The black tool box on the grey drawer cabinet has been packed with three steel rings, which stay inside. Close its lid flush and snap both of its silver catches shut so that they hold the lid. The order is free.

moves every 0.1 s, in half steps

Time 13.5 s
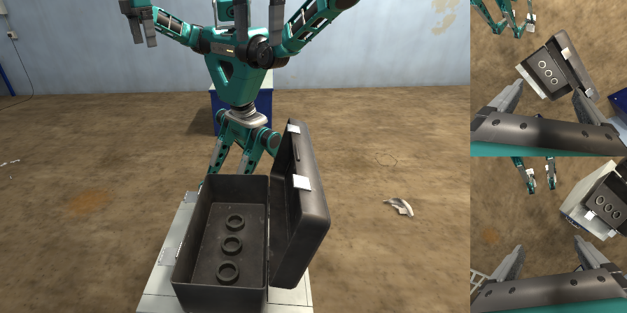C532 R426536477500600500563500422094e406514539 L509529411500600500563500422094e564506448

hold
L504504495498498501500
L512512488498494501500e511498510
L519522481498492504500e518498517
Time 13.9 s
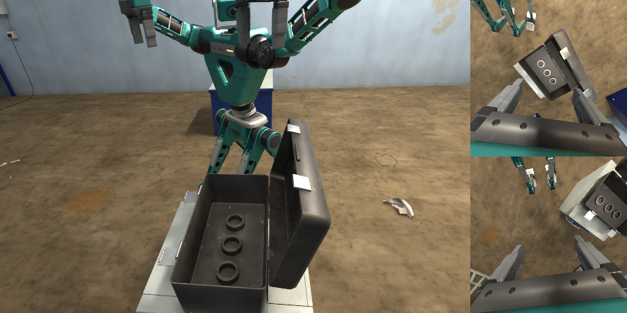C532 R426536477500600500563500422094e406514539 L511531409499600499565500424094e565506449

L524526478496490505500e522504517
L528532473494486506500e525506518
L530538468494482506500e525506518
L531542467493482507500e530518510
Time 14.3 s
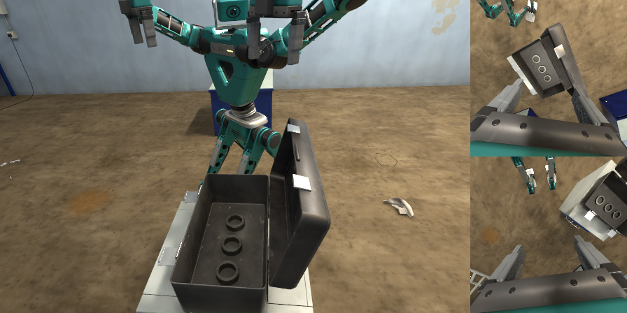C532 R426536477500600500563500422094e406514539 L517538403495600495574500432094e570507453

L531546470493480507500
L530548472494478509500
L527552474492478510500
L524554474492476510500
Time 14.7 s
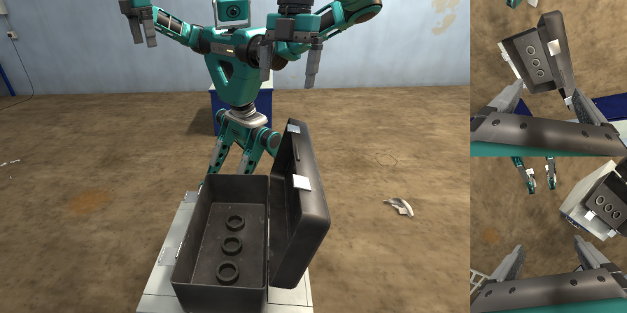C532 R426536477500600500563500422094e406514539 L523550397489599487584502445094e578515454

L523552476492474510500
L521552478491474508500
L519552481491476508500
L516554483492476510500
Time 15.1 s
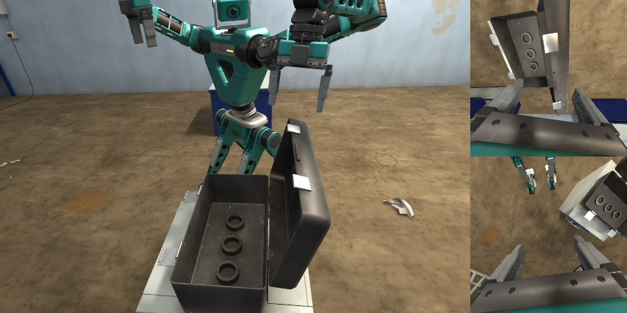C532 R426536477500600500563500422094e406514539 L528562392486597478593505463094e584521457

L513556487490474511500
L510556489490474511500
L505556492492476510500
L503554493493478507500
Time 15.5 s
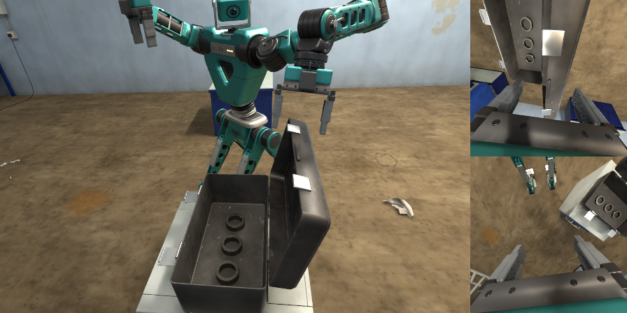C532 R426536477500600500563500422094e406514539 L529574390483594469597511480094e588523461

L501552495493478507500
L501548497494484506500
L502542499498492504500
L502538499
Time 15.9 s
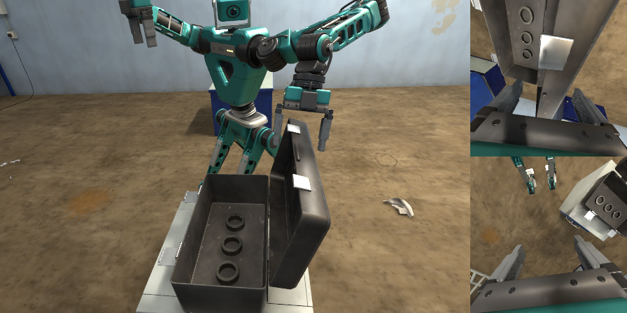C532 R426536477500600500563500422094e406514539 L530583389483592464599514490094e588523462

L502536499
L500530500
L498522501
L498514501
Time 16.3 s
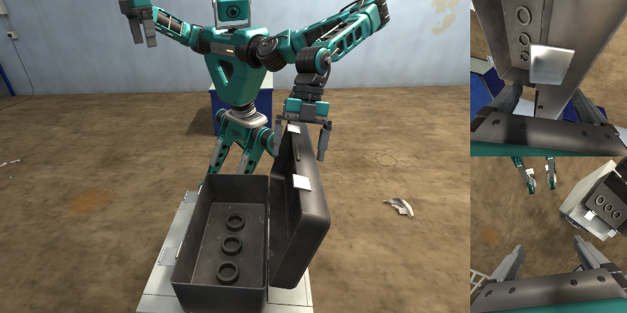C532 R426536477500600500563500422094e406514539 L530591389483592464599514490094e588524461

L500506500
hold
hold
hold
Le511526498
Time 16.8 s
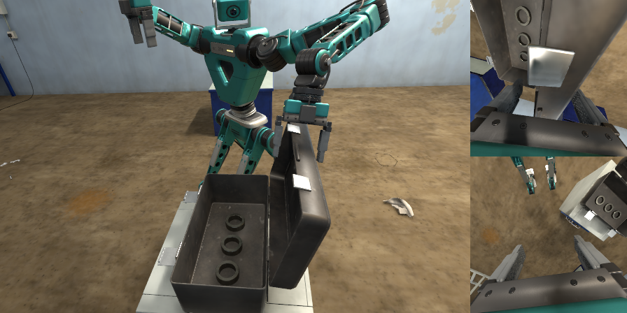C532 R426536477500600500563500422094e406514539 L530591389483592464599514490094e588524461

Le517546497
Le517550497
Le514548496
Le511546495
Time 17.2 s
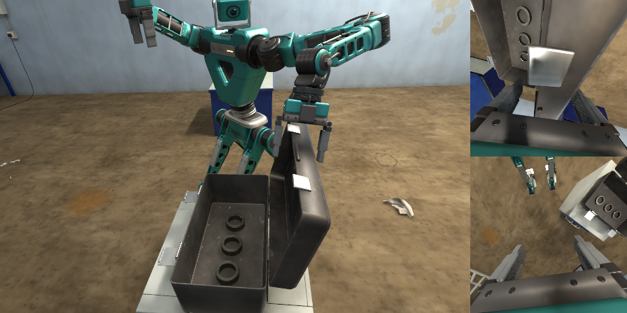C532 R426536477500600500563500422094e406514539 L530591389483592464598514490094e591534460

Le509544495
Le506544494
Le503542493
Le504544495
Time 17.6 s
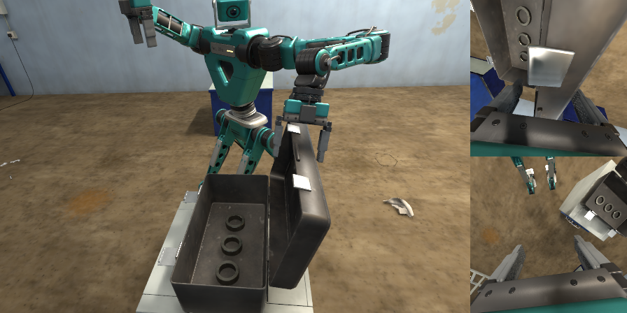C532 R426536477500600500563500422094e406514539 L530591389483592464599514490094e593544459

Le501540495
Le501540495
Le499536494
Le495536496
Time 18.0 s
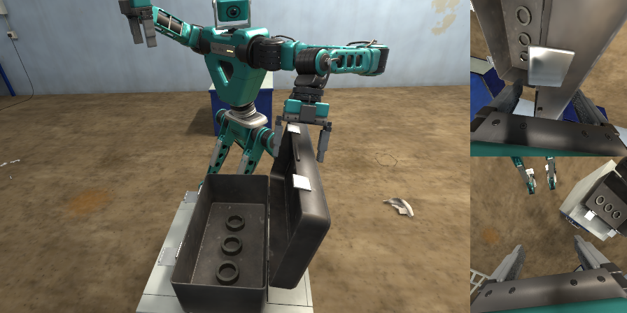C532 R426536477500600500563500422094e406514539 L530591389483592464599514490094e593553458

Le493540493
Le494536494
Le495532496
Le491538494
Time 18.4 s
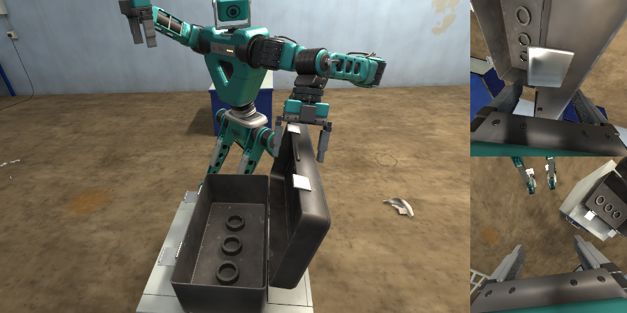C532 R426536477500600500563500422094e406514539 L530591389483592464598514490094e591561456

Le489540493
Le490536495
L500500500500500500484e490534495
L497500499499500498500e491520494
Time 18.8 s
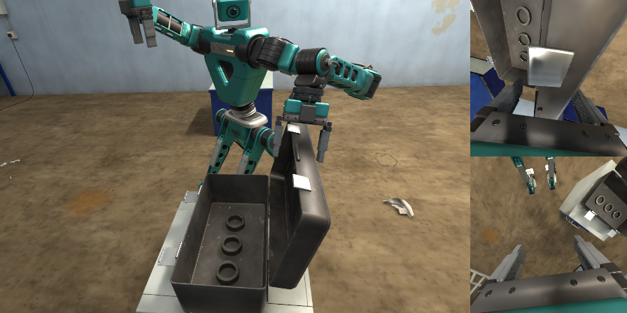C532 R426536477500600500563500422094e406514539 L530591389483592464598514490093e589569455

L491498501498500497500e495498491
L488496503499500494500
L482494504500500493500
L479494504500500493500
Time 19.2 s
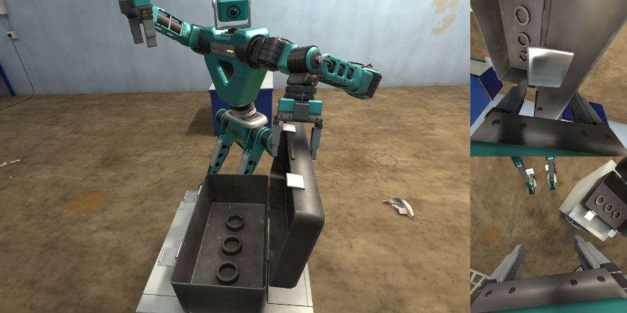C532 R426536477500600500563500422094e406514539 L527590389488592463599509490078e587568452

L476492503499500491500
L473492502498500489500
L469494503498500489500
L466494502499500487500
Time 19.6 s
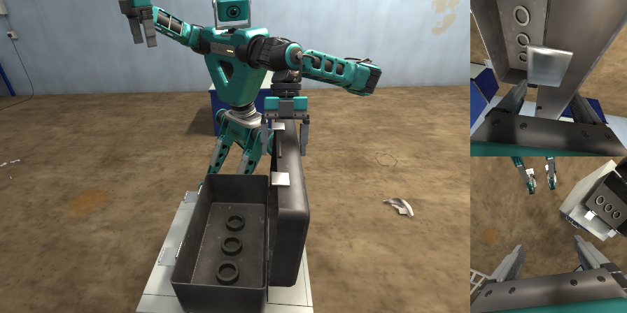C532 R426536477500600500563500422094e406514539 L521588390496592462599500490078e584563446

L466496502499500487500
L464496503499500487500
L463498504498500485500
L460502503497500483500
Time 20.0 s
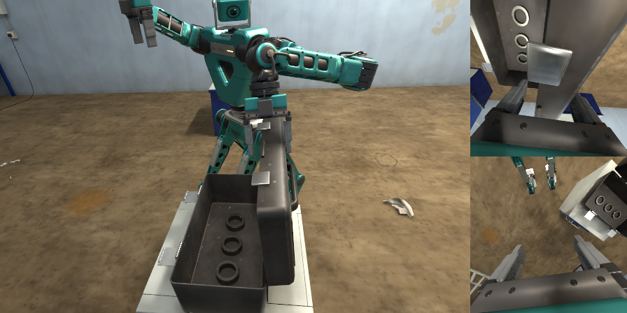C532 R426536477500600500563500422094e406514539 L513587390507592461599488490078e577556438

L461506505498500482500
L461508505500500484500
L458510504498500482500
L458512504498500482500
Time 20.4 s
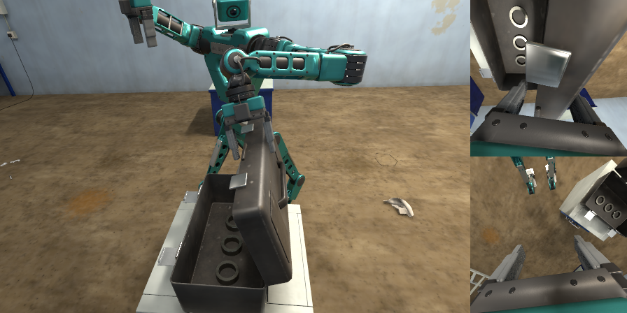C532 R426536477500600500563500422094e406514539 L503589391520590460596474490078e566550430

L458514504498500482500e440468471
L458516504498500482500e437470473
L458518504497500480500e436476476
L463522504497500480500e436480480
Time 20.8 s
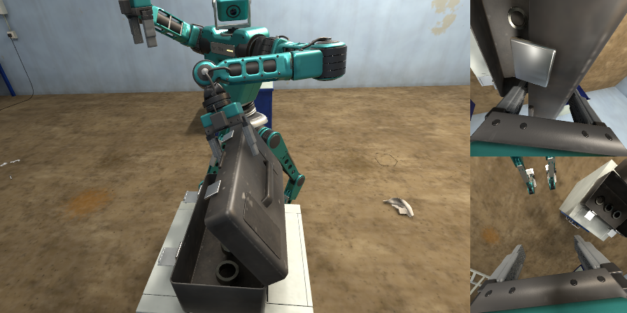C532 R426536477500600500563500422094e406514539 L494593392533585459591460491078e551543424

L463522501498500482500
L464522503498500482500
L465524505497502480500
L468524505497500480500
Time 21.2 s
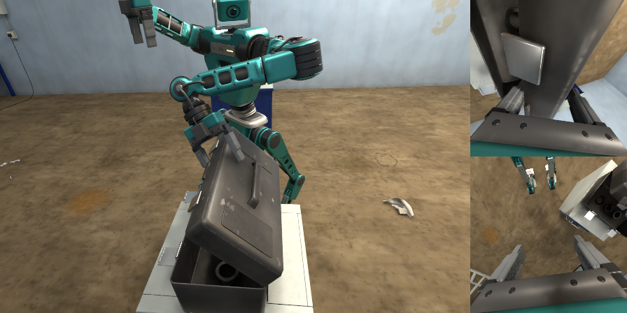C532 R426536477500600500563500422094e406514539 L486599393545579458584447491078e536541420

L470526504497500483500
L472528503498500485500
L474528504500500484500
L477528505498500482500
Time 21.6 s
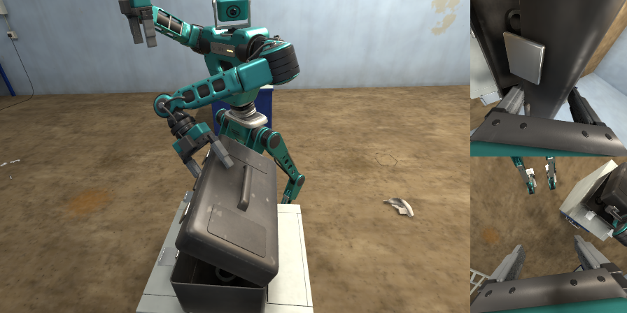C532 R426536477500600500563500422094e406514539 L480605394555571457576436493078e522543420

L479528504497502483500
L480528503498502485500
L483526503499500487500
L485526502499500487500
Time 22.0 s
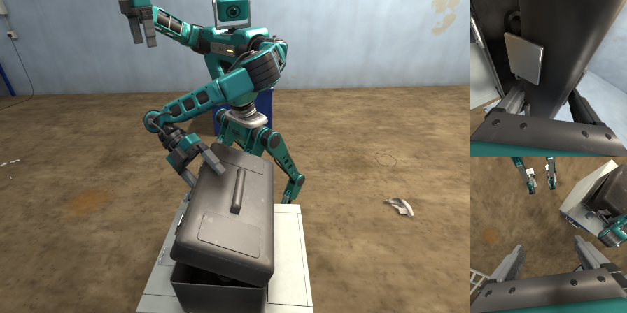C532 R426536477500600500563500422094e406514539 L476611394564563456568427493078e510547421

L486526504497500488500
L489524502498500489500
L491522501499500491500
L495518499499500491500
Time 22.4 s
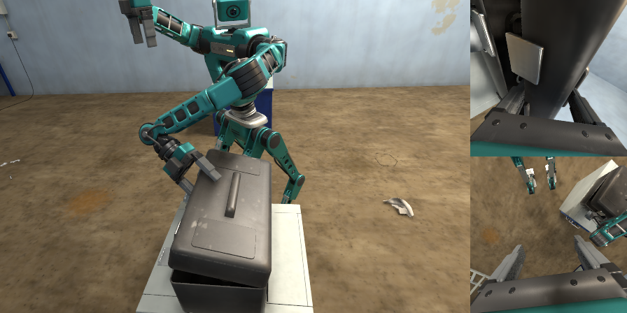C532 R426536477500600500563500422094e406514539 L474617395569557455562421494078e502551423

L496516500499502491500e476510507
L497512499499502494500e478504506
L497512499500500496500
L499508498501500497500
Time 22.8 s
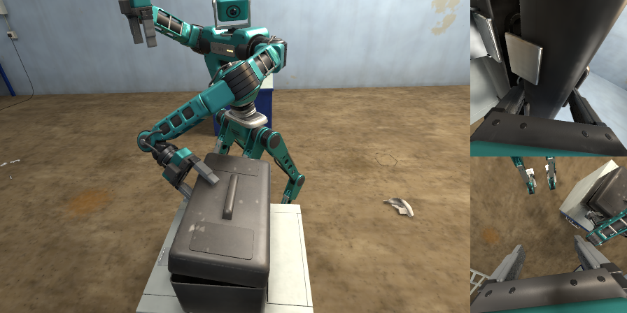C532 R426536477500600500563500422094e406514539 L473620395572553455557418495079e497553424

hold
L502500499
L502500499
hold
L497502499
L493502500
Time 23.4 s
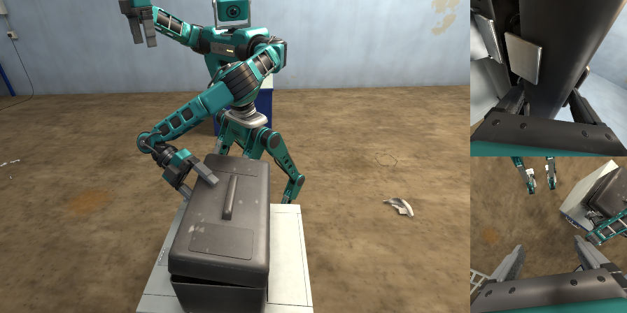C532 R426536477500600500563500422094e406514539 L473620395572552455556418494079e497554425

L487502498
L483502499
L481502500
L480502503
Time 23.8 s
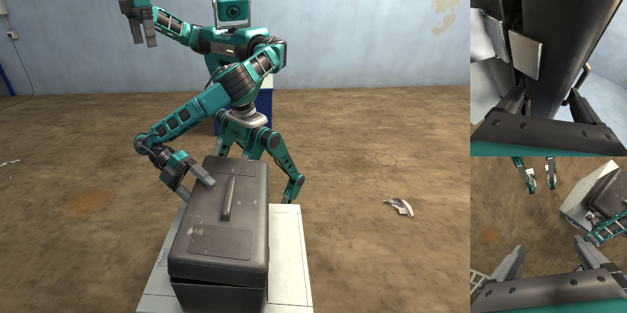C532 R426536477500600500563500422094e406514539 L470621395572553455557418494078e494555426

L483500503
L485500502
L485502502
L485504502
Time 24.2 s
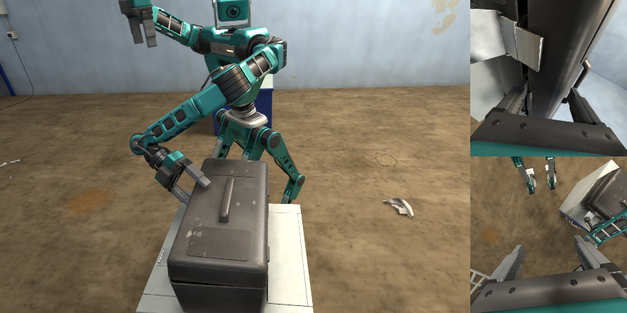C532 R426536477500600500563500422094e406514539 L467622395572553455557418494077e492556427

L482504502
L482506502
hold
hold
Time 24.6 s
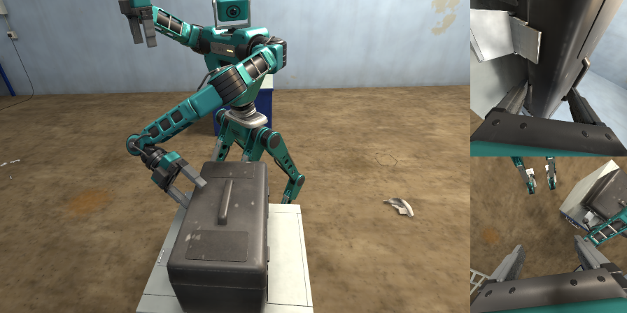C532 R426536477500600500563500422094e406514539 L464622395572553455557418494078e489558429

L491500501
L479500504
L473502505502498499500
L470504504
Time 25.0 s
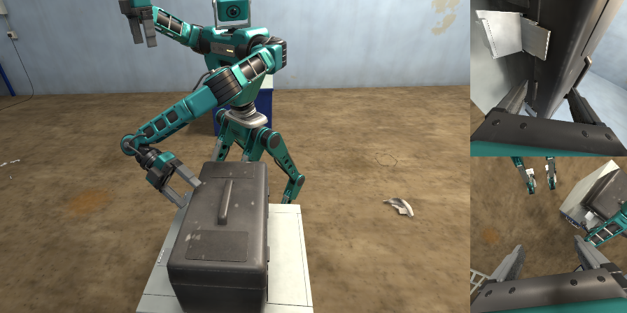C532 R426536477500600500563500422094e406514539 L460622396572553456557418494078e485559431

L465506505500500500500
L465508505498502501460
L470506504498502501460
L474506507499502503460
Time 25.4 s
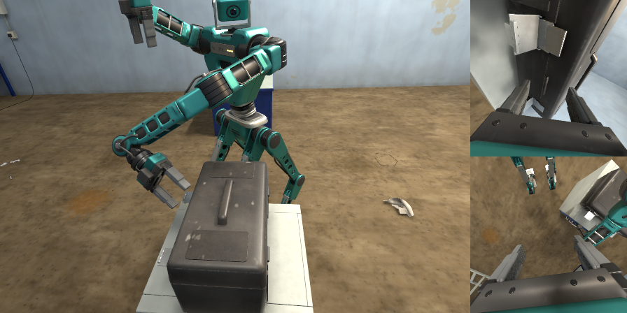C532 R426536477500600500563500422094e406514539 L453624397572553455557418494065e479562436

L476508510500502504460
L475510513498502504460
L476514515498502504460
L477518516499504505460
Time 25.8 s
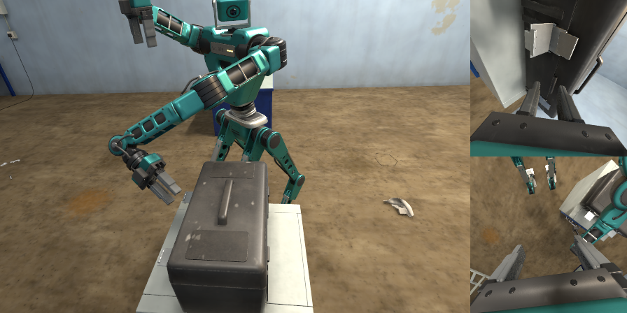C532 R426536477500600500563500422094e406514539 L447627400569555453560420494029e475565440

L478520518499504505466
L482522520499502505500
L486524523499502505500
L490524522499504505500
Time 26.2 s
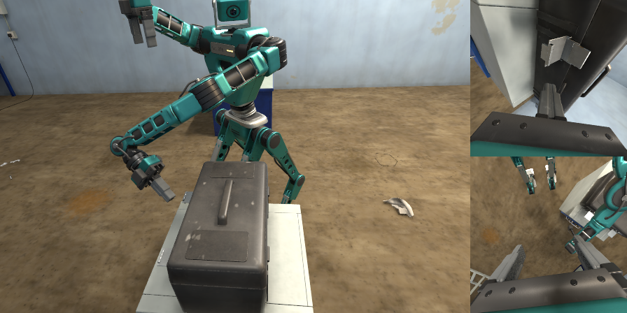C532 R426536477500600500563500422094e406514539 L443632405566557451563423494000e473568443

L493524523499504505500
L496526524499502505500
L500528523499502505500
L505528520498502504500e502504499
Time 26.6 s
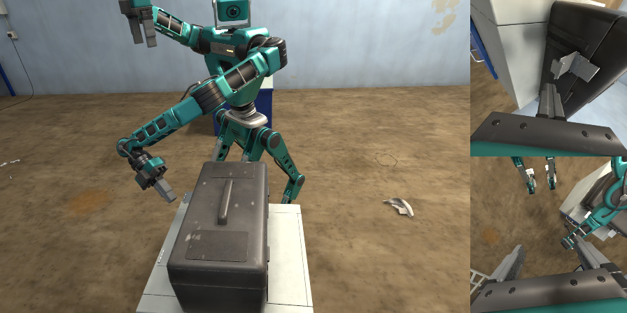C532 R426536477500600500563500422094e406514539 L443637409563559449566425493000e473570443

L510524517
L510520517
L514520515501500502500
L515516512
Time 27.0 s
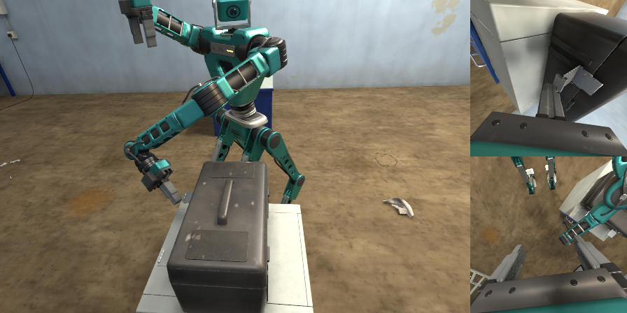C532 R426536477500600500563500422094e406514539 L446642413561560448567426494000e474571442

L515514509
L516512507
L515510502
L515506502
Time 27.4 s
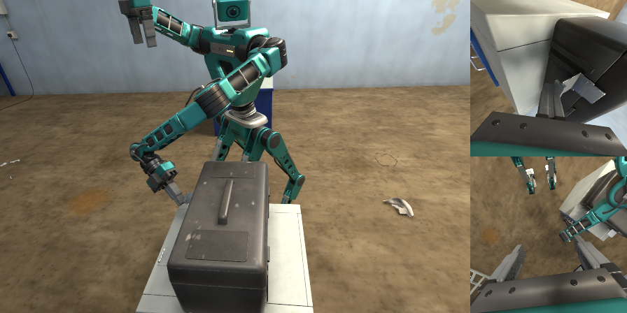C532 R426536477500600500563500422094e406514539 L448645415561560448567426493000e477571440

L514502501
L513502499
hold
hold
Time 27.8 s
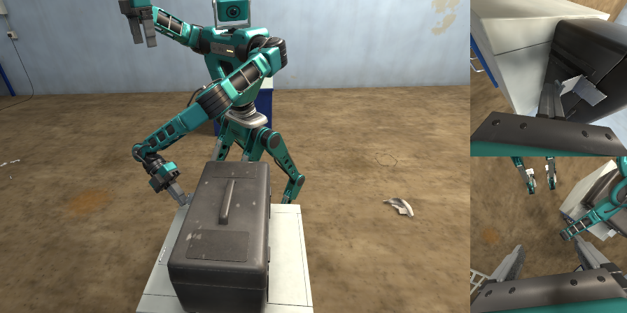C532 R426536477500600500563500422094e406514539 L450645415561560449567426493000e478571439

hold
L501500497
L496504498
L495510499
L497514499
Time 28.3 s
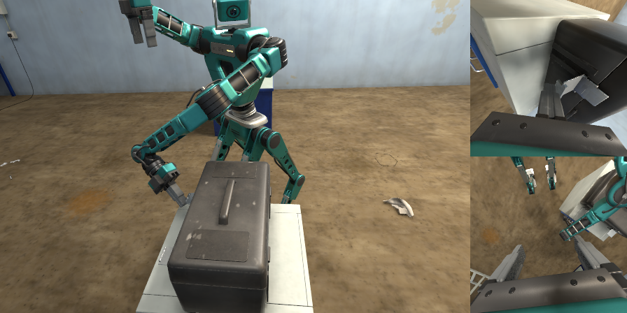C532 R426536477500600500563500422094e406514539 L449647415561560449567426494000e477573441

L503512501
L507510500
L511506498
L512502497
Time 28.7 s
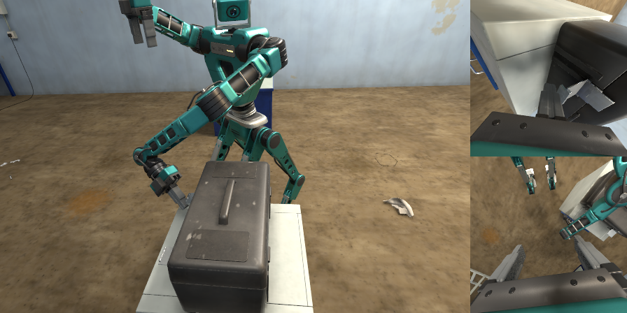C532 R426536477500600500563500422094e406514539 L451649415561560449567426493000e478574440

hold
hold
hold
L497490499
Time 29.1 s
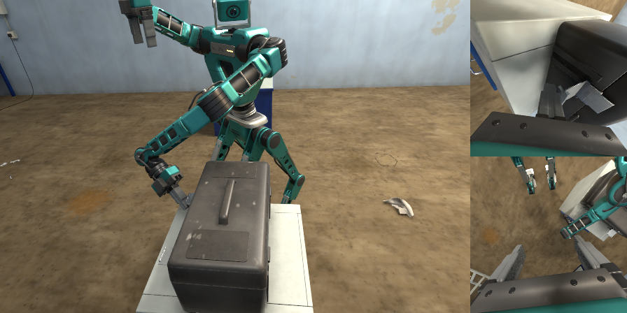C532 R426536477500600500563500422094e406514539 L452649414561560449567426493000e478574440

L497482499
L497478499
L500476500
L502474499
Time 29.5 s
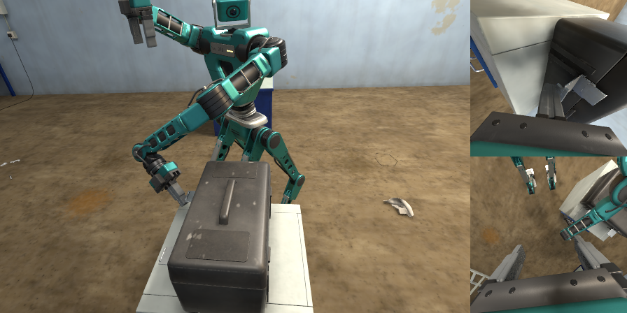C532 R426536477500600500563500422094e406514539 L450645415561560448567426493000e479571438

L502476496
L506478494e499480494
L509478495e502480492
L511480495
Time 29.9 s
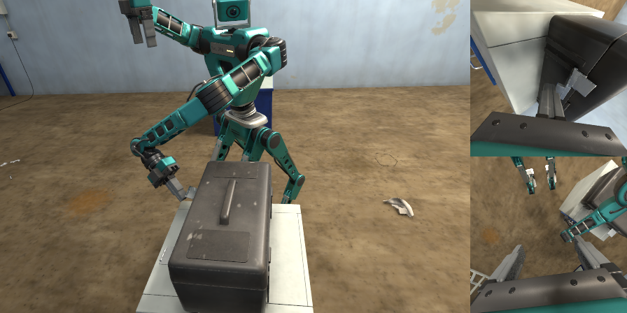C532 R426536477500600500563500422094e406514539 L450640415561560448567426493000e479567437

L514482496
L515486498
L515486498
L512488497
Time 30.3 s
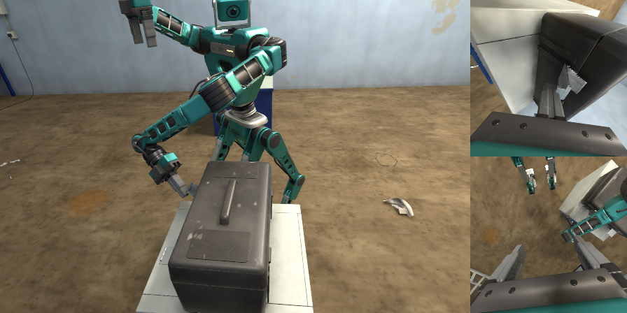C532 R426536477500600500563500422094e406514539 L453636414561560448567426493000e481564434

L512490497
L512492500
L512492500
L513492499
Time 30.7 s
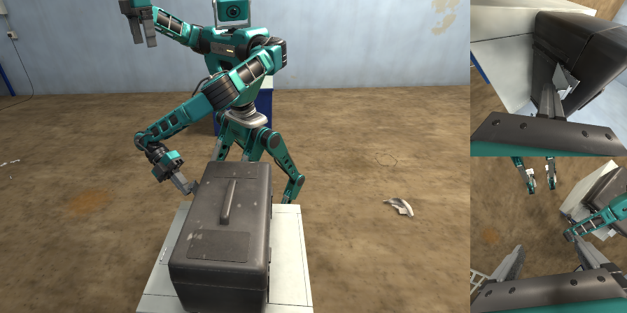C532 R426536477500600500563500422094e406514539 L455634414561560448567426493000e484563433

L512492497
L511494498
L509496499
L509498499
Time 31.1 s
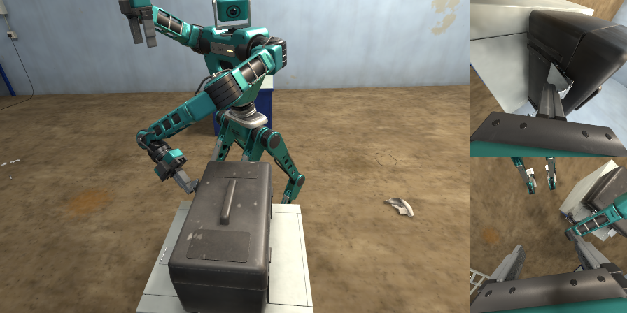C532 R426536477500600500563500422094e406514539 L458633414561560448567426493000e486562431

L506498499
L504498500
L504498500
hold
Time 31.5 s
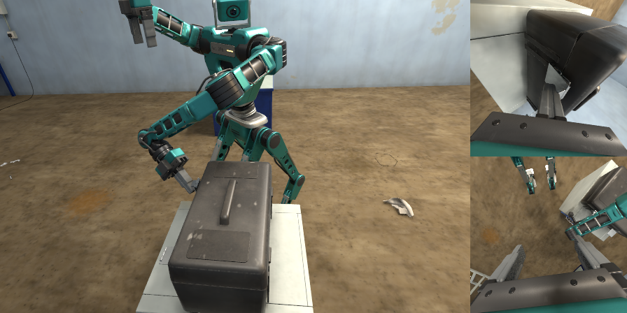C532 R426536477500600500563500422094e406514539 L459632414561560448567426493000e487561430

hold
hold
R499510503498498501476
R496522505496496505500e484502517
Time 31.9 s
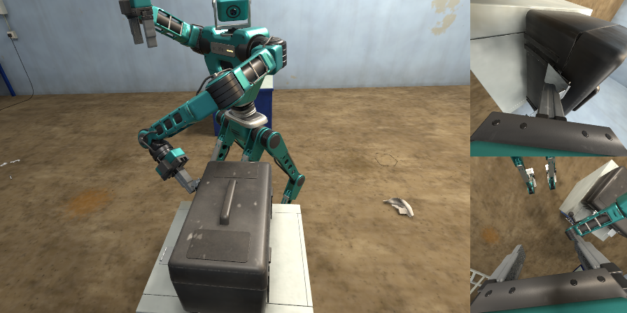C532 R426537477500600499563500423093e405515540 L459632414561560449567426493000e487561430

R493530507495494508500e482502520
R495532508494492506500
R495538510494492506500
R495542510494490509500
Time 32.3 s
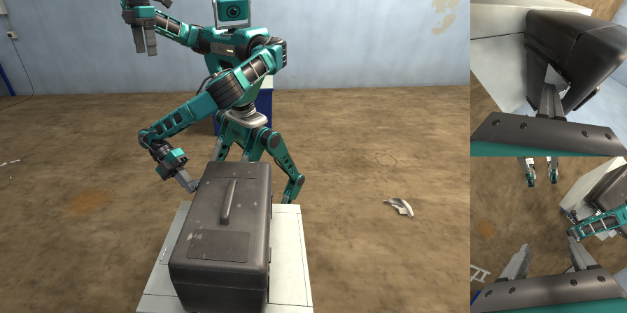C532 R424544479494600495568500426070e400517544 L459632414562560449567426493000e487561430

R493544507492488510500
R493546504489486509500
R498548504489486509500
R502550503487484510500
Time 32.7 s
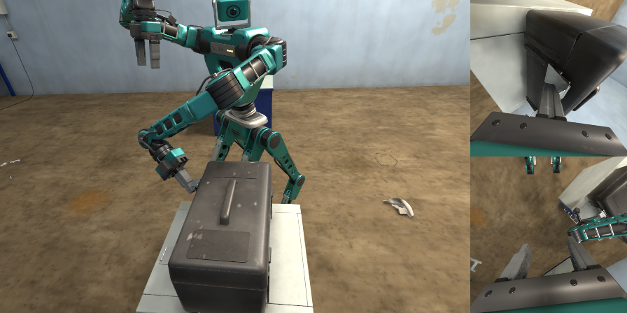C532 R423555480488598486575500434070e395522549 L459632414561560449567426493000e487561430

R504552500487482510500
R508554498487480510500e483520515
R512554493486478511500
R515550486483476510500
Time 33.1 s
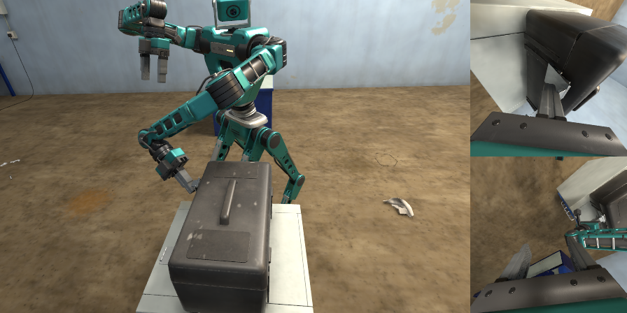C532 R425567479483595474584500446070e391527552 L459632414561560449567426493000e487561430

R520550483483474510500
R526548482482474509500
R534546479481472507500
R541546475481472507500
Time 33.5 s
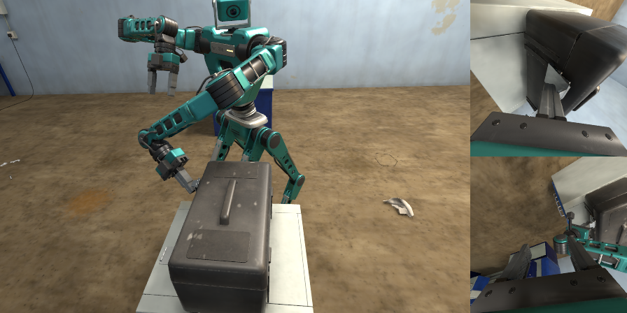C532 R431578475484589457593500464070e388534551 L459632414561560449567426493000e487561430

R547542474481470507500
R551540471480470505500
R555538471479470504500
R559536471479470501500e509534476
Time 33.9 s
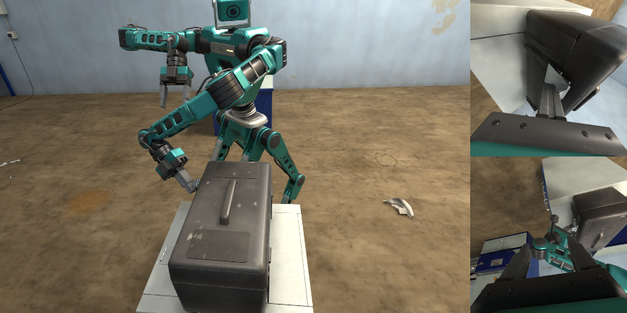C532 R442587469492580441599500486070e389541547 L459632414561560449567426493000e487561430

R565534468479472501500e511532472
R566532467479472501500e513534471
R568528470478474499500
R567524471480476498500
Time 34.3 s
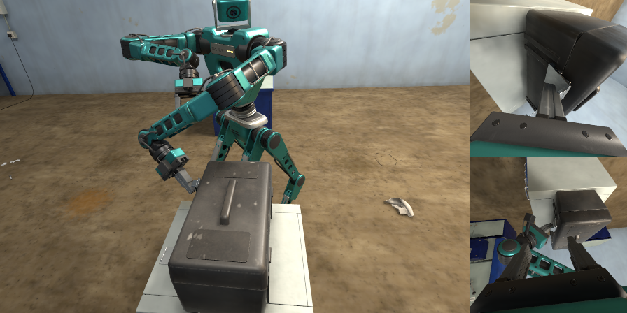C532 R457594462505570429600500508070e392549540 L459632414561560449567426493000e487561430

R565524472480478498500
R563522473479480496500
R560520472481484495500
R558520469484486496500
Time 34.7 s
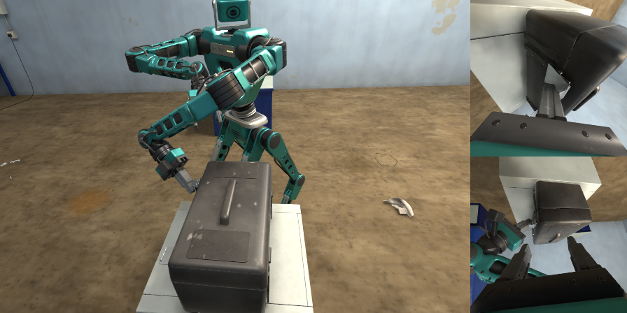C532 R471599456518558421597500523070e397560534 L459632414561560449567426493000e487561430

R553520468484488496500e528540476
R546518467482492494500
R541516468484494496500
R536514466485496495500
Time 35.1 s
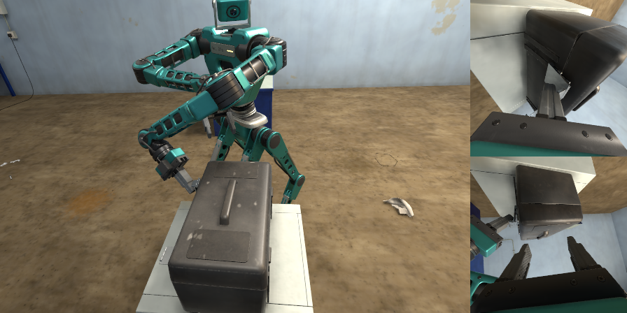C532 R482603448526547416596501530070e403570529 L459632414561560449567426493000e487561430

R529514466485500495500
R524514467486502497500
R520514467488504496500e531536490
R515514467488506496500e531532490
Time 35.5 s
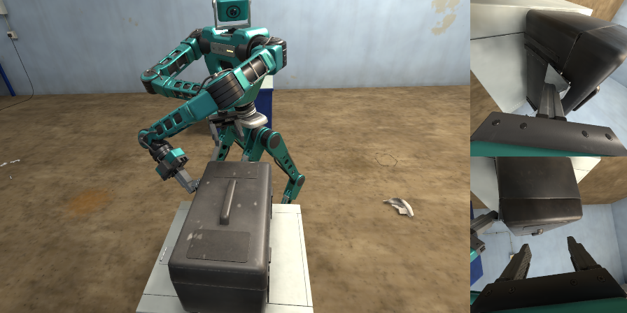C532 R488606441526537411596500528070e410579527 L459632414561560449567426493000e487561430

R510514466489508497500
R503514467492510498500
R502512468492510498500
R499510472492510498500
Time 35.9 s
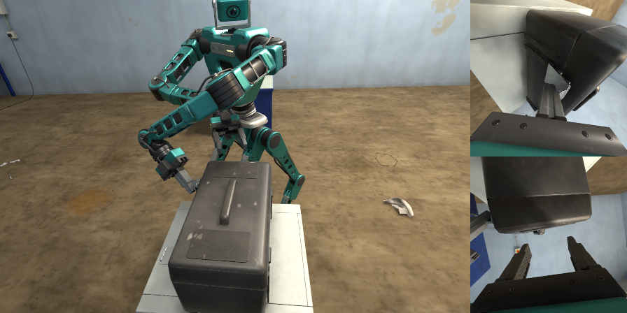C532 R489609433521530407598500522070e417586526 L459632414561560449567426493000e487561430

R496510474492510498500
R494512475495510499500
R494512478496510500500
R491510482496510500500
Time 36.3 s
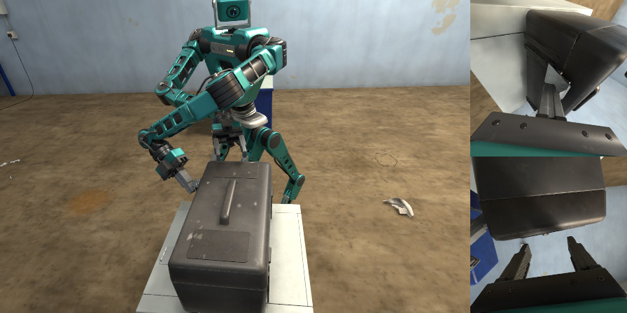C532 R488612428514526404599501514070e423591525 L459632414561560449567426493000e487561430

R492510486497510499500
R493508488499508498500
R496504493
hold
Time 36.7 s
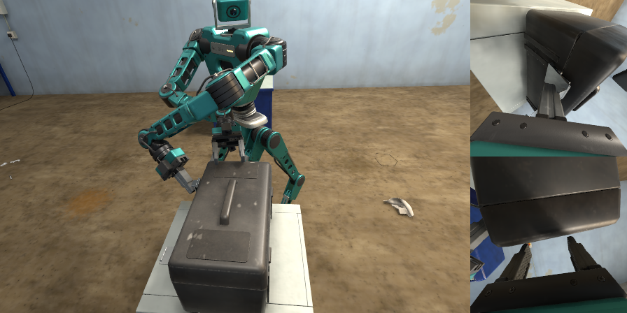C532 R487613425509524403600500509070e426593525 L459632414561560449567426493000e487561430

hold
R501504497
R499508494
R500510496
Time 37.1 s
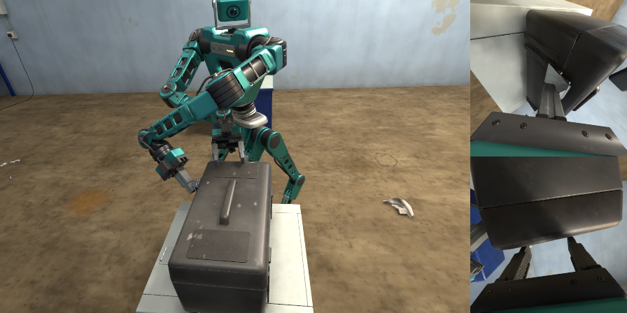C532 R487614424509524403600500509070e426593525 L459632414561560449567426493000e487561430

R501508497
R501506497
R499510498
R497512499
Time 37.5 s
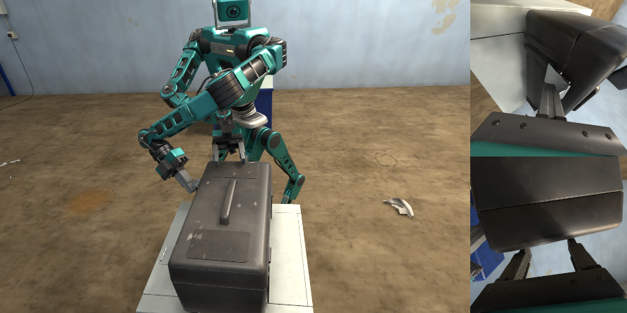C532 R487615424509523403600500509070e427594525 L459632414561560449567426494000e487561430

hold
R497514499e499496498
hold
hold
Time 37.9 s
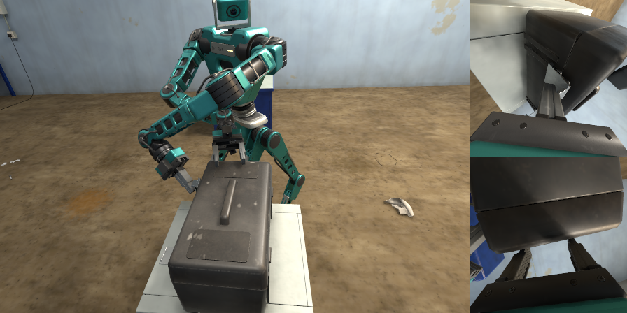C532 R487615424509522403600500509070e427594525 L459632414561560448567426494000e487561430

hold
L503500498
L506500499
L508500498
L508500498
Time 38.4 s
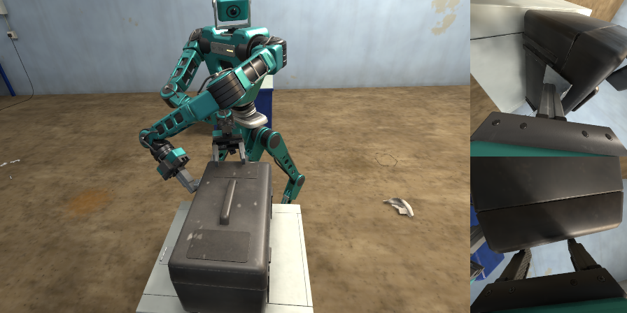C532 R487615424509522403600500509070e427594525 L460632414561560449567426494000e488561430

L506500499
L506500499
L506500499
L506498499
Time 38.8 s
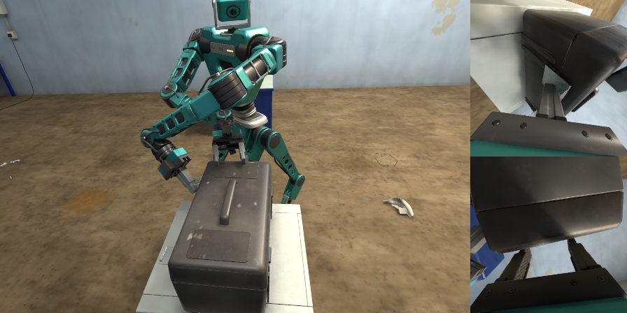C532 R487615424509522403600500509070e427594525 L461632413561560448567426493000e489561429

hold
hold
L500500500499500498500
L493500500497502499500
L485502498
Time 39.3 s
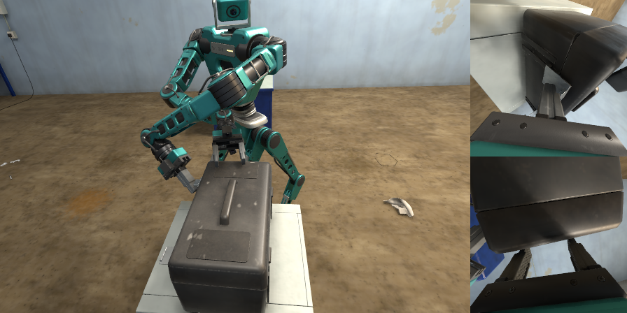C532 R487615424509522403600500509070e427594525 L460632414560560447567426493000e488561429

L478504495497502502500
L475504490498504504500
L474504485496504505500
L476506480496504505500
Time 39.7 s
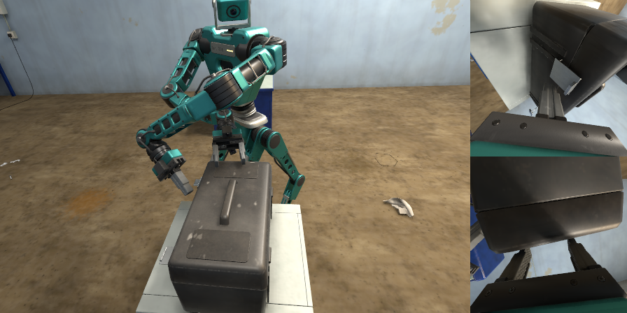C532 R487615424509522403600500509070e427594525 L455632411558560445569428494000e485562431

L477506474496506505500
L479508466494506506500
L482510459494506506500e491500505
L485510456494506506500
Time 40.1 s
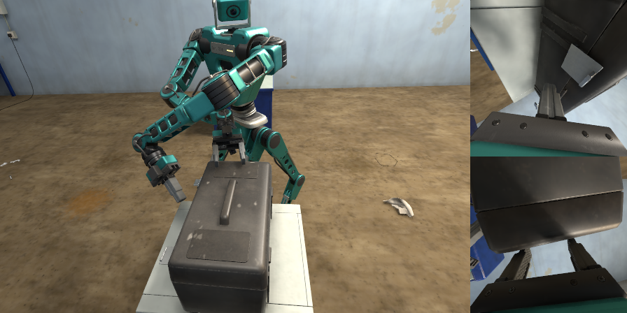C532 R487615424509522403600500509070e427594525 L450634404553560440571430494000e483562433

L486510450494506506500
L493514446494506506500
L496516444494506506500
L498520443494506506500
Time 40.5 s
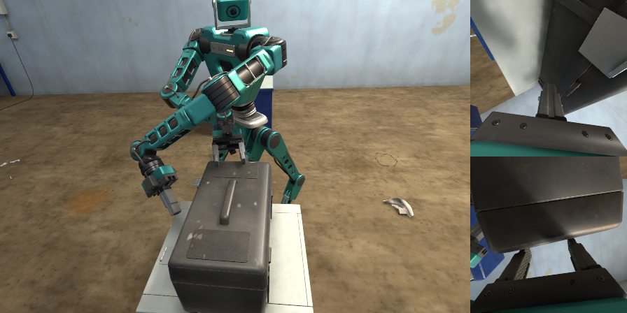C532 R487615424509522403600500509070e427594525 L448637393548559435574433494000e484565433

L498522443494508506500
L499520444494508506500
L499520449495506508500
L499520452494506509500
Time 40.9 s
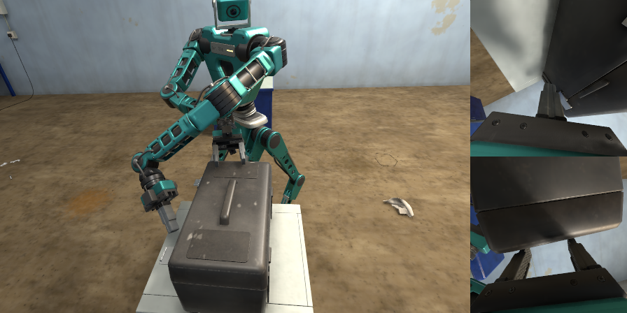C532 R487615424509522403600500509070e427594525 L448641380542558430577436493000e485568433

L501522455494506506500
L504520460494506506500
L505516466496506505500
L505512469498504504500
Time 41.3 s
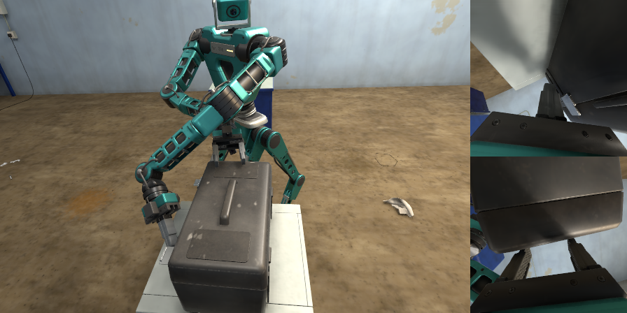C532 R487615424509522403600500509070e427594525 L449645372537557426579439493000e486572434

L501512471
L502512476
L504510479
L503508482
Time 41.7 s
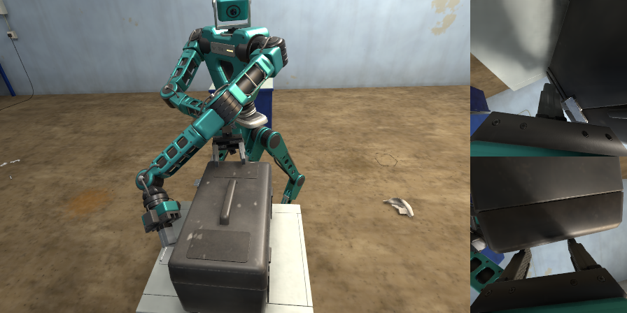C532 R487615424509522403600500509070e427594525 L450647366536557426579440492000e485576435

L502506487
L500502493
R496514500
hold
hold
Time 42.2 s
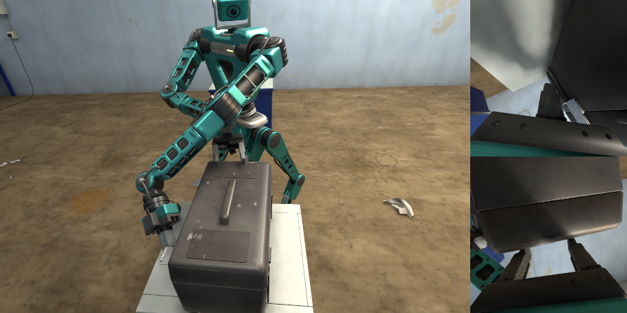C532 R487615424509522403600500509070e427594525 L450648365536557426580440492000e484577436

L500492496
L499484494
L498478492
L496474490
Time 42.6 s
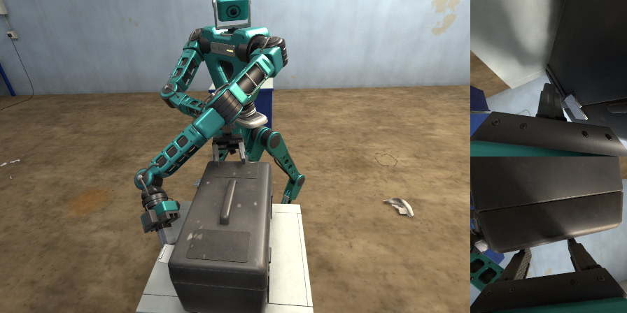C532 R487615424509522403600500509070e427594525 L450645365536557426580440492000e485575435

L496472490501500497500
L495472489502498496500
L493474488502498496500
L493474488502498496500
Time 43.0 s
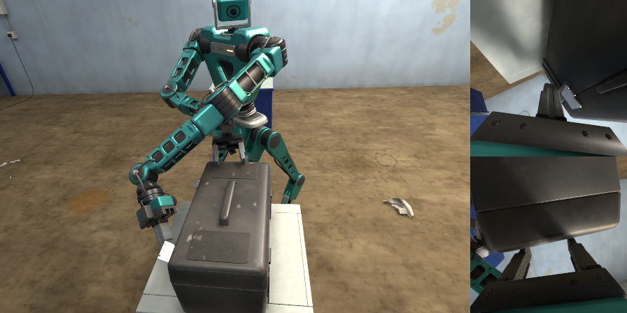C532 R487615424509522403600500509070e427594525 L449640364538557427578438492000e485573434

L497476488502498496500
L496478486502498496500
L498478485502498496500
L501480486502498496500
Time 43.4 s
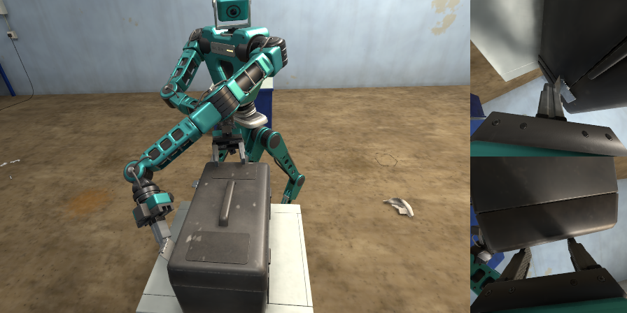C532 R487615424509522403600500509070e427594525 L449636362542558430576436492000e483572435

L503478486501498495500
L504480488501498495500
L504482488501498497500
L504482488500498496500
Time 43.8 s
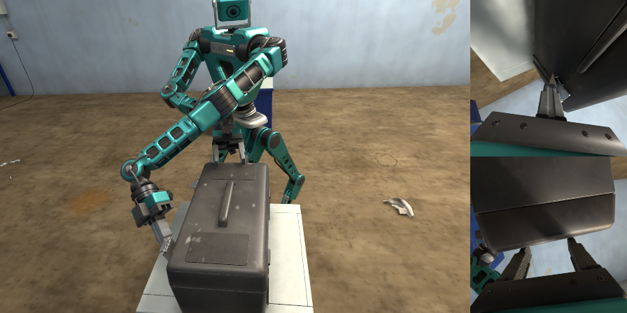C532 R487615424509522403600500509070e427594525 L451634361545559432575434492000e482572436

L505484490
L506484491
L508482490
L510482489
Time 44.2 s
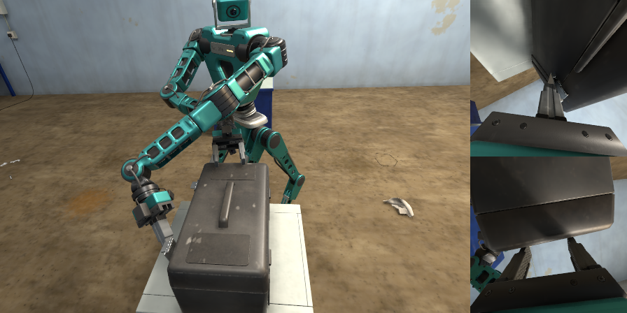C532 R487615424509522403600500509070e427594525 L452634360545559433575434492000e483571435

L509482492
L509482495
L508482498
L506484499
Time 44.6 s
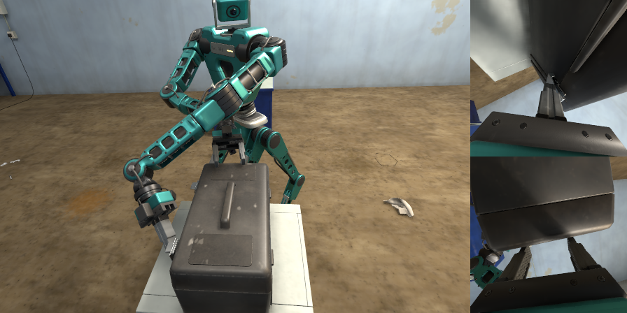C532 R487615424509522403600500509070e427594525 L454632359545558432575434493000e486569433

L504486500
hold
hold
L496508505502500499500
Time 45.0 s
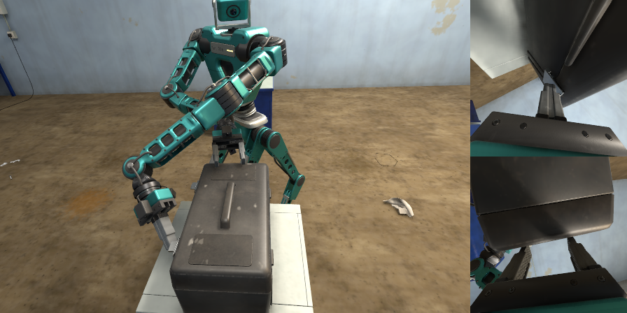C532 R487615424509522403600500509070e427594525 L454630359545557432574433493000e486568432

L491508508
L482508509501500502500
L477506509
L476504510501500502500
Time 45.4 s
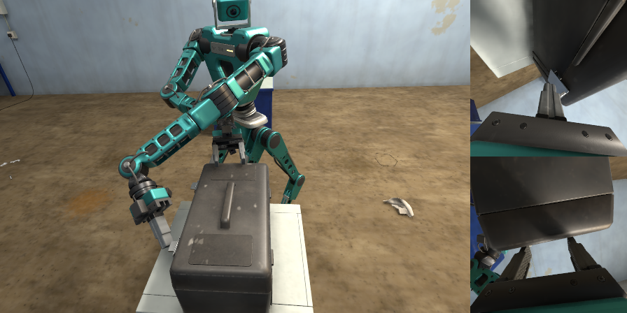C532 R487615424509522403600500509070e427594525 L450631361545558432575434493000e482570435

L474500511502500503500
L474496511
L475492513499500503500
L474486518500500504500
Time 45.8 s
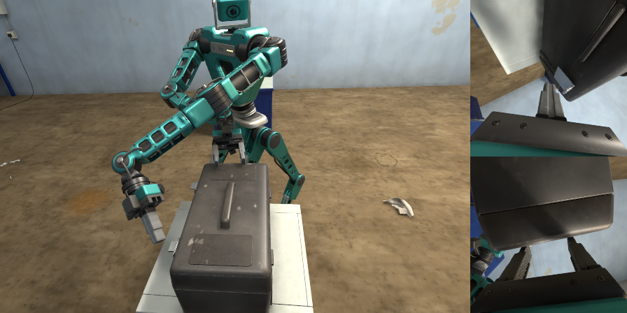C532 R487615424509522403600500509070e427594525 L444629364544559432576436493000e478571439

L476480522500500504540
L479476522502500503540
L480470521501500502540
L483466522499500503540
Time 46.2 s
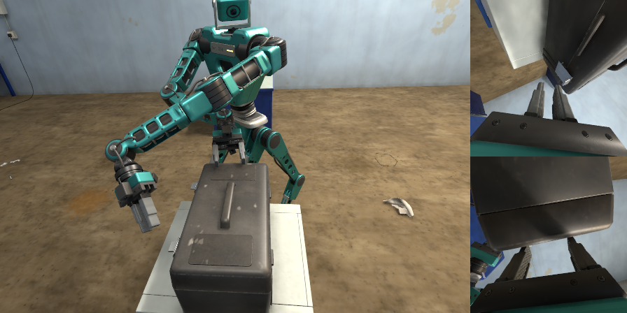C532 R487615424509522403600500509070e427594525 L439623369542561433578438492023e478566437

L484464524500500504540
L487460524500500504540e508460486
L489458523502500503540
L491458524501500502540
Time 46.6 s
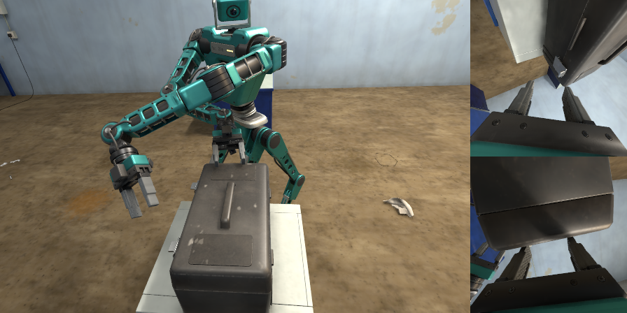C532 R487615424509522403600500509070e427594525 L436614375540562433580440492059e481557434

L492458526501498502539
L494458525501500502500
L496460521500500504500
L499464517
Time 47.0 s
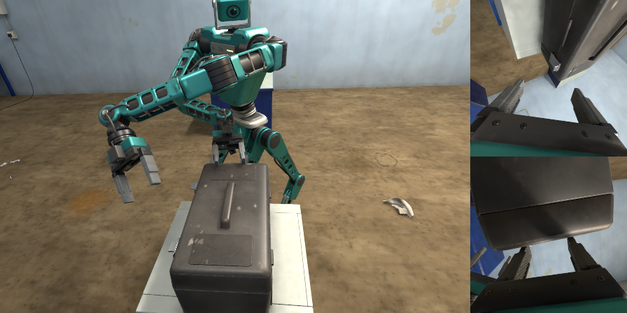C532 R487615424509522403600500509070e427594525 L435604380538563433581442492094e484551432

L498468515
L498474513
L500482507501500502500
L501490502
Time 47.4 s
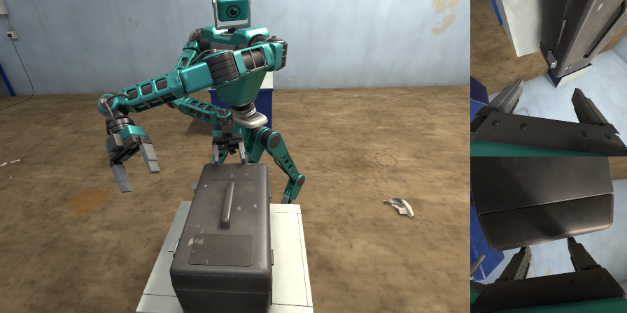C532 R487615424509522403600500509070e427594525 L435599383538564433582443492094e485547431

hold
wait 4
L499504498
hold
hold
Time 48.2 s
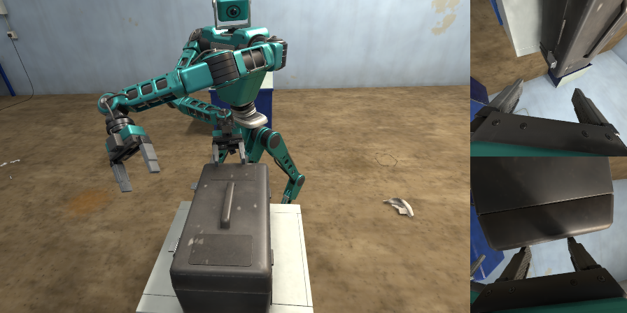C532 R487615424509522403600500509070e427594525 L435599383538564433582443492094e485547431

hold
R497508502
R497502502
R497492502
R497482502
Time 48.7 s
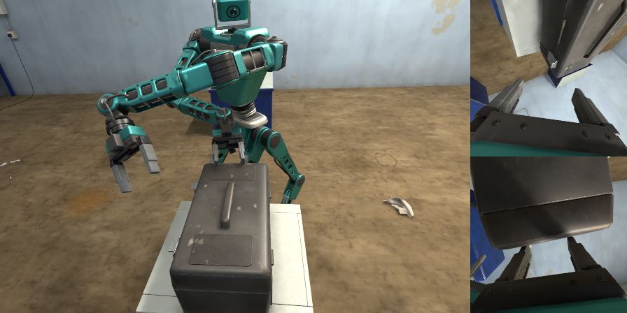C532 R487614424509524403600500509070e426593525 L435599383538564433582443492094e485547431

R499476505501498502500
R498476508501498502524
R496474512500498500500
R496472516502496499500e475480501
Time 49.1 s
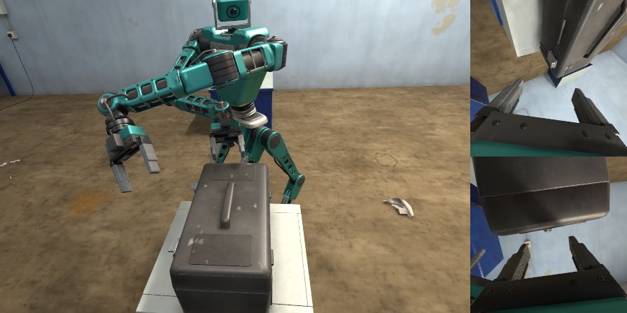C532 R486609426510524404599500510080e423591525 L435599383538564433582443492094e485547431

R495474522503494501500e471476502
R495476526503494501500e471480506
R493478530503494501500e468484513
R490480534503492501500e465484516
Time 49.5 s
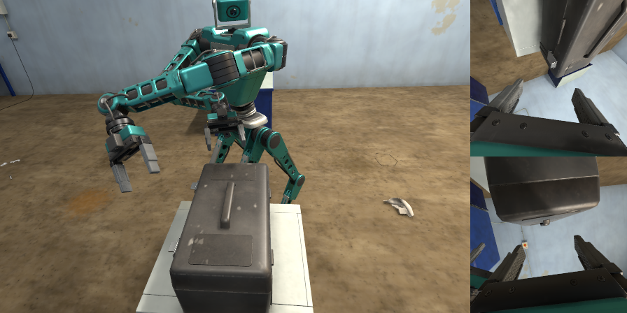C532 R485603432514527405599500515094e416586526 L435599383538564433582443492094e485547431

R487484536503490501500e462482519
R486484539502490499500e461482521
R488486538503490501500
R488488538503490501500
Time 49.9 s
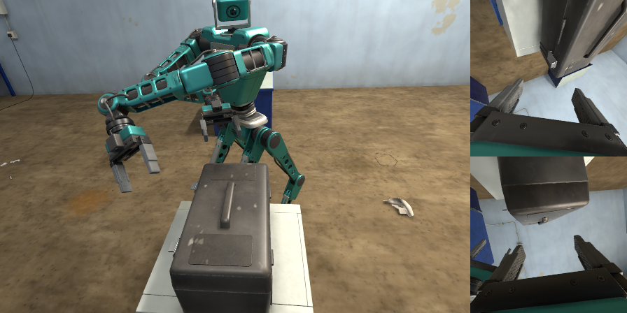C532 R482599441521529407597500522094e408582531 L435599383538564433582443492094e485547431

R489490535503492501500
R488490531503492501500
R492492526503494501500
R495496519502496499500
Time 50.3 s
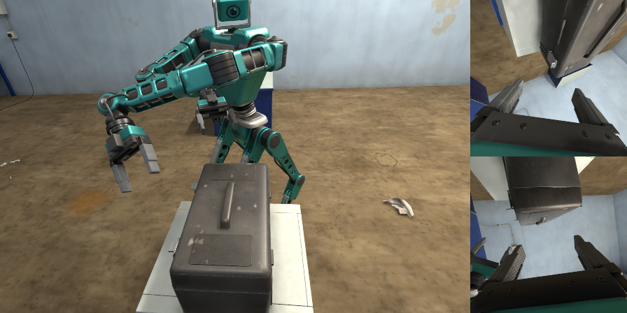C532 R480597448527531409596500528094e402579535 L435599383538564433582443492094e485547431

R497498511500498500500
hold
hold
hold
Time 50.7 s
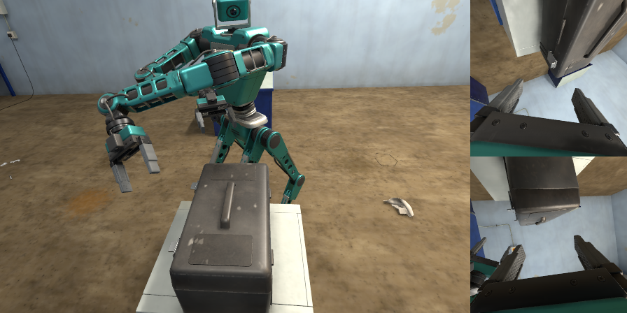C532 R479597449527531409596500529094e401579536 L435599383538564433582443492094e485547431

hold
hold
hold
hold
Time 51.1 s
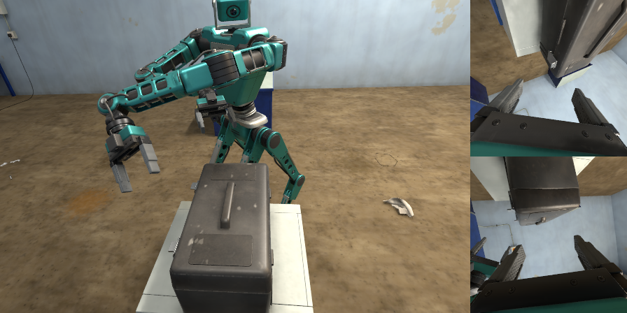C532 R479597449527531409596500529094e401579536 L435599383538564433582443492094e485547431

hold
hold
hold
hold
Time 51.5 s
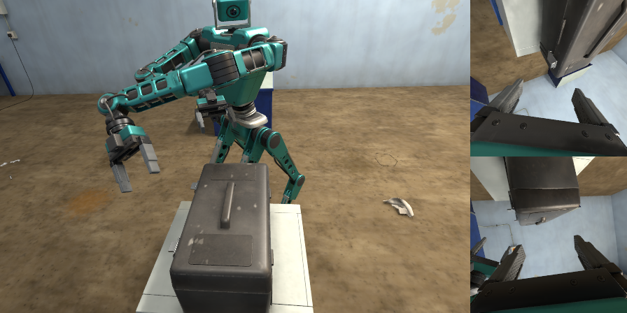C532 R479597449527531409596500529094e401579536 L435599383538564433582443492094e485547431

done
